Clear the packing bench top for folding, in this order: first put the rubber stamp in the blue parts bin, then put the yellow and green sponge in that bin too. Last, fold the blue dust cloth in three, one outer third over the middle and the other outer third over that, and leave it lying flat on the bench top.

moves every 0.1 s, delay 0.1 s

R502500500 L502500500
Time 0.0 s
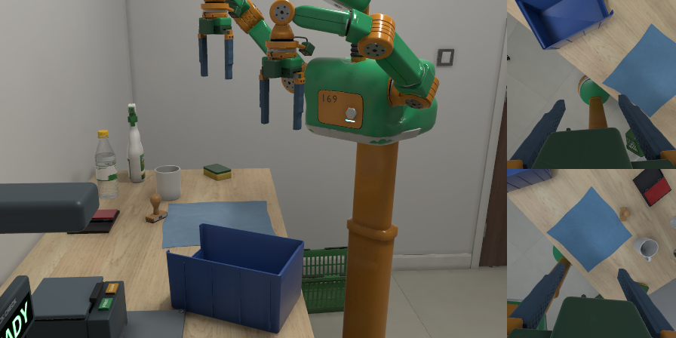C518 R477541572500600499426501567080e498504613 L516561515501600500425501567080e566513515

R501500501500501501500
R496500507500504502500
R488501516500508504500
R479504526500514507500
R473507536500519510500e503507525
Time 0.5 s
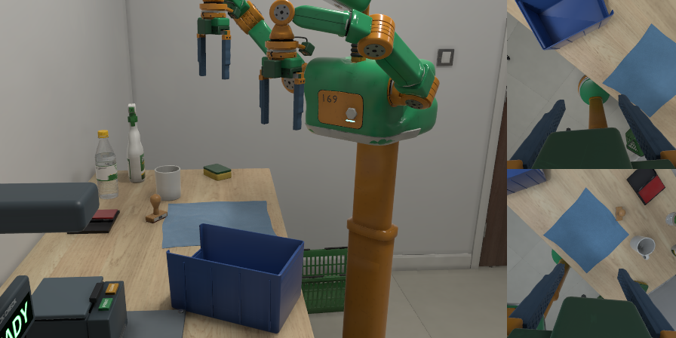C518 R474541575497600499430499571080e498504616 L516561515501600500425501567080e566513516

R469511545500523511500e504510530
R468517550500525511500e503516533
R469525551500524510500e501522533
R471533547500522510500e500528531
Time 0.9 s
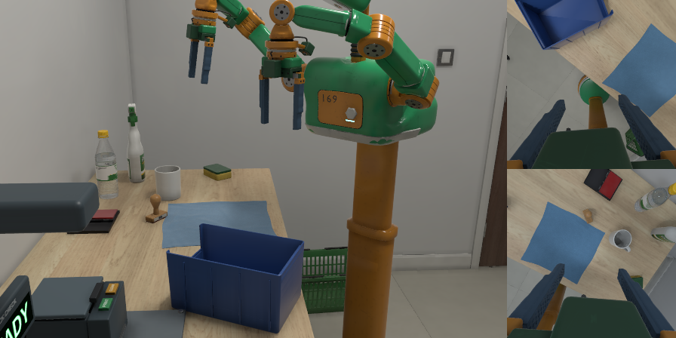C518 R461546592484599501456492589080e499510629 L516561515501600500425500567080e566513516

R475540537500519510500e497533527
R478543522500515510500e494536520
R480543504499509510500e490538512
R483540486497503511500e488539505
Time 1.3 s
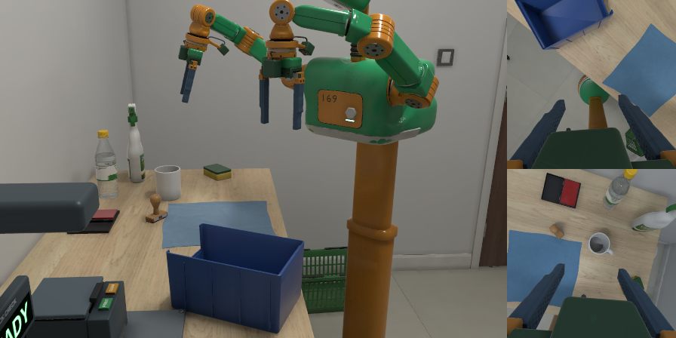C518 R449563608472596504483491598080e498524641 L516561515501600500425500567080e566513515

R486532470496498512500e486536498
R489523459495494513500e484532492
R493513452494492514500e485525487
R496504450493490513500e487519486
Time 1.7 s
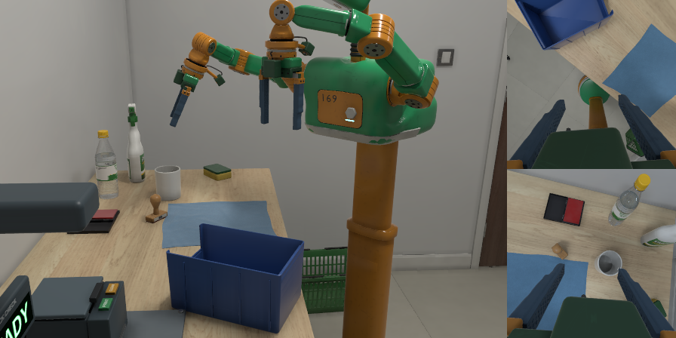C518 R442577597457590499484494599080e492539640 L516561515501600500425501567080e566513515

R500499455493490511500e489514486
R502496462494492510500e492508489 Le498500502
R503495473495494507500
R503496486497496504500
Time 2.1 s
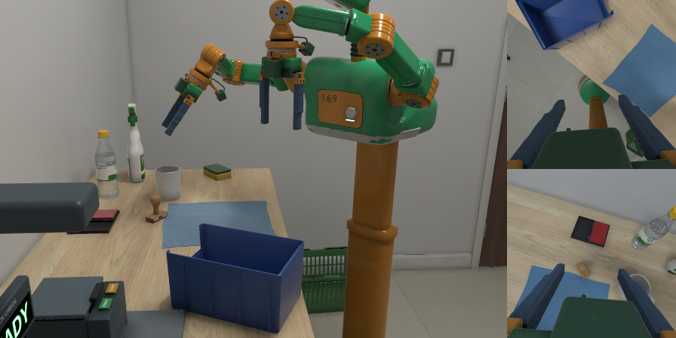C518 R440578579443581485473498596080e487545634 L516561515501600500425501567080e566513516

R502498495
R502499499
hold
hold
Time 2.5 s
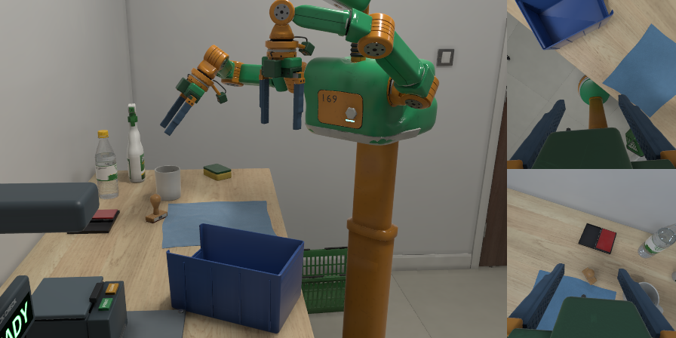C518 R441577575441579481469500595080e487546633 L516561515501600500425501567080e566513516

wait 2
R503499500
hold
R503499501
hold
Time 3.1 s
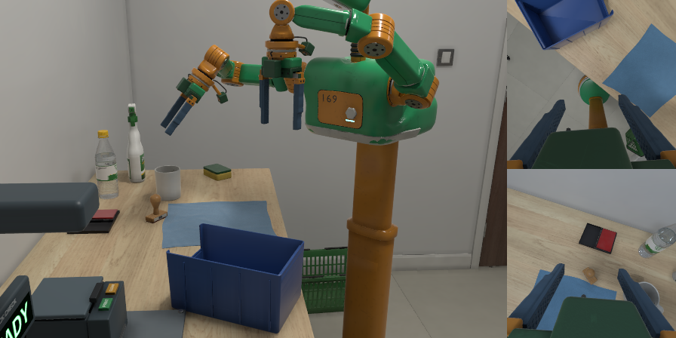C518 R441577575441579481469500595080e487546634 L516561515501600500425501567080e566513516

hold
hold
R502502500e499503499 L502503501e499505500
R502508500e499509499 L502509501e499511500
R501515500e499517499 L503516500e499517500
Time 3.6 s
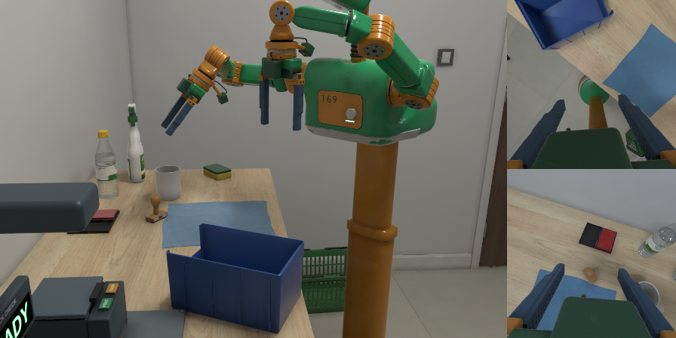C518 R441578575441579481469500595080e487546634 L516562515501600500425501567080e566513516

R501521500e500520500 L502521500e499521500
R502526500e501521501 L502525500e500523499
R502525500e501521501 L502525500e500523499
R502521500e500521500 L503522500e499522500
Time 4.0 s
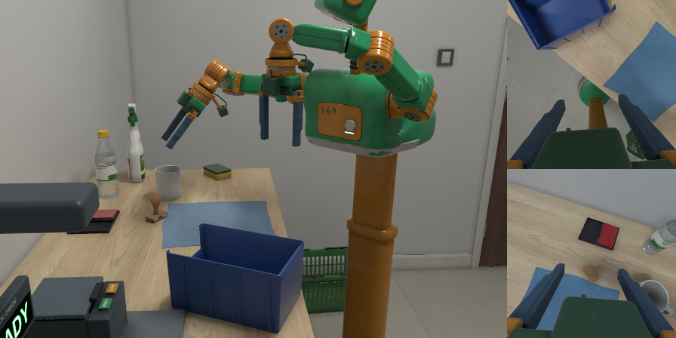C518 R441588575441579481469500595080e487553634 L516572515501600500425501567080e566521515

R502519500e499522499 L503520500e499522501
R502520500e500522499 L502521500e499522501
R502521501e500521500 L502521500e499522500
R501519501e500521500 L502520501e499521501
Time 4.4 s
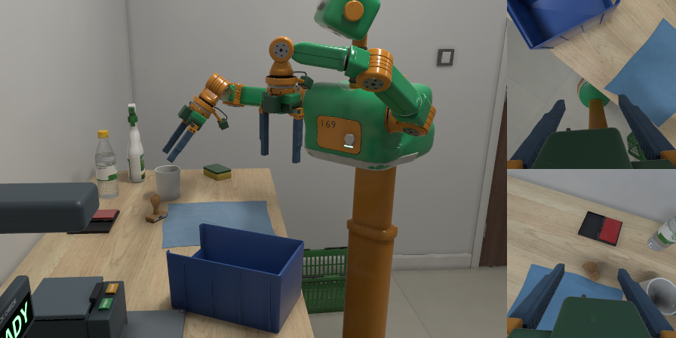C518 R441597575441579481469500595080e487562634 L516581515501600500425501567080e566530515

R501519500e499521499 L502520501e499521501
R502519500e499520499 L502519500e499521501
R502519500e499521499 L502520500e499521501
R502516500e499521498 L502517500e498521502
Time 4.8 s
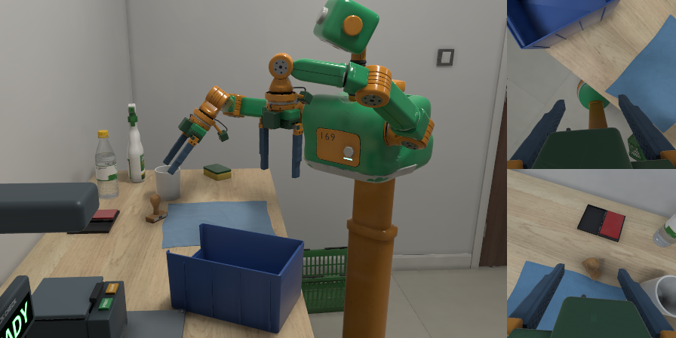C518 R441605575441579481469500595080e487571634 L516589515501600500425501567080e566539515

R502510500e498518497 L502511500e498517504
hold
hold
hold
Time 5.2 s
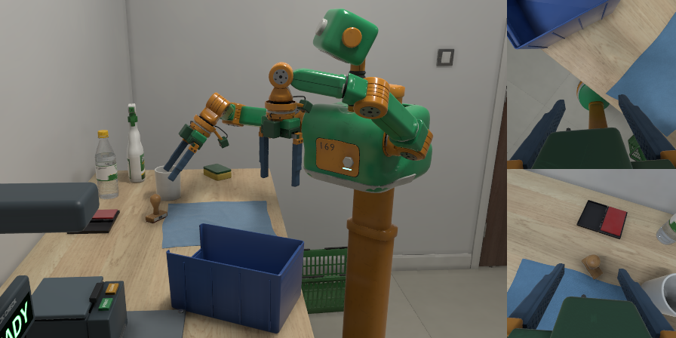C518 R441609575441579481469500595080e487577634 L516593515501600500425501567080e566545516

hold
hold
R495512499500500500480
R488526499
R482535497
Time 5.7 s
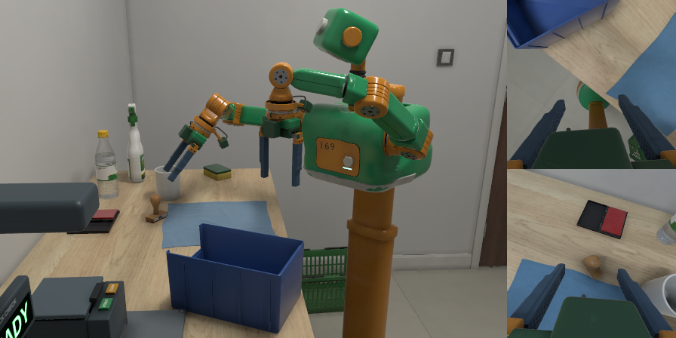C518 R440611575442579481469500595068e487577634 L516593515501600500425501567080e566545515

R480538496 L502500501
R482534495
R487525496
R494512498
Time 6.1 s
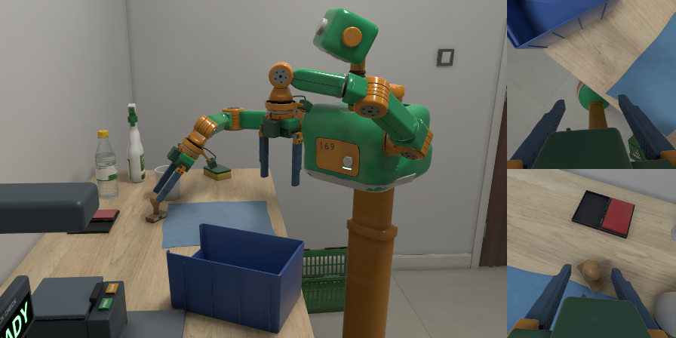C518 R431627573442579481469500595060e485582631 L516593515501600500425501567080e566545515

hold
hold
hold
R501500500500500500460
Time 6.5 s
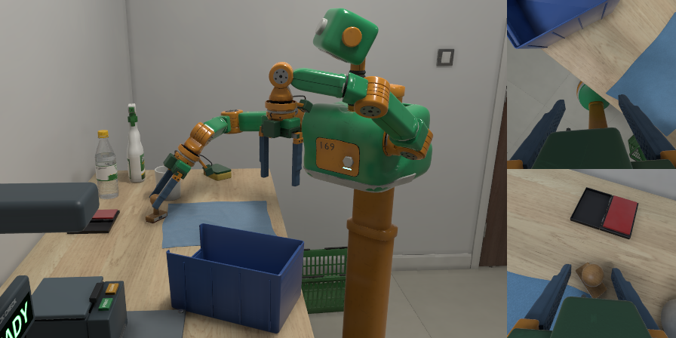C518 R430629573441579481469500595060e485583631 L516593515501600500425501567080e566545515

R501500500500500500460
R501500500500500500460
R502499500500500500463
hold
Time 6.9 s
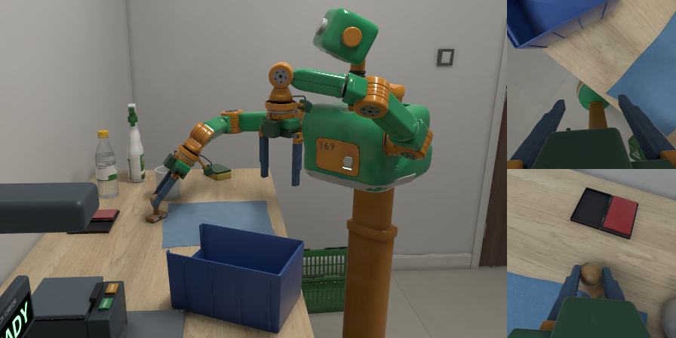C518 R430629573442579481469500595030e485583631 L516593515501600500425501567080e566545515

hold
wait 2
R502486499 L514499496500502500500
R503473497499499501500 L527498491500504501500
R511469486499496502500 L539498487500505501500
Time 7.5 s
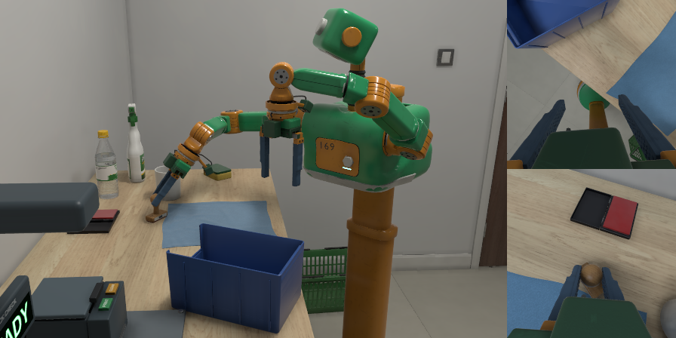C518 R430627573442579481469500595029e485582631 L518593515501600500426501567080e568544514

R520471472499492502500 L545497485500506500500
R525475462499489502500 L547497483500507499500
R526477457498488502500 L547497483500508499500
R527478456498488502500 L547497484500507499500e541503488
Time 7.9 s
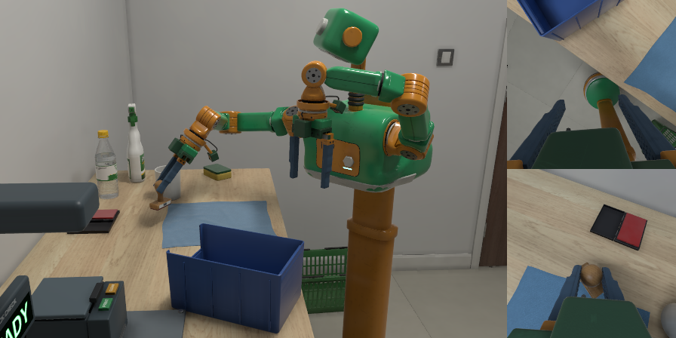C518 R437615563442578474460500592029e483583625 L535592509499600500432499573080e585542504

R528479456498488502500e492500469 L547497485500507499500e540505491
R529479456497487502500e493497467 L547497485500507498500e538508493
R529478457497487502500 L545497485500507498500
R530478456498487501500 L538497487500506498500
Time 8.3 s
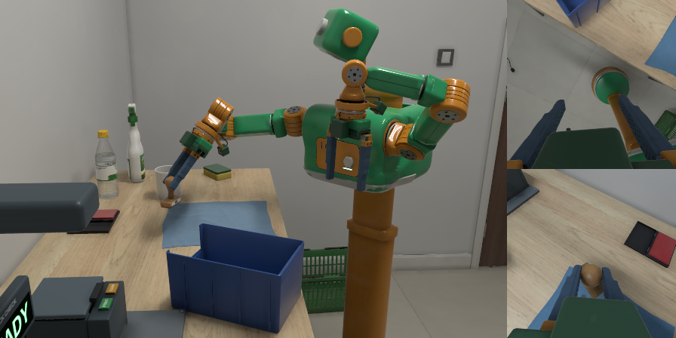C518 R448606544446575463444501583029e479584612 L553590502498600500440499580080e604544499

R529479455498487501500 L529498490500504498500
R529482455497487502500 L517499495
R529484456497486502500 L507500499499501499500
R529486456497486502500
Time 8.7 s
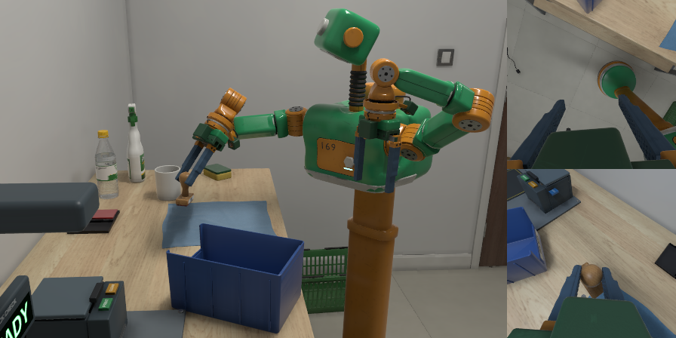C518 R460597524452573452430501571029e479581595 L566590498499600501445499584080e614548498

R530488456497487502500
R531491455497489502500
R532493454498490501500
R531496454497490501500
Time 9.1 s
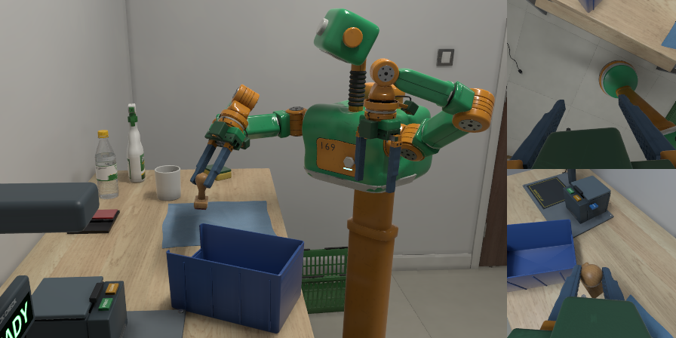C518 R473592505460571442418501558029e484578580 L566590498500600499446500584080e614548499

R530499455497490502500
R530501455497490502500
R530502455497490501500
R529506455497489501500
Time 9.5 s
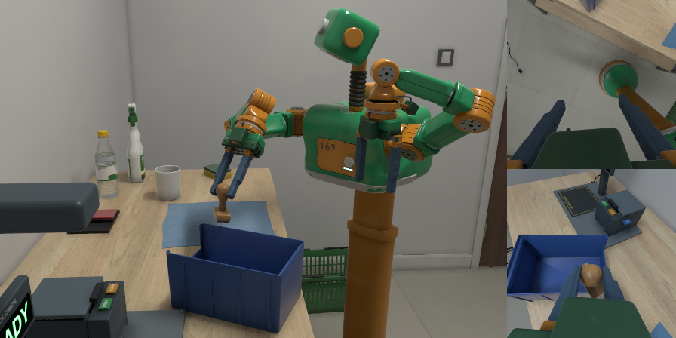C518 R486591485467569436411500546029e494575567 L566590497500600500446500584080e614548499

R525512459497490501500
R514526468
R502538479498498500500
R496537488
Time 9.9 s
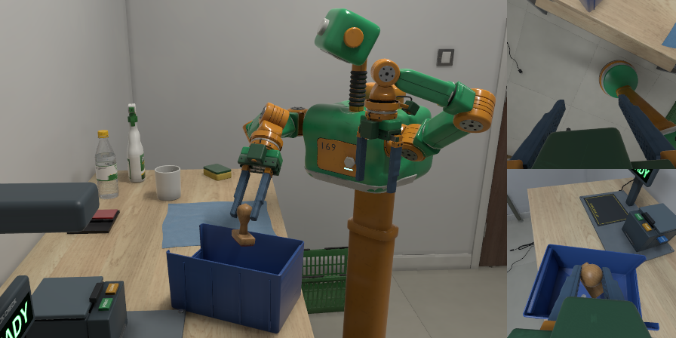C518 R496597468474567431406499535029e506575557 L566590497500600500446500584080e614548499

R496529494
R497516499
R498506502500500500500
hold
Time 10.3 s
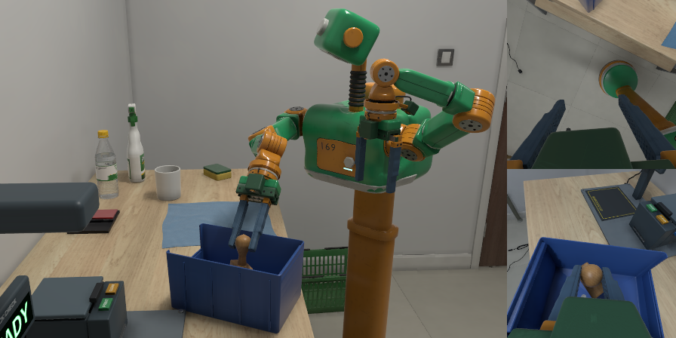C518 R495609463474567430406500534029e509580555 L566590497500600500446500584080e614548498

hold
hold
hold
R499500503
R498500504 L500499503
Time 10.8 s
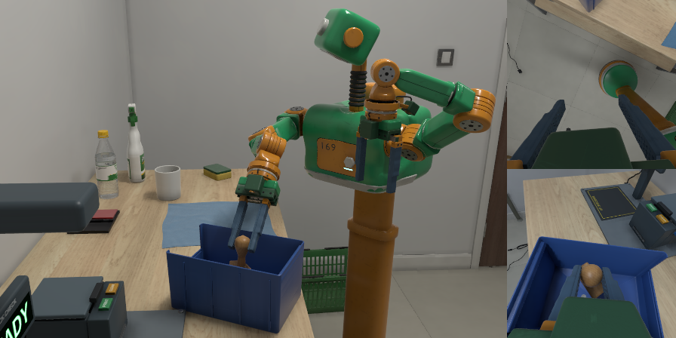C518 R495609463474567430406500534029e509580555 L566590497500600500446500584080e614548499

hold
hold
R500500503
hold
hold
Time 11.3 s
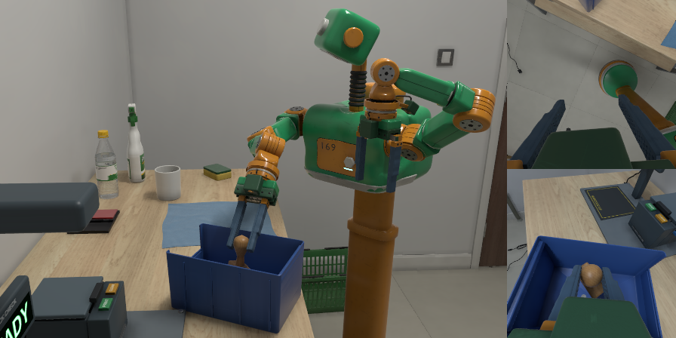C518 R494610464474567430406500534029e508580556 L566589498500600500446500584080e614548499

R500506502
R500513503501500499500
R501517503502500499500
R501518503503500499500
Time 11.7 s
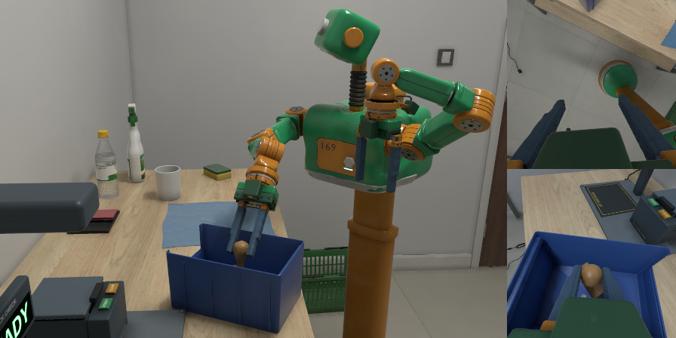C518 R494613464475568431406500534029e508582556 L566589498500600500446500584080e614548499

R501519503503500499500 L500500502
R501520503502500499500
R500518503502501499500
R501516503502500499500
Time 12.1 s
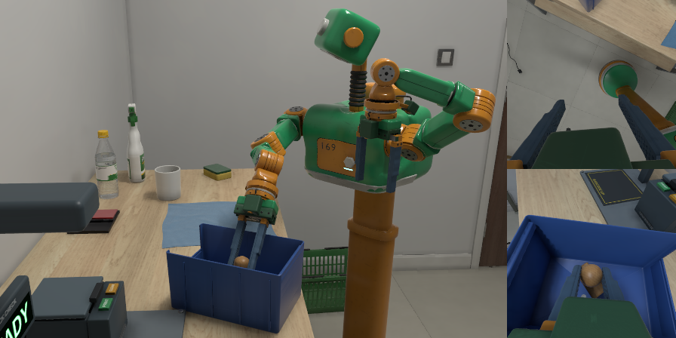C518 R494622464476570433406500534029e511584555 L566589498500600500446500584080e614548499

R501510503
hold
hold
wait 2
R501499503
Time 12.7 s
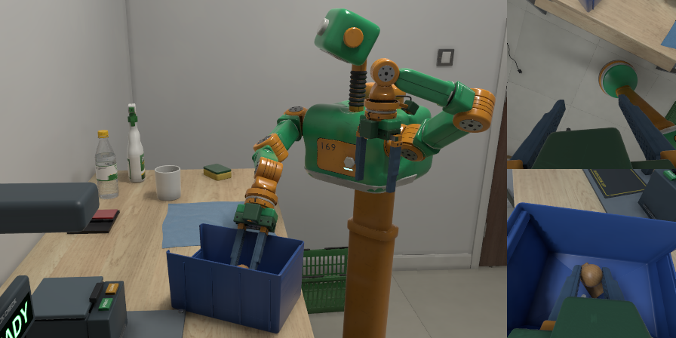C518 R494626464476572434406500534029e512585555 L566589498500600500446500584080e614548499

R501498503
R501499503
hold
hold
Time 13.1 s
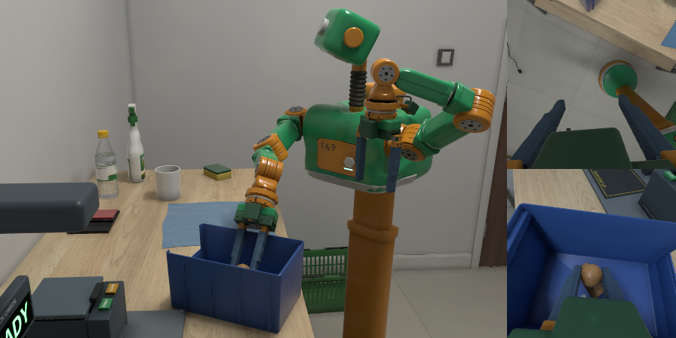C518 R495625464476572434406500534029e512585555 L566589498500600500446500584080e614548499

R500499503500500500525
hold
hold
hold
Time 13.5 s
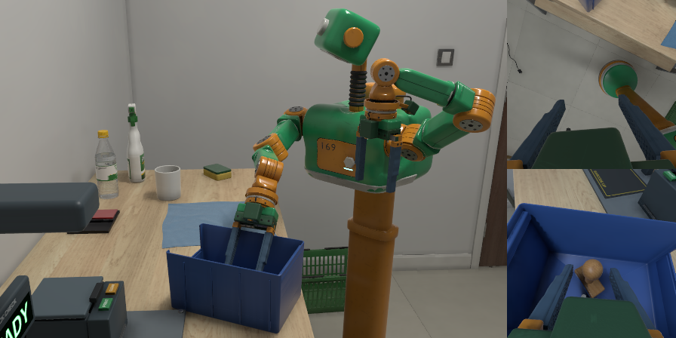C518 R495625464476572434406500534054e512585555 L566589498500600500446500584080e614548499

hold
hold
hold
R501490505
R502478508e490492502
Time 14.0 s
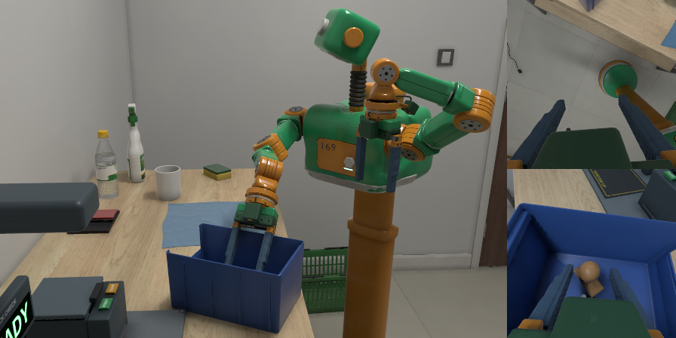C518 R495625464476572435406500534054e512585555 L566589498500600500446500584080e614548499

R503465511e486484504
R504456515500501500500e487482505
R499458523501503499500e483483509
R491466533502506498500e480489514
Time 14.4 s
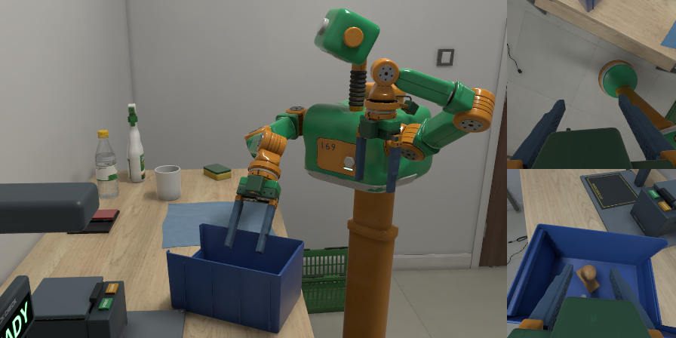C518 R496610469476572435406500535054e506580557 L566589498500600500446500584080e614548499

R483480543503508498500e474497519
R477492549504511497500
R474498551505512497500
R474500552506512497500
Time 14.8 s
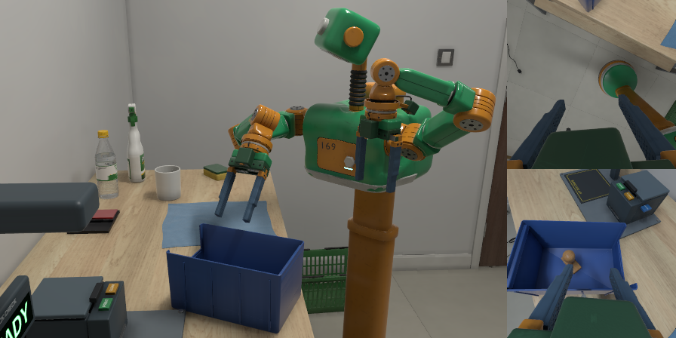C518 R489602486470575441412501547054e495578565 L566589498499600500446500584080e614548498

R474500553506513497500
R475500553506513496500
R476500554506512497500e482497531
R477501554505512497500e482489536
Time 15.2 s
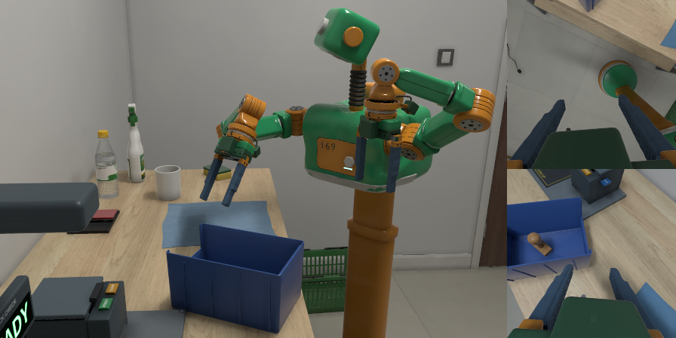C518 R478602508465580452421502561054e486580577 L566589498499600500446500584080e614548498

R479501554505512497500e485485539 Le499500500
R481501555506512497500e489482541
R484501556505514496500e493484540
R486502556504517495500e496491540
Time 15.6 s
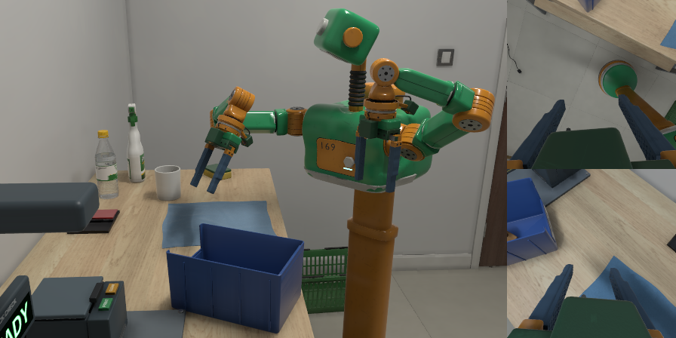C518 R469602530461584463432500574054e479575594 L566589498500600500446500584080e614548499

R487503557503518494500e500492538
R488503557503518494500
R490503558503518495500
R492504557503518495500
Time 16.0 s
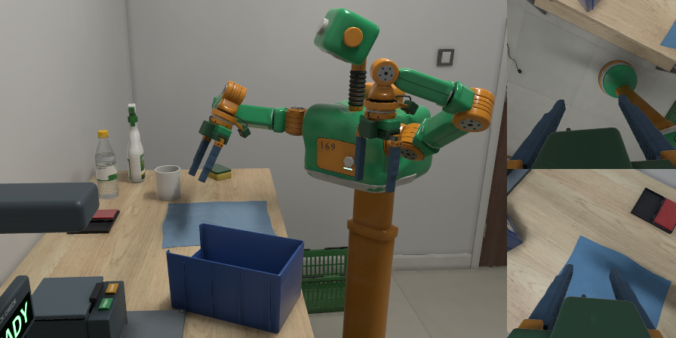C518 R463604557460589477455503589054e480572616 L566589498500600500446500584080e614548498

R493504558503518495500
R493504557503517495500
R494504558503517495500
R495504557502517495500
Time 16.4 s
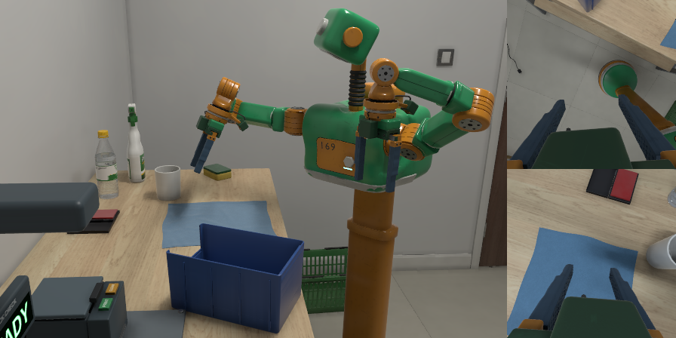C518 R460605578462591487476503597054e484573629 L566589498500600500446500584080e614548498

R496504557503518495500
R497505557503519495500
R499506555503519495500
R501507554502519495500
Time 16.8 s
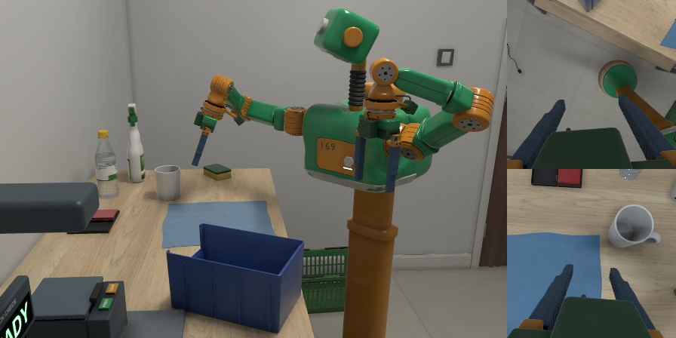C518 R458607601467594498501502600054e494574643 L566589498500600500446500584080e614548498

R503507553500518494500e529493521
R505507552499518494500e532487520
R507507550498518494500e532484516
R508508549498518494500e527486511
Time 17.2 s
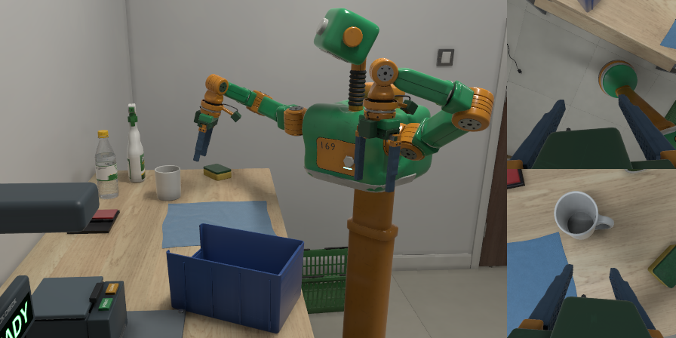C518 R459611626477597504530503595054e509570654 L566589498500600500446500584080e613548498

R509508547498518494500
R510508545498518494500
R511509544498518494500
R512509543498518494500
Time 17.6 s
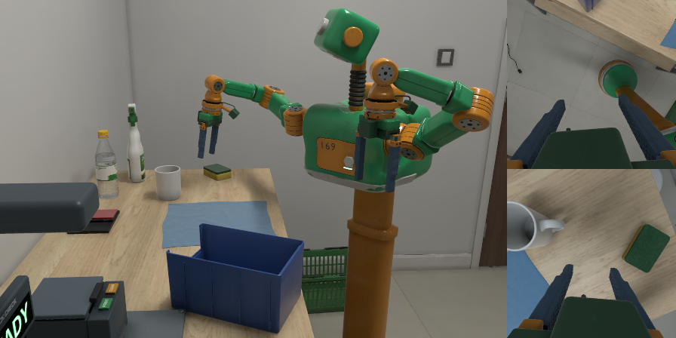C518 R462615645488599504553503584054e517568656 L566589498500600500446500584080e613548498

R512509543497518494500
R512509542497518494500
R511508538498516494500
R509507532499514495500
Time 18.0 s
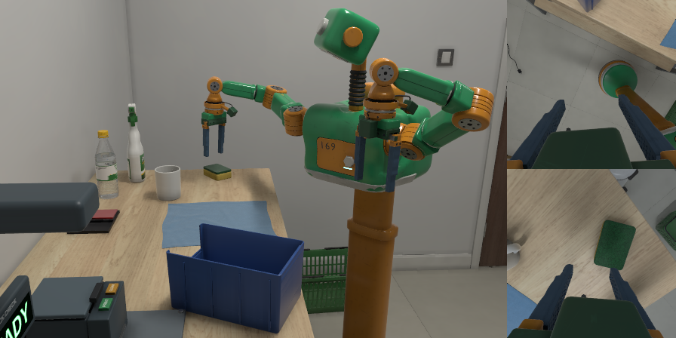C518 R467619662497600500573502569054e518568657 L566589498500600500446500584080e613548498

R506504521500509497500
hold
R501500502502501500500
hold
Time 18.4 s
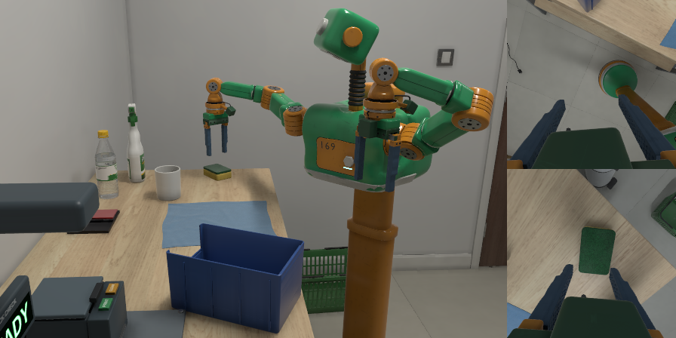C518 R468620667500600499578500563054e517568656 L566589498500600500446500584080e613548498

R501500500501500500525
R498503505
R495508511500501500500
R493512514
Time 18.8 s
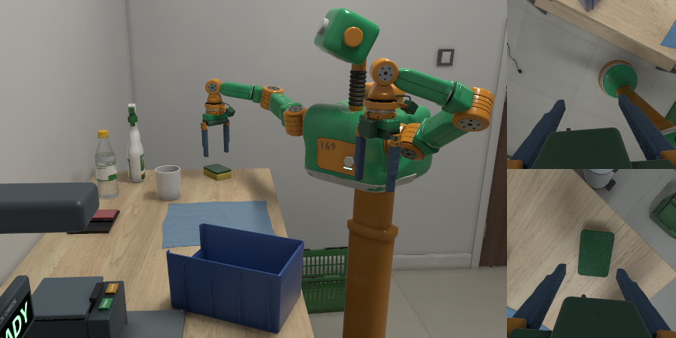C518 R467621669500600500578499562080e516568656 L566589498500600500446500584080e613548498

R493513515
R493514514501501501500
R494516512
R496519508
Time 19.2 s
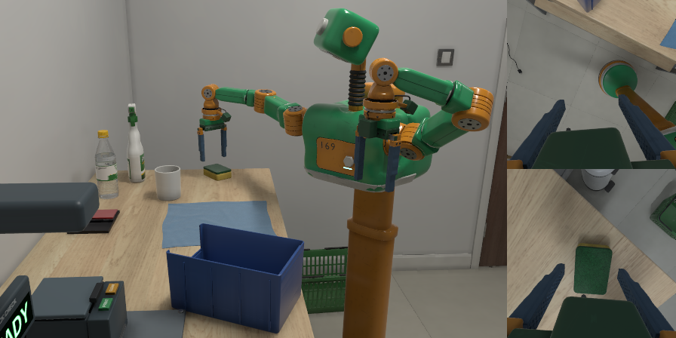C518 R464627675500600500579500561079e511571654 L566589498500600500446500584080e613548498

R498522504
R500521502
R501519501
R501512500
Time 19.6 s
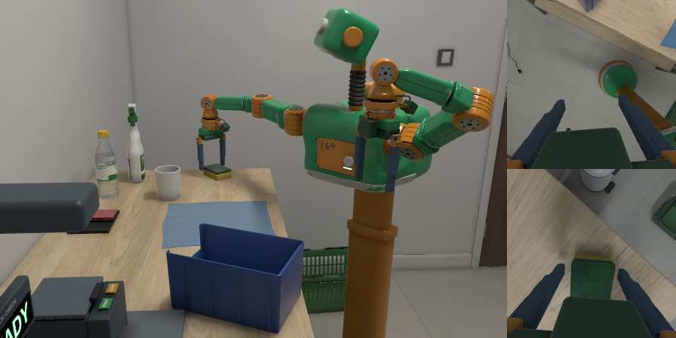C518 R463636677500600501579499561079e508574654 L566589498500600500446500584080e613548498

hold
hold
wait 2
R501500500
R501500500500500500467
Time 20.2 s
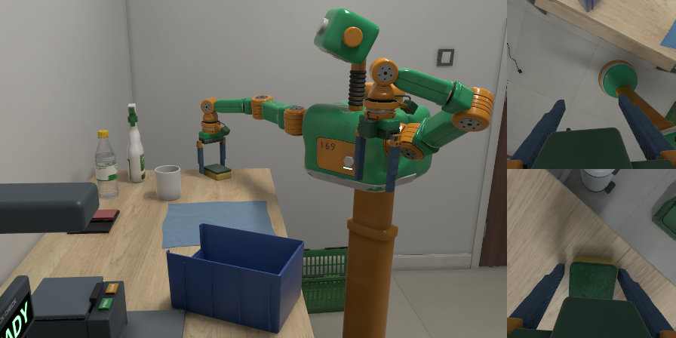C518 R463639677500600501579499561079e508576654 L566589498500600500446500584080e613548498

hold
hold
hold
hold
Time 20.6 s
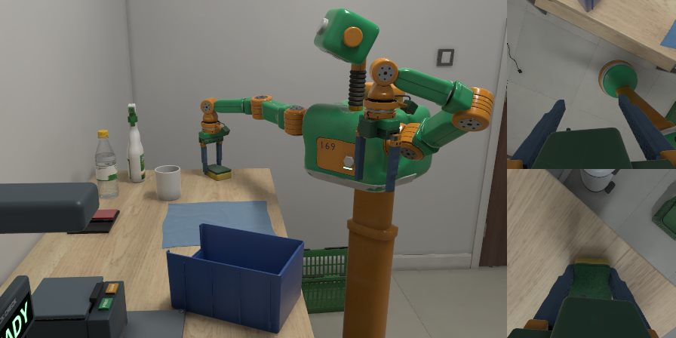C518 R463639677500600501579499561048e508576653 L566589498500600500446500584080e613548498

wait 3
R502500498
R502501497
hold
hold
R501490499
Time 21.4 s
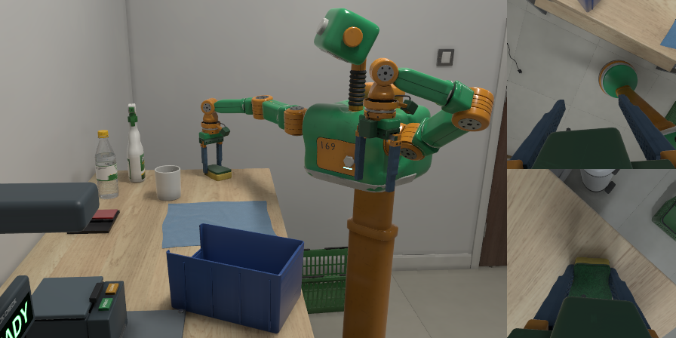C518 R463639676500600501579499561048e509576654 L566589498500600500446500584080e613548498

R501479499
R502472498
R502470495
R503474486500495501500
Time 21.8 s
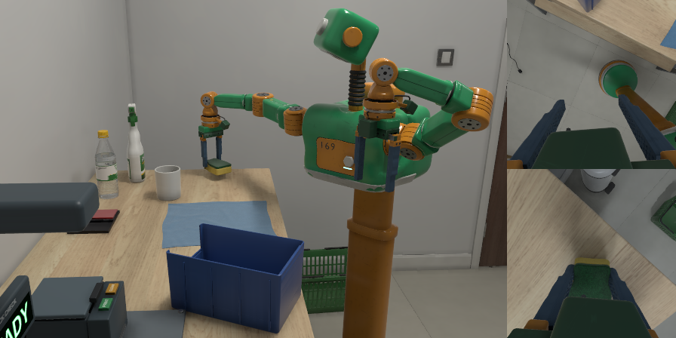C518 R463631676500600501579500561048e509573654 L566589498500600500446500584080e613548498

R503479475501490501500
R503485463501486502500
R503490454501483503500
R504492449500481503500
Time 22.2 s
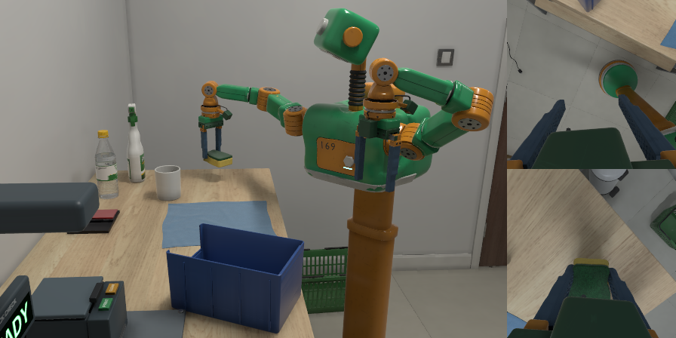C518 R463622666498600503571500570048e514569656 L566589498500600499446500584080e613548498

R504492447500481502500
R504492448500481502500
R504492448500481502500
R503491446499481502500e484505495
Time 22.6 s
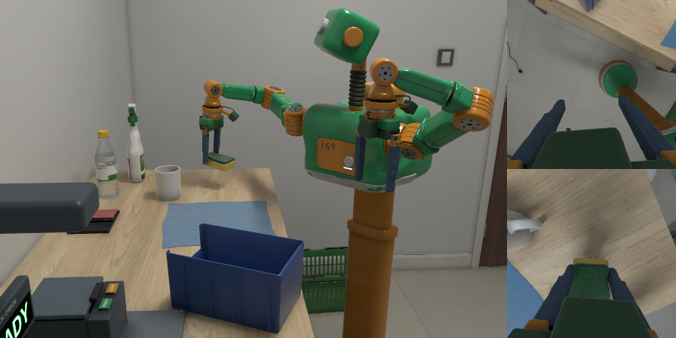C518 R465619644493600504550500587048e517568656 L566589498500600499446500584080e613548498

R502491445499481502500e479502492
R501490445500482503500e475497488
R501490445500483503500e471497484
R500490445498483505500e471503483
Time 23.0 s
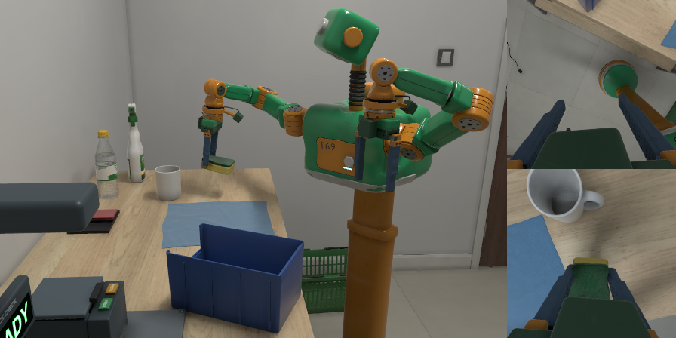C518 R465615622488599504525499597048e509568653 L566589498500600499446500584080e613548498

R499490447496484507500e471510481
R497489448495484509500
R496487448495484510500
R495487445495485511500
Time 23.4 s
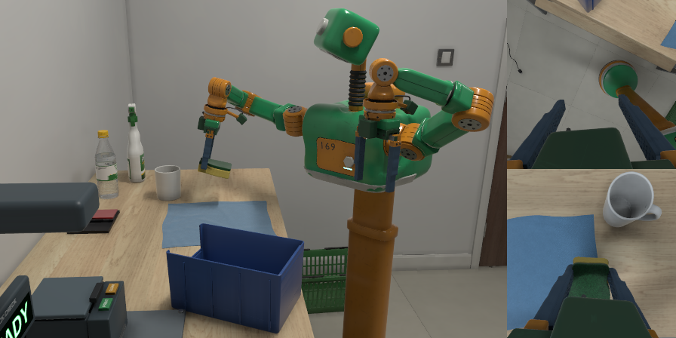C518 R464610600478598498501503600048e496571644 L566589498500600499446500584080e613548498

R495486444495485511500
R495485443495485511500e476507459 Le500500500
R495485443495485510500e483500461
R495485443495485511500e487493464 Le500499500
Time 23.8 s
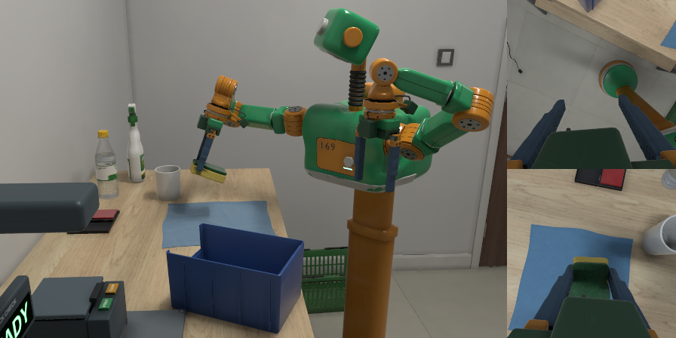C518 R461604573464592485476506597048e482576623 L566589498500600499446500584080e614548499

R496485444495485511500e492489468
R496483444495485511500e494490467
R495483445495485511500
R496485445494485511500
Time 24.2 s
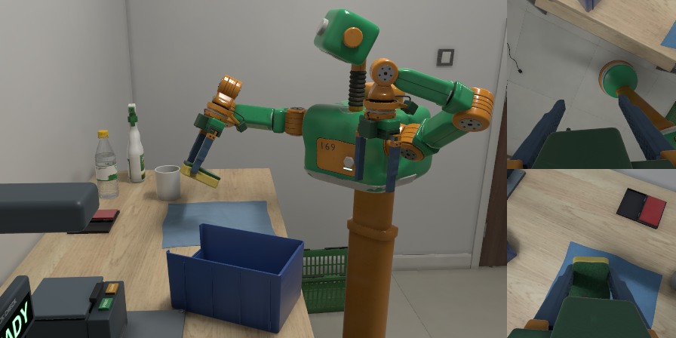C518 R459598553456586474458506591048e479572612 L566589498500600499446500584080e614548499

R498486446494484512500
R500487450495484512500
R503488452495484512500 L501500501
R506489451495485509500
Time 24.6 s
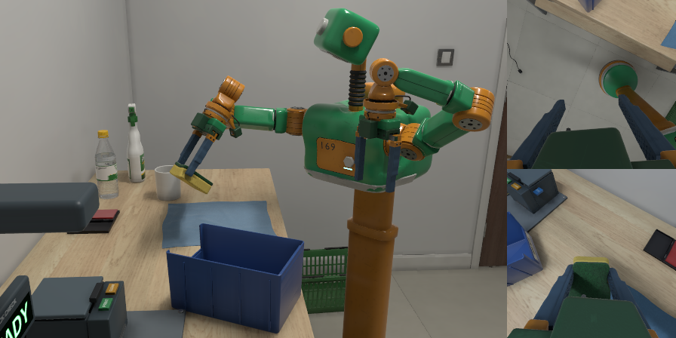C518 R458592528451576457437502577048e479571596 L566589498500600499446500584080e614548499

R508491448495486507500
R512492446495487505500
R516494445495487504500
R521496446495487503500
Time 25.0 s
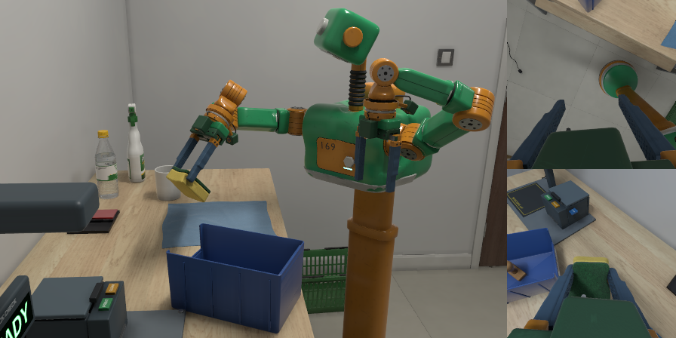C518 R461589509453570446424500566048e482570586 L566589498500600499446500584080e614548499

R524497448495486503500
R526498448495485503500
R526501451495486503500
R522513459496488502500
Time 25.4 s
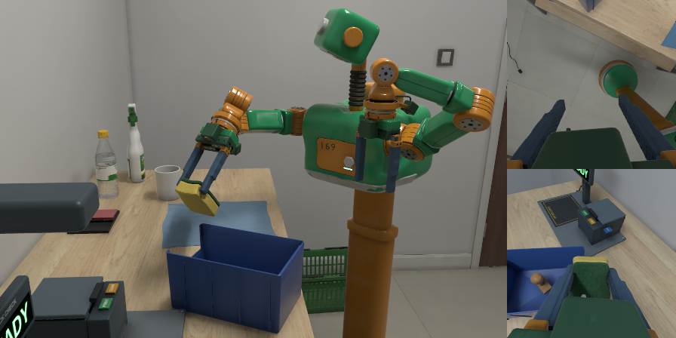C518 R471588483464565433412500548048e492570569 L566589498500600499446500584080e614548499

R516527469496491502500
R508538482497495501500
R502543492
R499541498
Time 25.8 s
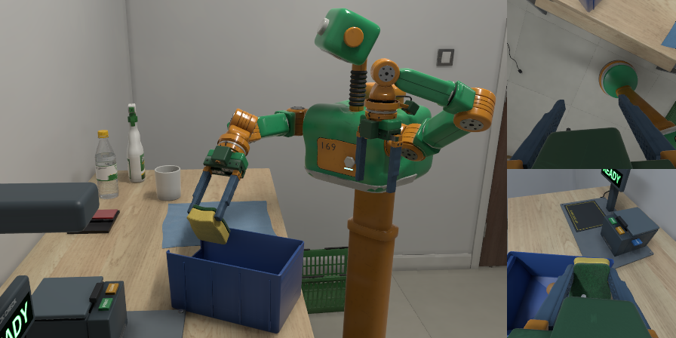C518 R477598471470562428408500539048e496575564 L566590498500600500446500584080e614548499

R499536500
R500530500
R500524500
R500519501500499500500
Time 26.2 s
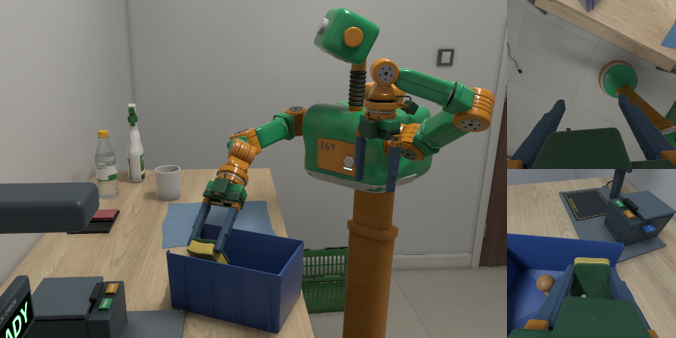C518 R476614470470561427408500538048e496584565 L566589498500600500446500584080e614548499

R500514502
R500508502
hold
hold
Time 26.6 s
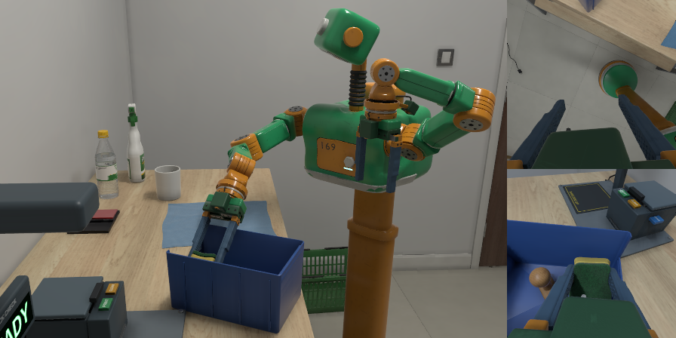C518 R476621470471561427407500538048e497587565 L566590498500600500446500584080e614548499

hold
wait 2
R500499504
hold
R499499503
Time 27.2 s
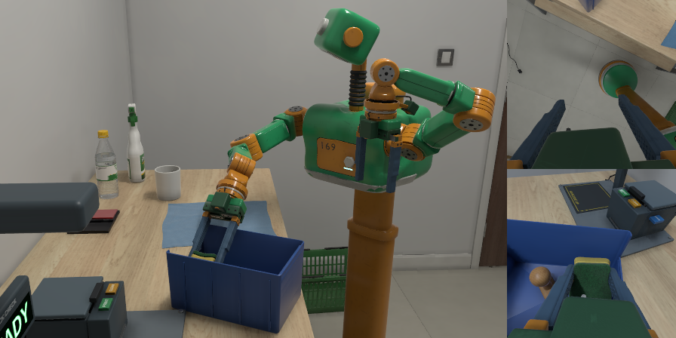C518 R476620470471561427407500537048e497587565 L566590498500600500446500584080e614548499

hold
hold
R501499502500500500522 L500500502500500500460
L500500502500500500460
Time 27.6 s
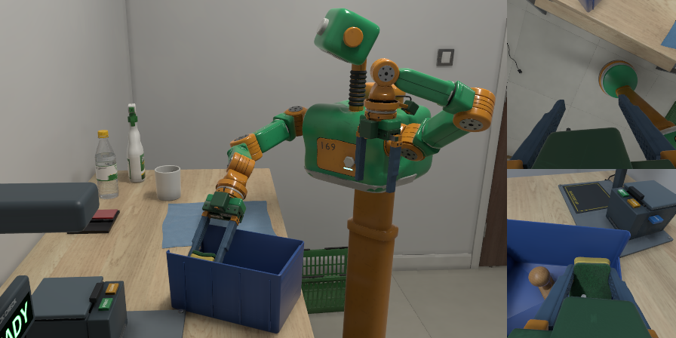C518 R476620470471562427407500537054e496587565 L566590498500600500446500584068e614548499

L500500502500500500462
hold
hold
R500500502
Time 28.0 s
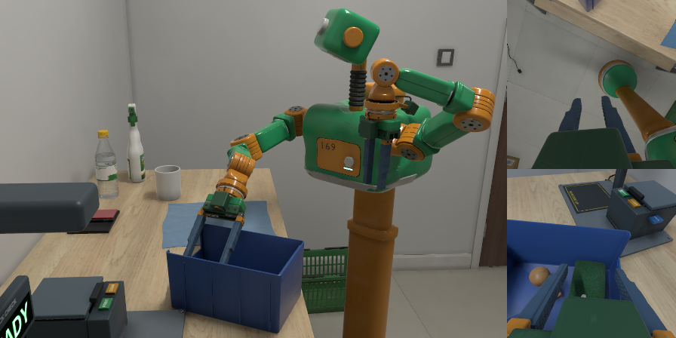C518 R476620470471562427407500537070e496587565 L566590498500600500446500584030e614548499

hold
hold
R501499503
R502488506e495493503
R503474509e492487505
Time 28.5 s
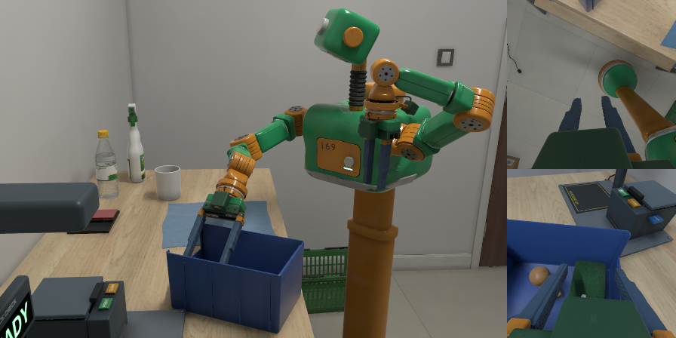C518 R476620470471562427407500538070e496587565 L566590498500600500446500584030e614548499

R503461515e489483508
R503455520500501500500e488479510
R500465522501505498500
R495481523504510495500
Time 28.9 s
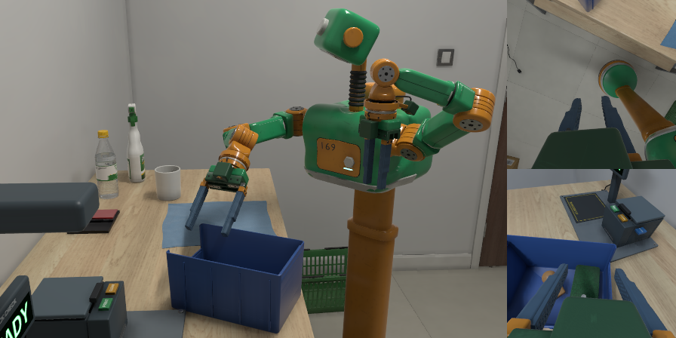C518 R477604477470562427408500539070e491580569 L566590498500600500446500584030e614548499

R491493524506514492500
R489499525506516491500
R488502527506516491500
R488502529507516492500
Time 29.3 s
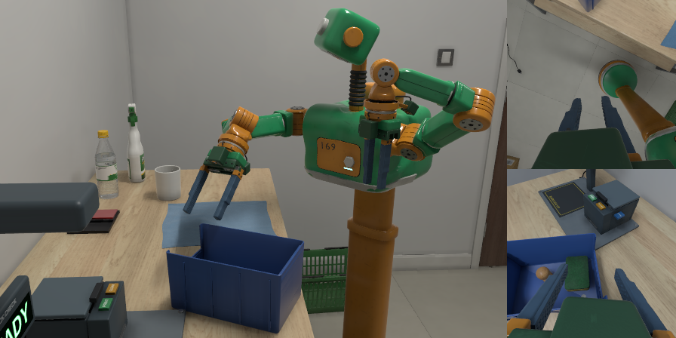C518 R473601486464570439418507557070e490576571 L566590498500600500446500584030e614548499

R488502530507516492500
R488502530507517491500
R488503530507517491500 L492504507500502500500
R488502530507517491500 L481511515500506500500
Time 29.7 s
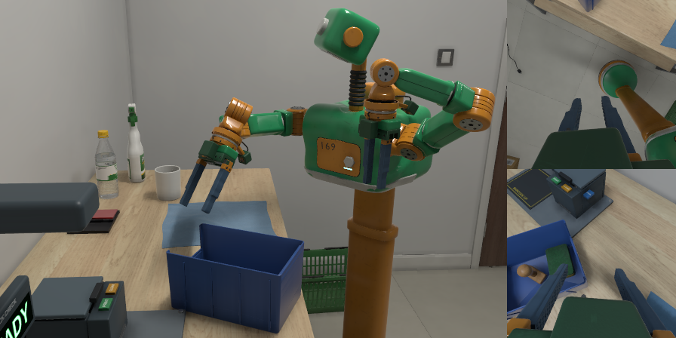C518 R468602498461580455434510575070e489574572 L566590498499600500446500584030e614548499

R488502530507516492500 L471517523500509500500
R488503530507516492500 L464520528500511500500
R489503529507517491500 L461522530500511500500e462495502
R491503527507516491500 L462522530501511501500e461497505
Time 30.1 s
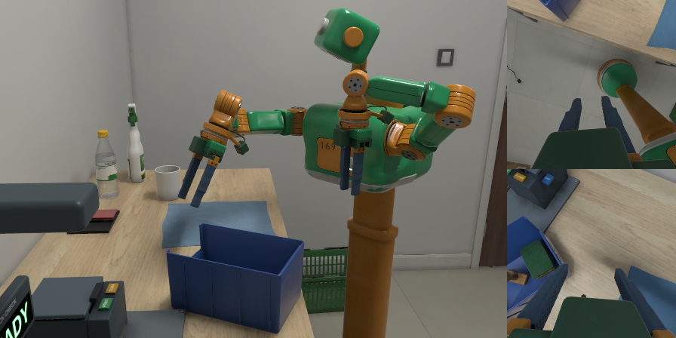C518 R463603510463589472455509589070e489571573 L553597507501600499458501591030e603546498

R493504526507516492500 L462523530501512502500e459500506
R493505523507516492500 L462523530501512502500e458504508
R494507521507517492500 L461523530501512502500e456507511
R495509519506516492500 L461524530501513502500e457511514
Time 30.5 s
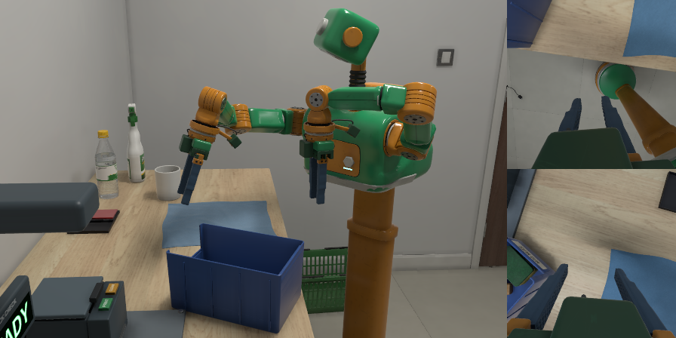C518 R459605519471595489478504597070e490568571 L536607519501600499474501596030e586545501

R491519520504511495500 L463527528501512502500e460515515
R485533523 L465530527501510501500e462519517
R484544519 L471534523501506502500e468521515
R487548512 L476539519e474522513
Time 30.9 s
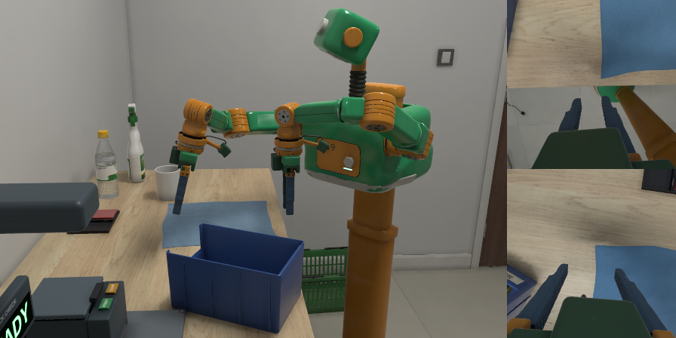C518 R453616528476597497491500600070e489571573 L521619530502600500489501599030e567551508

R492542505 L483536513
R495533502 L489530509
R499519501 L495518505
L499506502500500501500
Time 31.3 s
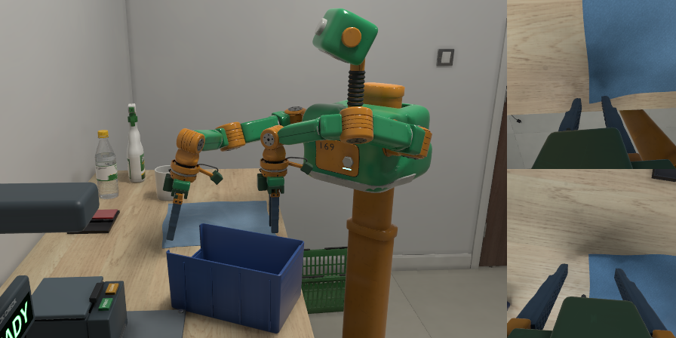C518 R449633530476597498491500600070e486581577 L514633536501600500490500599030e558560513

R502500501 L501500501
hold
hold
hold
L502500499
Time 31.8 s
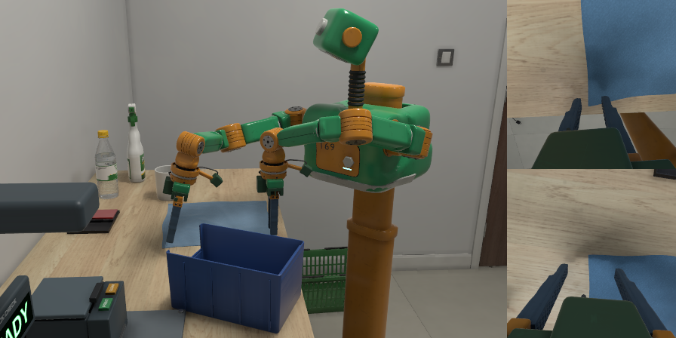C518 R449633530476597497491500600070e486582577 L513634536500600500490500599030e558561514

R503499500 L503500498
hold
R503500500
hold
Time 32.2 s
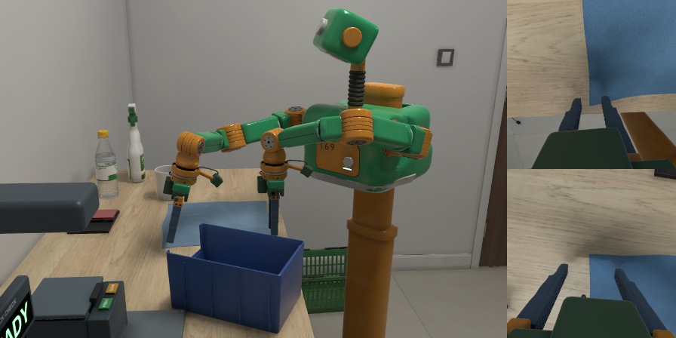C518 R449633529476597497491500600070e486582577 L514634535500600500490500600030e558561513

hold
R502500501500500500460 L502501500
R501501501 L502503500
R500503502 L502505501
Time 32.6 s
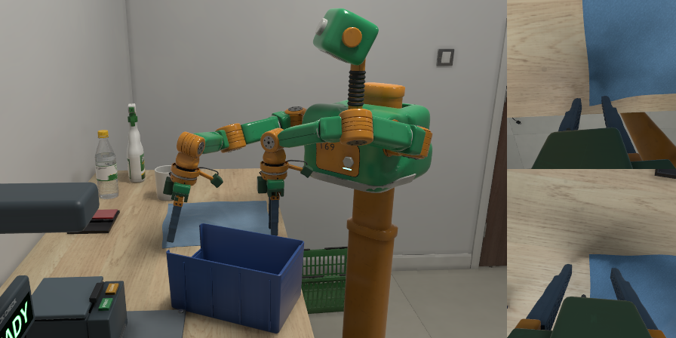C518 R449634529476597497491500600047e486582577 L514634535500600500490500600030e558561513

R500505502 L501505501
R500505502 L501505500
R500505502501500500500 L502505500
R500505502 L502506501
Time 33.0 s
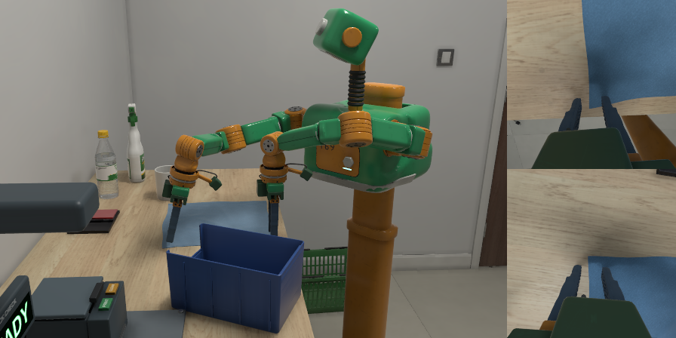C518 R448636530476597498491500600030e486583577 L514636535500600500490500599030e557562513

R500504501 L501506501500501501500
R500504501 L501505500
R501505501 L502505500
R502505501500499500500 L502505500
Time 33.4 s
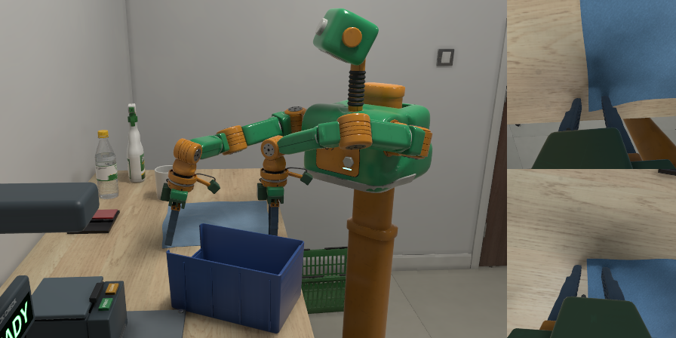C518 R447638530476597498491499600030e487584576 L514639536500600500491500600030e557563513

R502505501 L502505501
R502505501 L501506500
R502505501 L501506500
R502505501 L502506500
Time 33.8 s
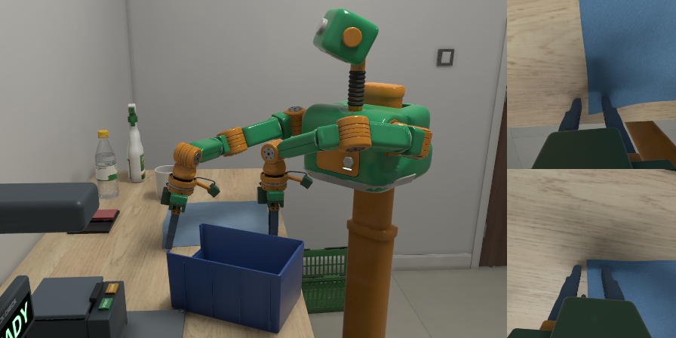C518 R447640530476597498490499599030e487585576 L514642536500600500491500600030e557564513

R502505501 L502505500
R502499501 L501500500
hold
hold
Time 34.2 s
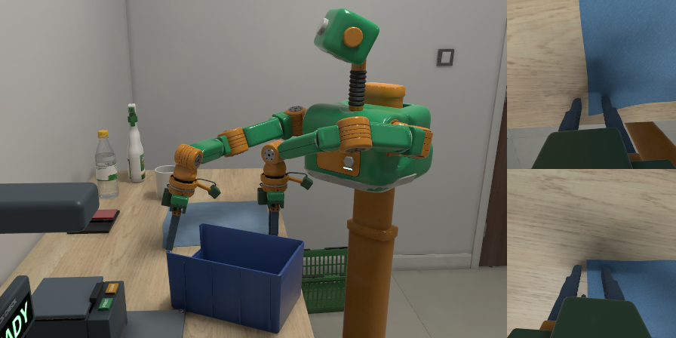C518 R448641530476597498490499599030e487585576 L514642536500600500491500600030e557565513

R502499501 L502500500
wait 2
R502500501
R502502501
R502504501
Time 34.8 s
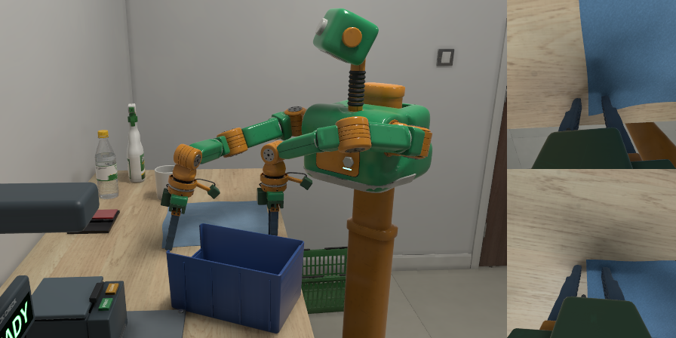C518 R447641530476597498490499599030e487585576 L514642536500600500491500600030e557565513

R502499501
hold
hold
hold
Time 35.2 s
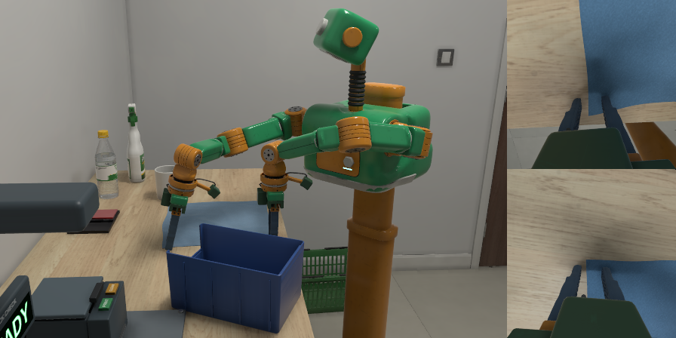C518 R447641530476597498490499599030e487585576 L514642536500600500491500600030e557565513

hold
hold
R502500501500500500470 L502500500500500500470
hold
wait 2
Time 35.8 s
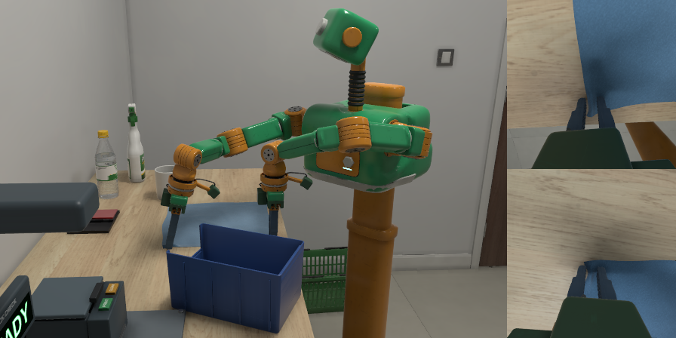C518 R447641530476597498490499599005e487585576 L514642536500600500491500600004e557565513

R502501500 L501501500
R502502500 L501502500
hold
hold
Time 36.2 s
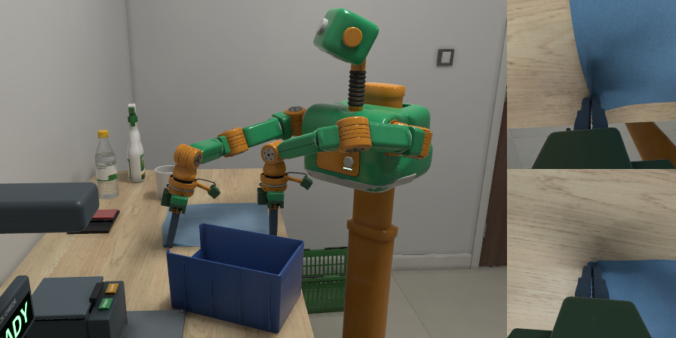C518 R448641530476597498490499599002e487585576 L514642536500600500491500600002e557565513

R501502501
R501503501 L501503500
hold
L501502500
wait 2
R502494495498501502500 L501494495
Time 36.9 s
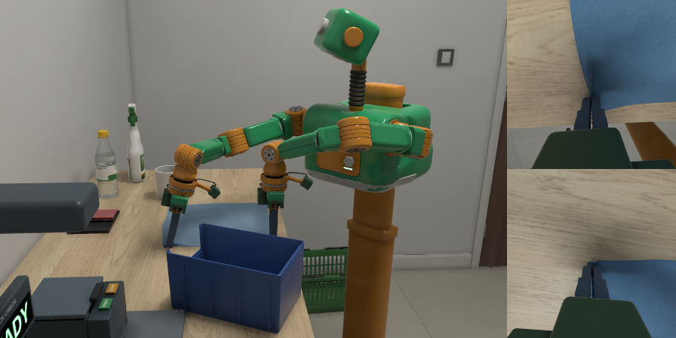C518 R448641530476597498490500599002e487585575 L514642536500600500491500600002e557565513

R502485488496503503500 L501485488500499500500
R504477481494504505500 L501478481500498500500
R506475475492504507500 L502476476500498500500
R507479469491504508500 L501481470500497500500
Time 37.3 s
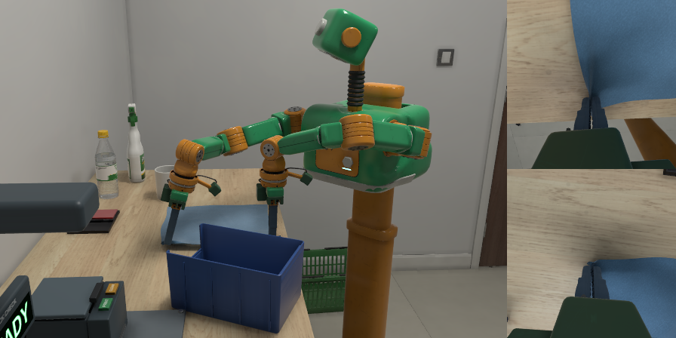C518 R448636525472596494494504600002e488584574 L513636531500600500490500599002e559563511

R506486467490505508500 L500488468499497500500
R505491471491504507500 L499494471499497500500
R503494478493503506500 L499496478
R502497488 L501498488499499500500
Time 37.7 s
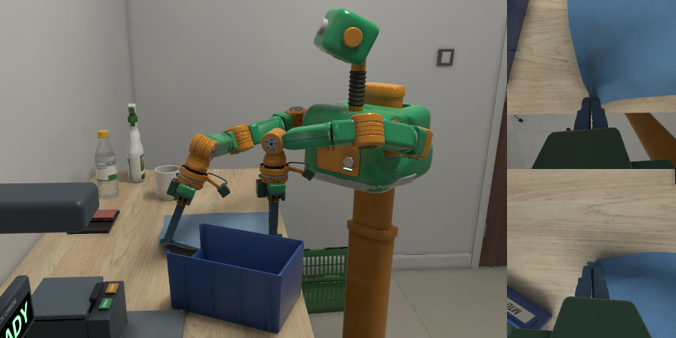C518 R450629512461591485499516599002e492581569 L513630518500600501486499599002e562562507

R502499497498500501500
hold
hold
hold
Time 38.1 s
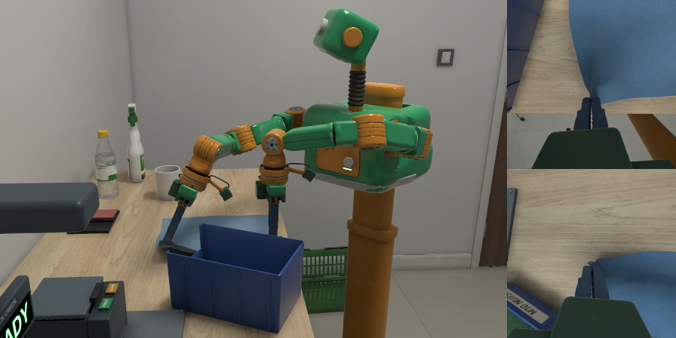C518 R450628509458589482500520598002e493581567 L513630515500600500485500599002e563562507

L501500500
R502500502
hold
hold
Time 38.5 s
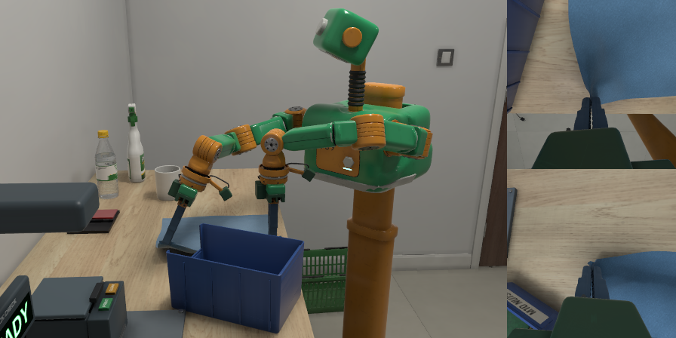C518 R450629509459589482500520598002e493581568 L513630515500600500485500599002e563562507

hold
R499499511501501498500 L497499510
R495498520503501497500 L494498519
R494494525507502499500 L494495523
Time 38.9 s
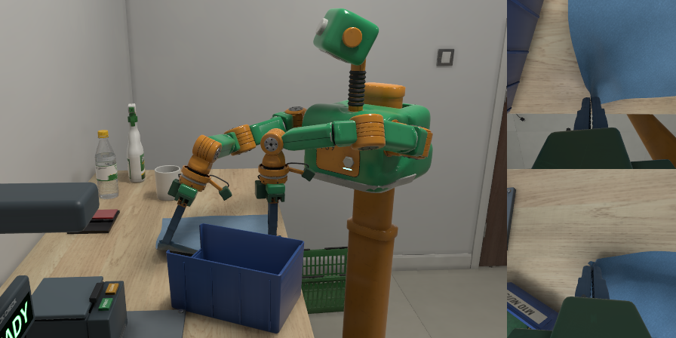C518 R449628511460590483500519598002e491582570 L512630518500600500485500599002e561562509

R496491527512503502500 L496491524
R499492527513503501500 L498492524
R501494527511502498500 L500495525
R501502528506501492500 L500502526
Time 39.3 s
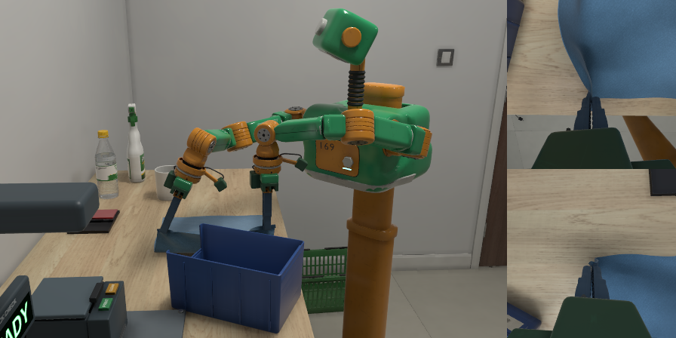C518 R447626521459591496503506600002e491579570 L509627527500600499485501599002e558560513

R500510529502501487500 L499508527
R499517527500501488500 L498516525
R500521522500500493500 L499521520
R501521516 L501521515
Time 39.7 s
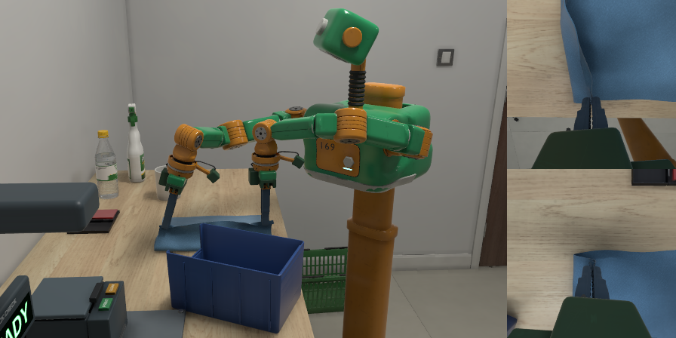C518 R446629532473596501505501600002e487580575 L508630537500600499485501599002e555561518

R502518511500500499500 L502517510
R502510506 L502510505
R502503503
hold
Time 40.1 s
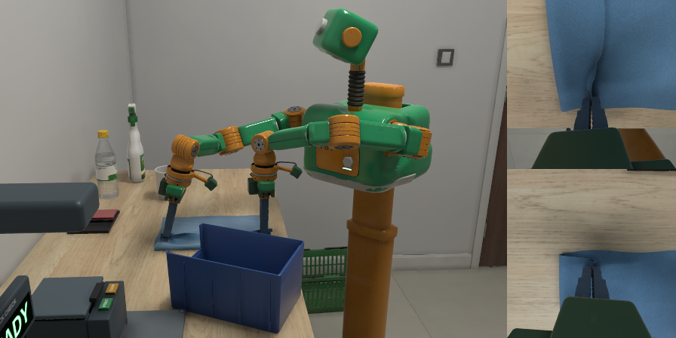C518 R445637537476597501504501600002e484586581 L508638542500600500485500599002e553565520

L502500500
hold
hold
R502499500
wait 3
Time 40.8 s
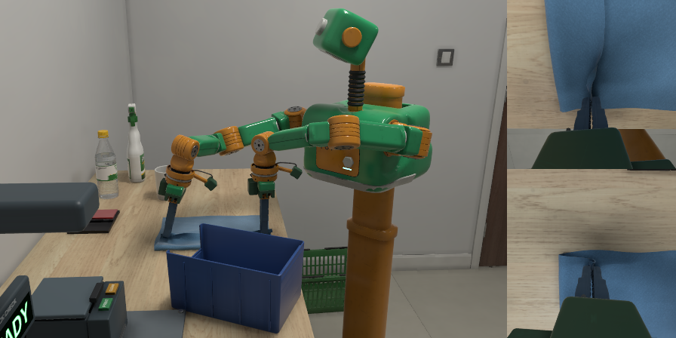C518 R445637537476597501504500600002e484585581 L508638542500600500485500599002e553565520

R502499501500500500528 L502500500500500500528
hold
hold
hold
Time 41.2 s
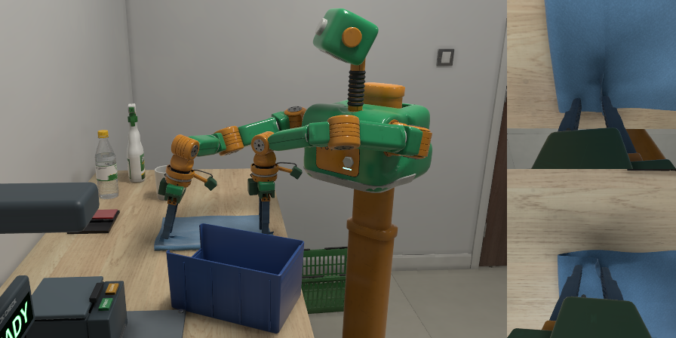C518 R445637537476597501504500600030e484585581 L508638542500600500485500599030e553565520

hold
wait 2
Le499513496
Le499523493
L501500500e500526494
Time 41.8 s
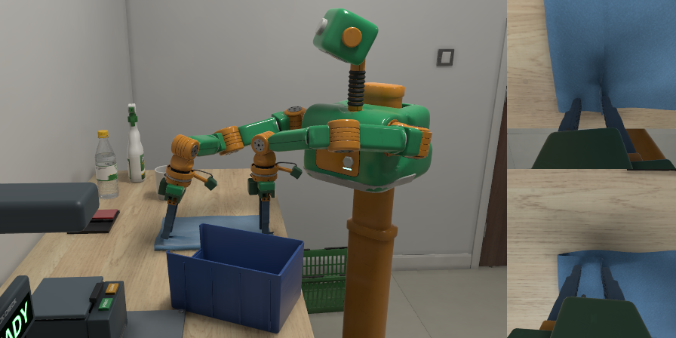C518 R445637537476597501504501600030e484585581 L508638542500600500485500599030e553567519

L501500500e498526498
R502494502 L501493501500501502500e500518497
R502483504500499500500 L500482503500503505500
R501475510500498500500 L500475509500505508500
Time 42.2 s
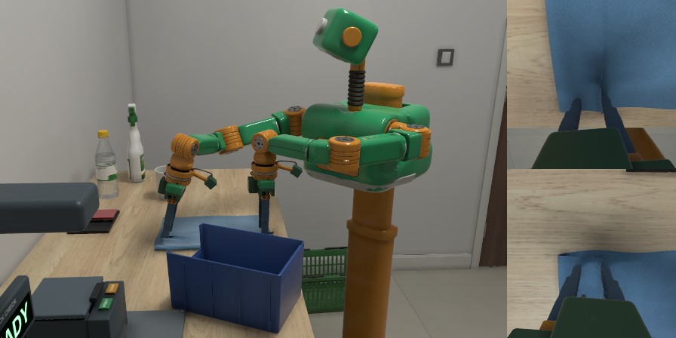C518 R445635537476597501504500600030e484585581 L508636542498600500486499599030e553577517

R500473520501497500500e492487518 L500475517500506510500
R499480530501497500500e490493526 L499482524500508512500
R497490538501496500500e491501536 L498490528501510514500
R496499541500496500500 L498495531502511514500
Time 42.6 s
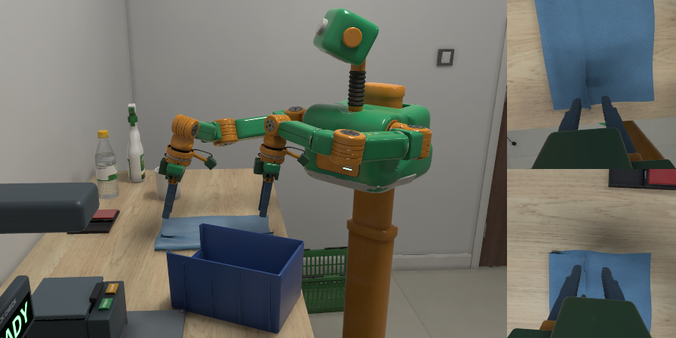C518 R444625548475597499499500600030e480582593 L506626551480598501498498600030e554572515

R496502542501495500500 L498497533502511514500
R496505540501496499500 L499499533501510515500
R497512538501497499500 L499500531501510515500
R498516533501498500500 L500504531502510514500
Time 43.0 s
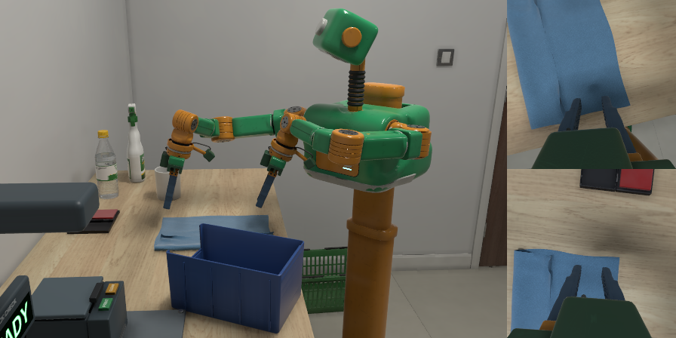C518 R442627563476597498493501600030e479583606 L505626564462592506511499599030e554572516

R499516525501499500500 L500509533502509512500
R500511515501499500500 L500514531501507509500
R501505507 L500515525501505507500
L501512517501504505500
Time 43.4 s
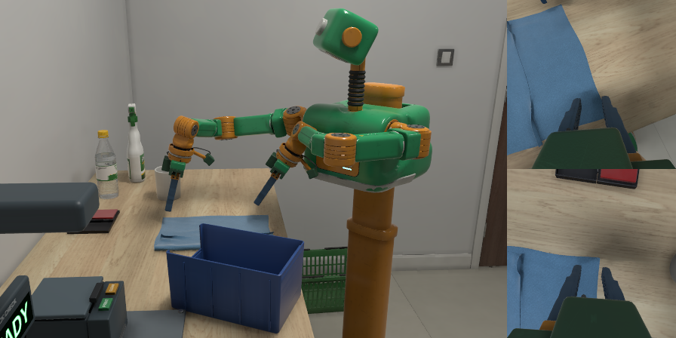C518 R441633573475597498491500600030e480585617 L504631578447584512524500597030e550576522

L502506507
hold
L502500500
hold
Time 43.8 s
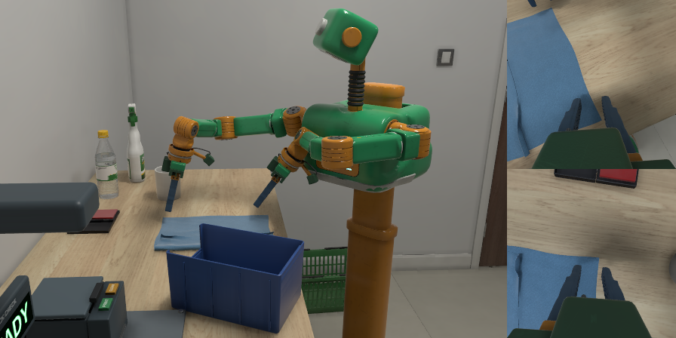C518 R441633572476597498491500600030e480585617 L504632579446583514525500597030e550577522

R501501501 L501501500
R501503501 L502503500
R501505501 L502505500
R500505501 L502505499
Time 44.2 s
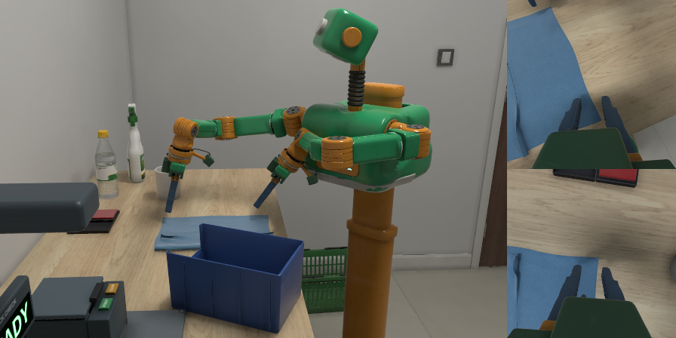C518 R441634573476597498491500600030e480585617 L504633580446583514526500597030e550578522

R500505502 L502505499
R501505502 L503505500
R501505502 L503505500
R500504501 L502505499
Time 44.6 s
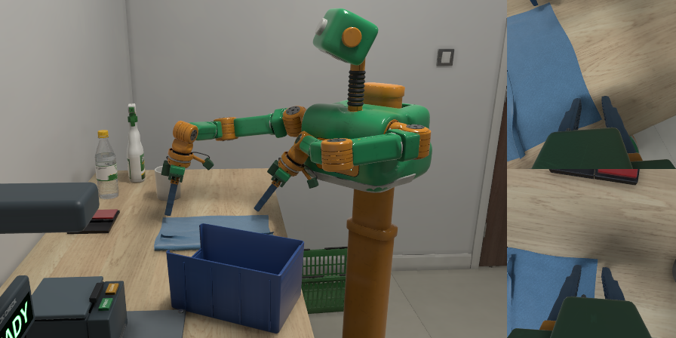C518 R440636573476597498491500600030e481586618 L504635579446583514525500597030e550579522

R500504501500500499500 L502505499501500500500
R501505501 L502505500
R502506501 L502505500
R502505501 L501505500
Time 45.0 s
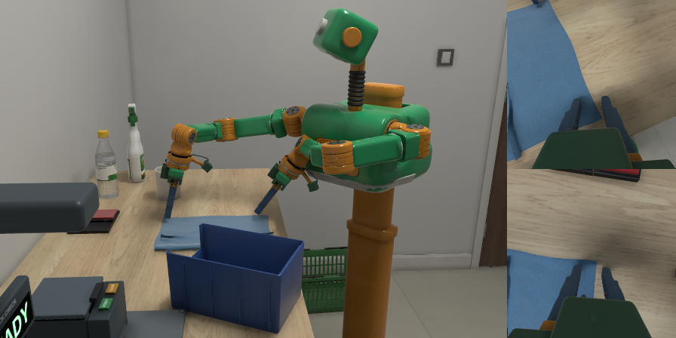C518 R440639574477597498491500600030e481586618 L504638579446583515526499597030e550580522

R501505500 L501506500
R501505500 L502506500
R502505500 L502506500
R502505500 L501505500
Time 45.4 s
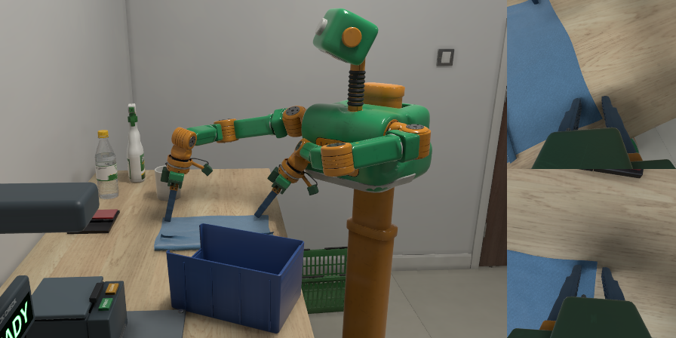C518 R440641574477597498491500600030e481587618 L504640579446583515526499597030e550582522

R501499500 L501499500
hold
hold
hold
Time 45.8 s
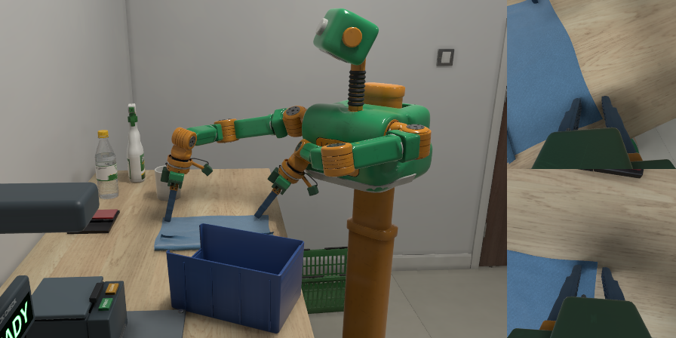C518 R440641574477597498491500600030e481587618 L504640579446583515526499597030e550582522

hold
L502499500
hold
L501502499
R502500500 L501505499
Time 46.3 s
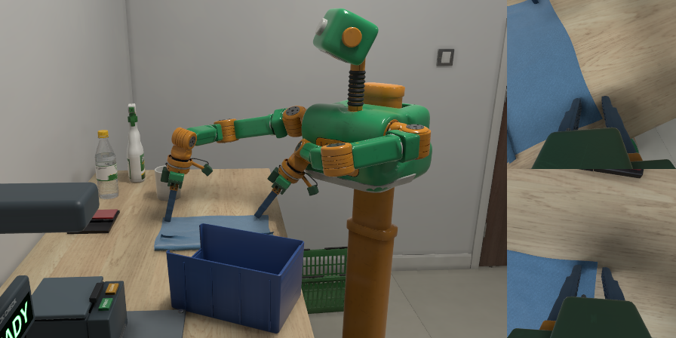C518 R440641574477597498491500600030e481587618 L504640579446583515526499597030e550582522

L502506499
L501500500
hold
L501500500
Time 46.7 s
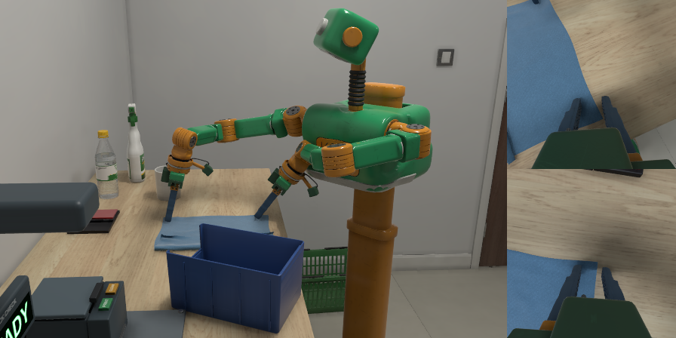C518 R440641574476597498491500600030e481587618 L504641579446583515526500597030e551582522

R501499500
hold
hold
R501499500500500500470 L502500500500500500470
hold
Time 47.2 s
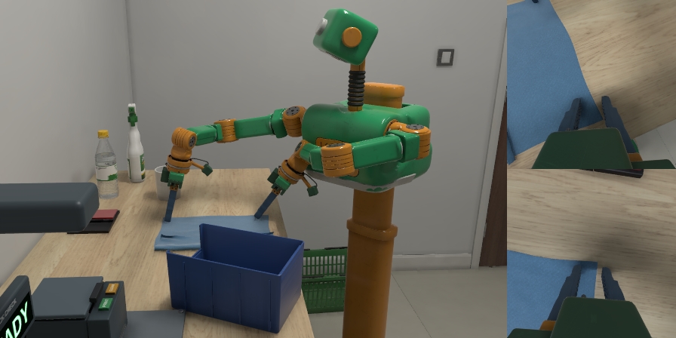C518 R440641574477597498491500600030e481587618 L504641579446583515526499597030e551582522

R502500500
hold
R502501500 L501501500
R502502500 L501502500
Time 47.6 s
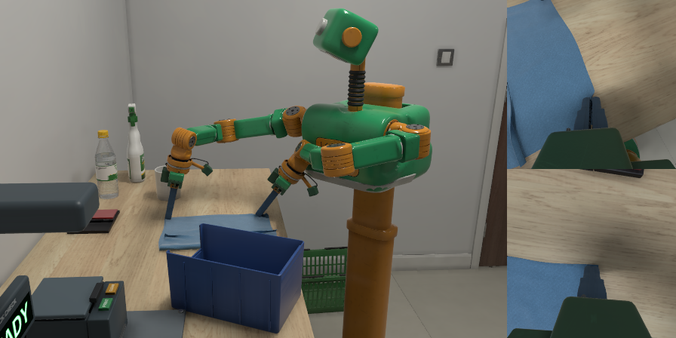C518 R440641574477597498491500600000e481587618 L504641579446583515526499597002e551582522

L501503500
hold
hold
hold
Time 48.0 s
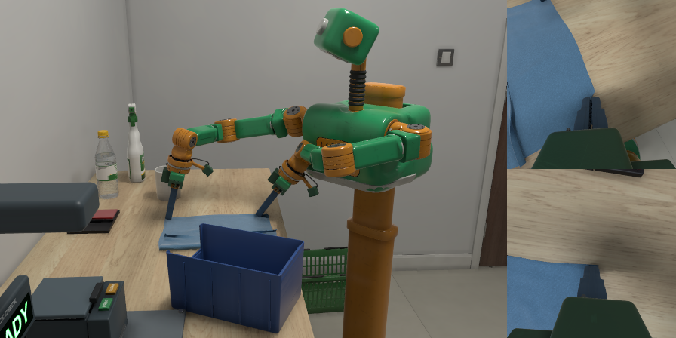C518 R440641574476597498491500600000e481587618 L504641579446583515526500597002e551582522

R501503501
L501502500
R501502500
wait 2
R501496500500500500530
R501493501
R503492503
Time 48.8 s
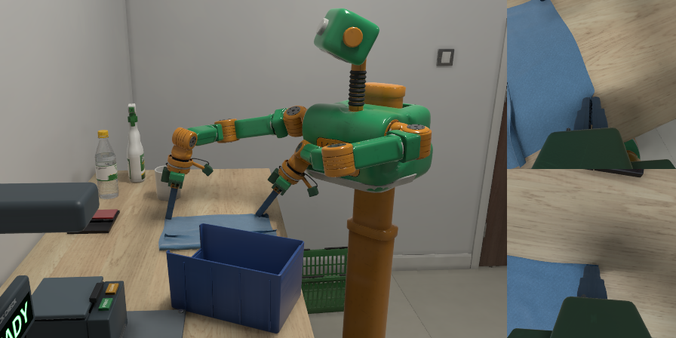C518 R440640574477597498491500600008e481587618 L504641579446583515526499597002e551582522

R506494505500500501500
R505496504
hold
hold
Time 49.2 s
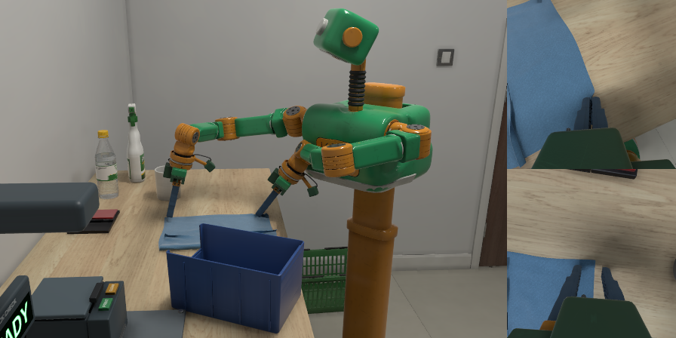C518 R441638575476597498491500600030e481586620 L504641579446583515526499597002e551582522

hold
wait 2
R500500499
hold
R501500500
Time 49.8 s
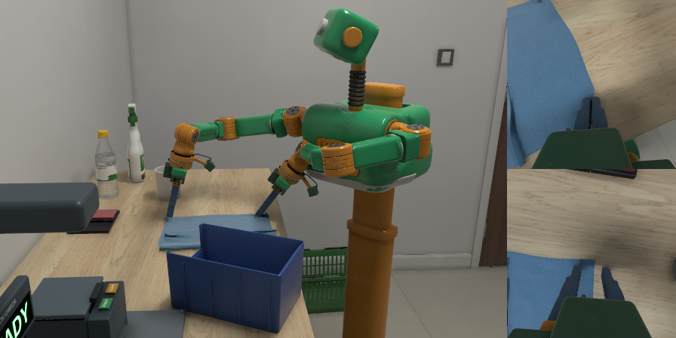C518 R441638575476597498491500600030e481586620 L504641579446583515526499597002e551582522

hold
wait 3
R502500500
R502502500
R502504500
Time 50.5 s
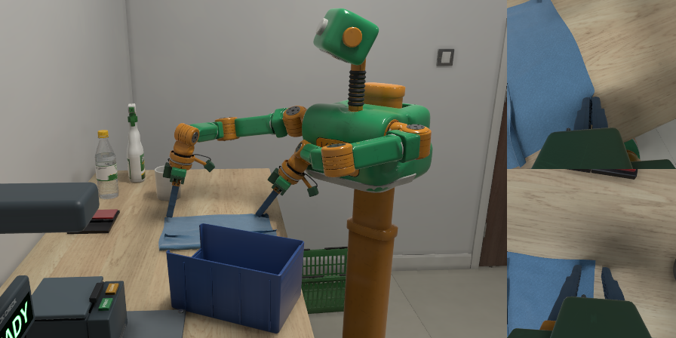C518 R441638575476597498491500600030e481586620 L504641579446583515526499597002e551582522

R502505500
R501506500
R501506500
R501505500
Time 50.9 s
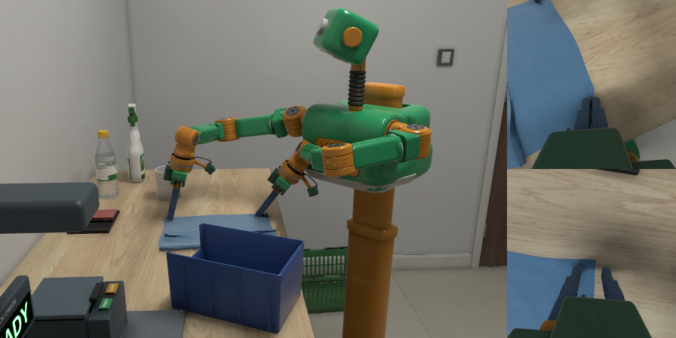C518 R441640575476597498491500600030e481587620 L504641579446583515526499597002e551582522

R501500500 L501500500500500500500
hold
R501500500
hold
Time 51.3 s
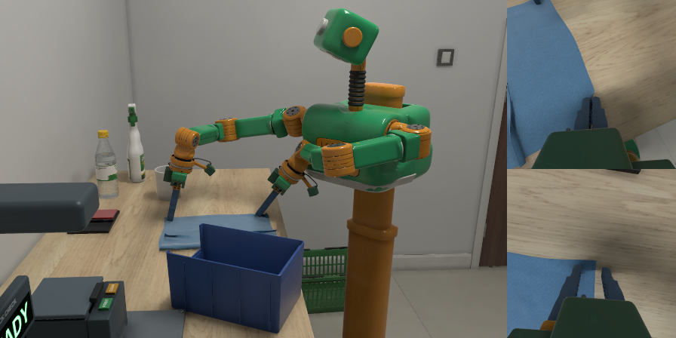C518 R441641575476597498491500600030e481587620 L504641579446583515526499597002e551582522

hold
hold
R501500500500500500470
hold
hold
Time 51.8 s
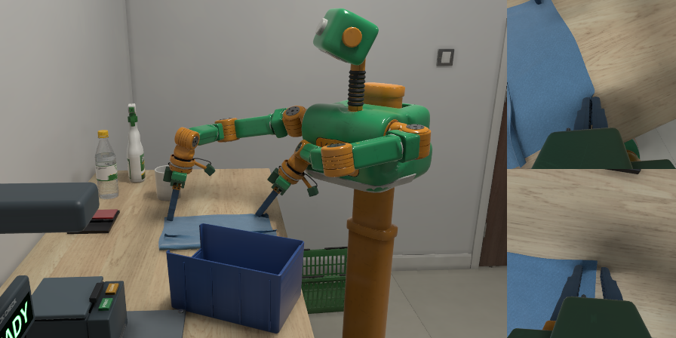C518 R441641575476597498491500600016e481587620 L504641579446583515526499597002e551582522

R502500501
R502501501
hold
R501502500
hold
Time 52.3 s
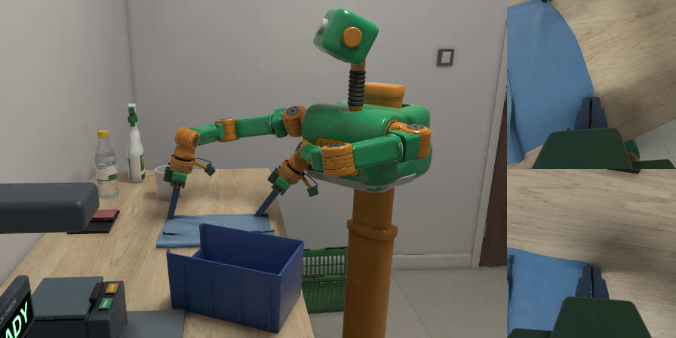C518 R441641575476597498491500600002e481587620 L504641579446583515526499597002e551582522

hold
hold
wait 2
R501495493 L501493493500500499500
R502487486 L501485486499500497500
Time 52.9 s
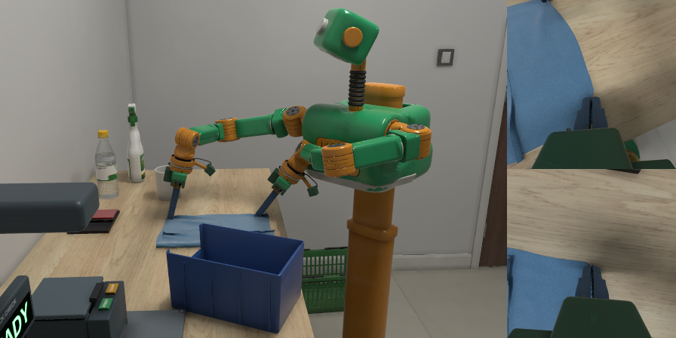C518 R441641575476597498491500600002e481587620 L504640579446583515526499597002e551582522

R502480479 L501480480498500496500
R503477477 L502479478498500497500
R503478476 L502480477499500498500
R503480475 L502481475499500498500
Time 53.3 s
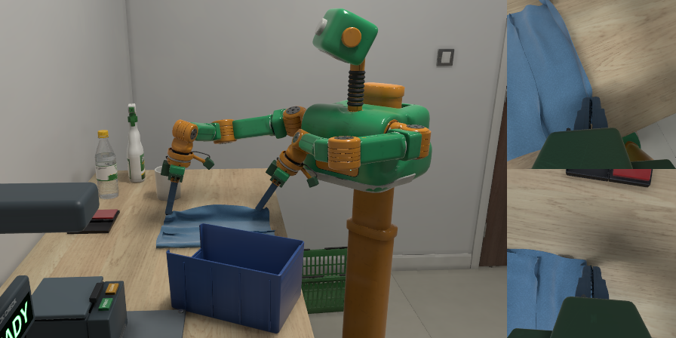C518 R441633566476597498491500600002e480586612 L504632570450586513526500597002e553576516

R503484473 L502484474
R503487471 L502487472
R503493470 L503493469
R504498470 L504499468
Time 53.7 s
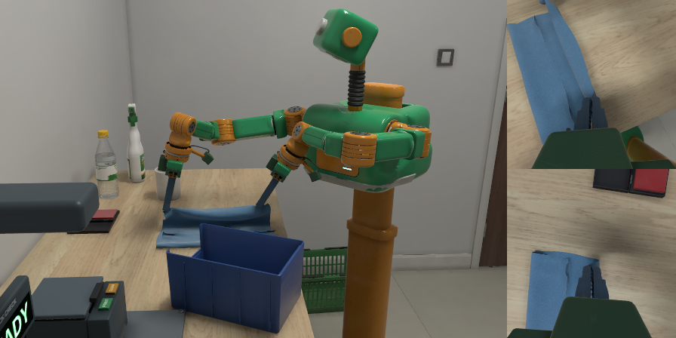C518 R442627554477597498491499600002e479584600 L505626558452587513526500597002e559572508

R504504470 L504505469
R504510471 L503510471
R503516475 L502516474
R503520478 L503520477
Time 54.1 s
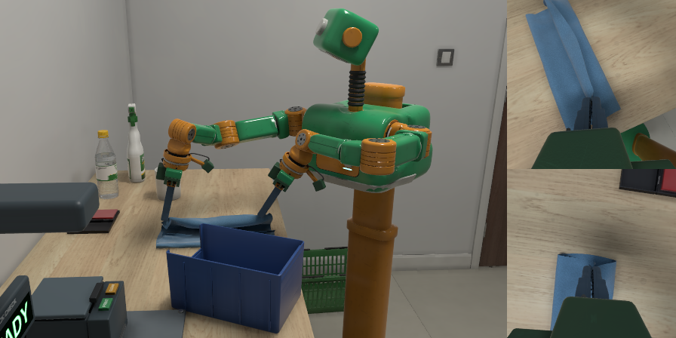C518 R443629541476597499491499600002e481583587 L506629545452587514526499597002e568573500

R503520483 L503519482
R503517488 L503517486
R502510494 L502510493
hold
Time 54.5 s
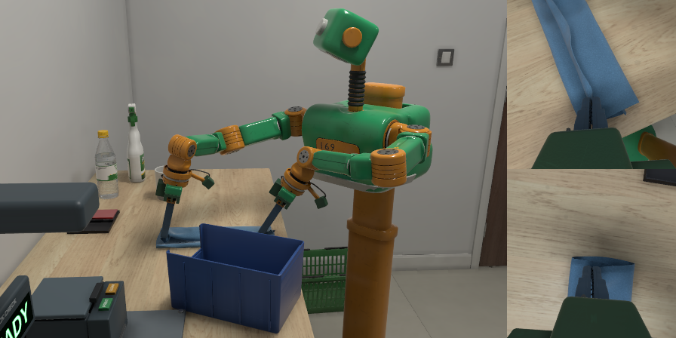C518 R444637535476597498491499600002e485584579 L507637538452587513526500597002e573578496

hold
hold
hold
R502500500
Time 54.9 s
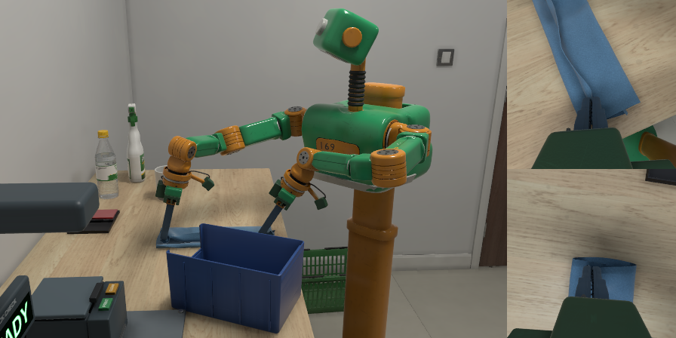C518 R443637535476597498491500600002e485585579 L506637538452587513526500597002e573578496

R503500496 L501500497
R504499490500500501500 L500500491500499501500
R505499489500500502500 L500500490
R504499494 L502500494
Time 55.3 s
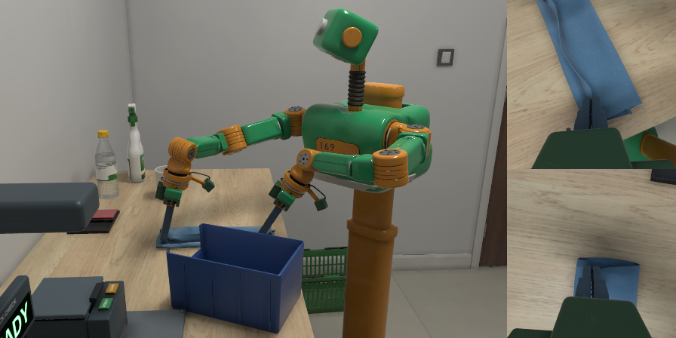C518 R444637532475597498491500600002e487584576 L506637536451586513525500597002e574578496

hold
hold
hold
hold
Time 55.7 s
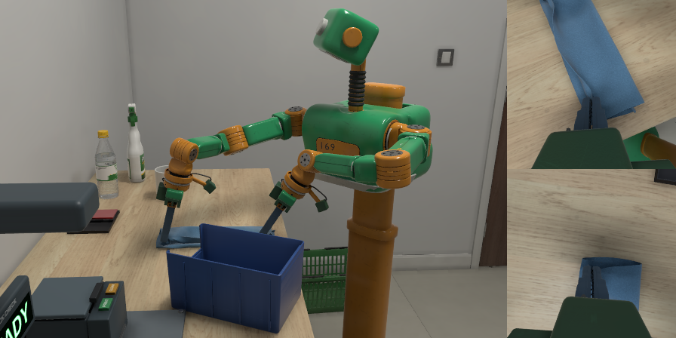C518 R444637531474597498491500600002e487584575 L506637535451586512525500597002e575578495

hold
R503500501
R504500502
hold
hold
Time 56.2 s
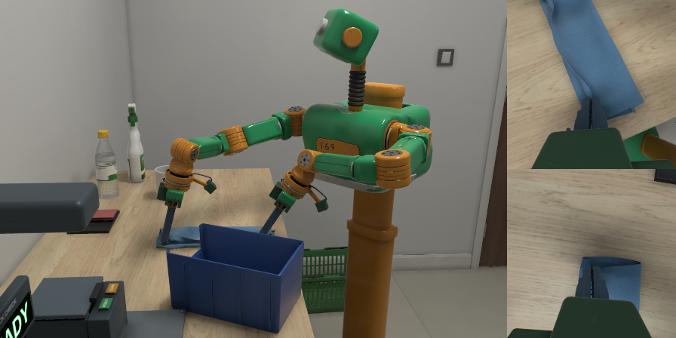C518 R445637531474597498491500600002e487584575 L506637535451586512525500597002e575578495

hold
hold
R502499501499500500533 L501500500500500500533
hold
R502500501500500500500
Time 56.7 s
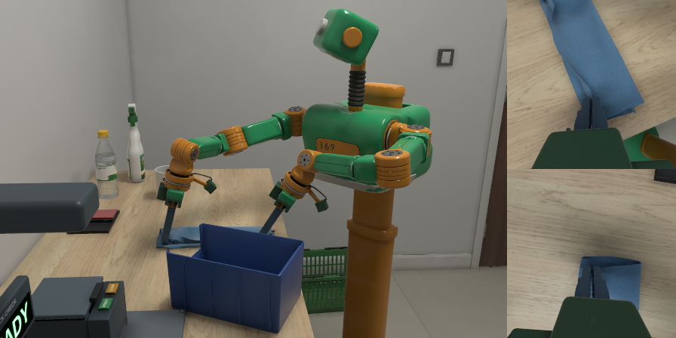C518 R445637531474597497491500600012e487584576 L506637535451586512525500597006e574578495

hold
hold
R502498499499500502500 L502499498
R502497496498500504500 L502498496
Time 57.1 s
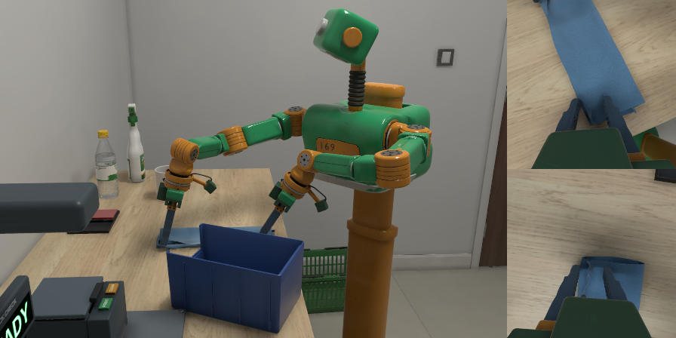C518 R445637531475597497491500600035e487584576 L506637535451586512525500597035e574578495

R503497493497500504500 L502497493
R503496491497500504500 L502496491
R503492490497500504500 L502493490
R503487491498500504500 L502488491
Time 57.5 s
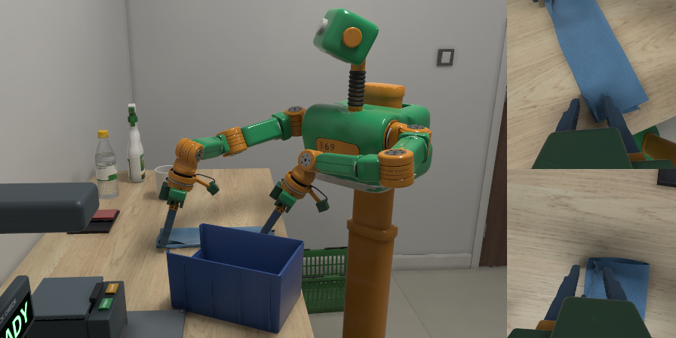C518 R445636528469595494491503600035e487585577 L506636532451586513525500597035e576578494

R507478496 L507482493500500499500
R511470501500500500500 L514475495500499498500
R515461506 L519467496499498498500
R517455509500500498500 L522461496499498497500
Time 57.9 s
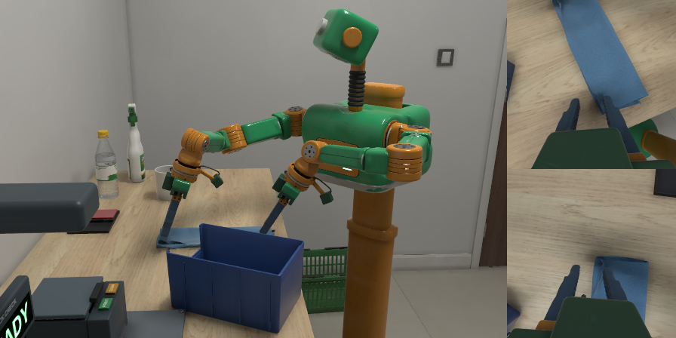C518 R447628525466594493491504599035e486582576 L509628529452587513525499597035e580573493

R518453516501499496500e497475505 L523459496499497495500e508487499
R518456523502499495500e495471511 L522459496499496492500e506474504
R516462531503500494500e494472518 L520463497499494489500
R514468537504500493500e494474521 L518466499498492487500
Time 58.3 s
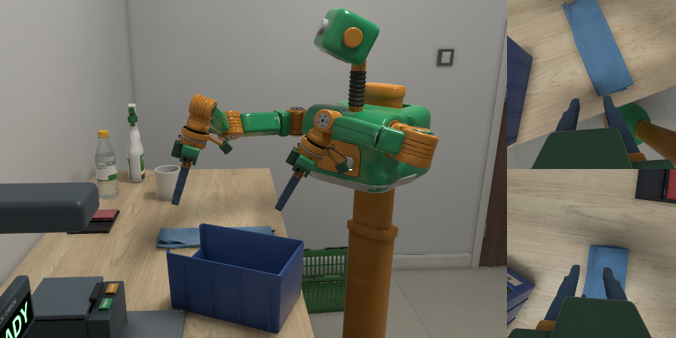C518 R454609531470595493490504599035e484573580 L518611527458590509520499598035e585564493

R512475535504500493500e496478521 L516471501498492487500
R509482528503500494500e499481519 L513476500498492488500
R506490516e500488510 L509486500
R504497506e501495503
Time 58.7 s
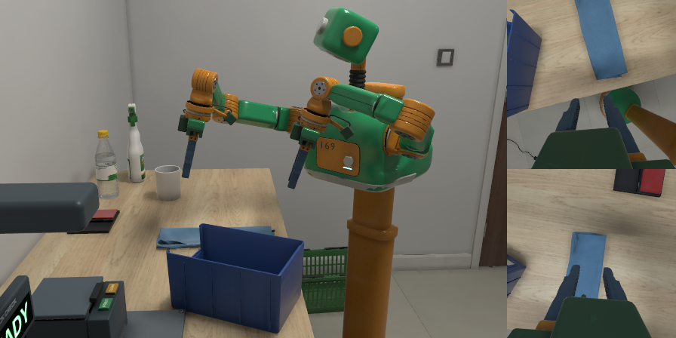C518 R458597544478597496490501599035e482564590 L524598526473596503509499600035e582552498

L502500499500500499500
hold
hold
hold
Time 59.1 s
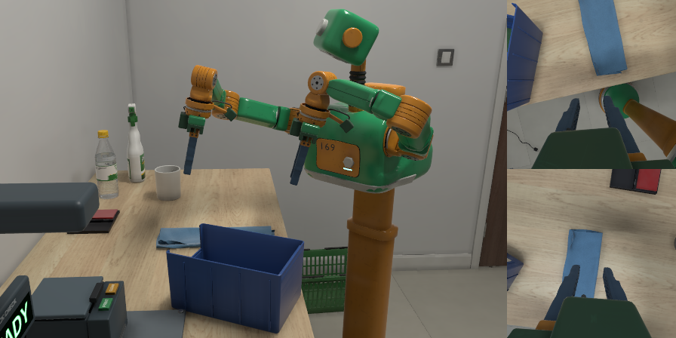C518 R459597546479598497490501599035e482562591 L525597526476597503508499600035e581552499

hold
L502500501
L502500501
hold
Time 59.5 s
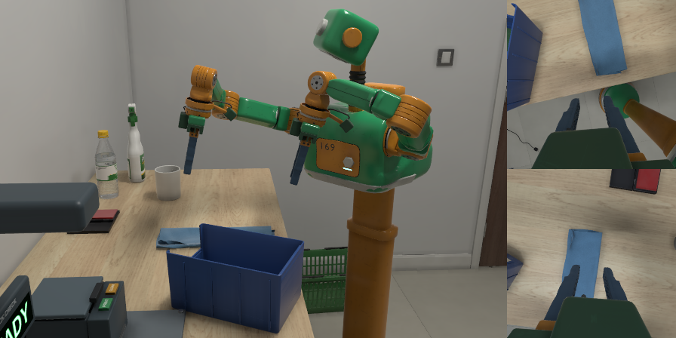C518 R459597546480598497490501599035e482562591 L525597526476597502508499600035e581552499

hold
hold
hold
hold
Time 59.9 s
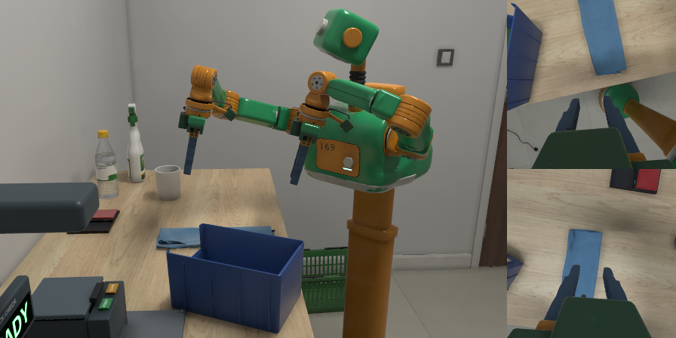C518 R459597546480598497490501599035e482562591 L525597526476597502508499600035e581552499

hold
hold
hold
hold
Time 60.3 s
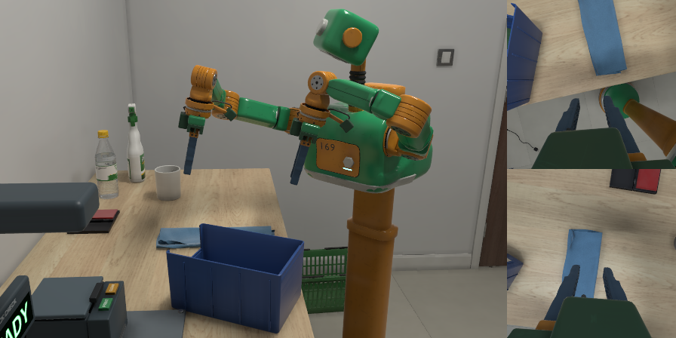C518 R459597546480598497490501599035e482562591 L525597526476597502508499600035e581552499

done
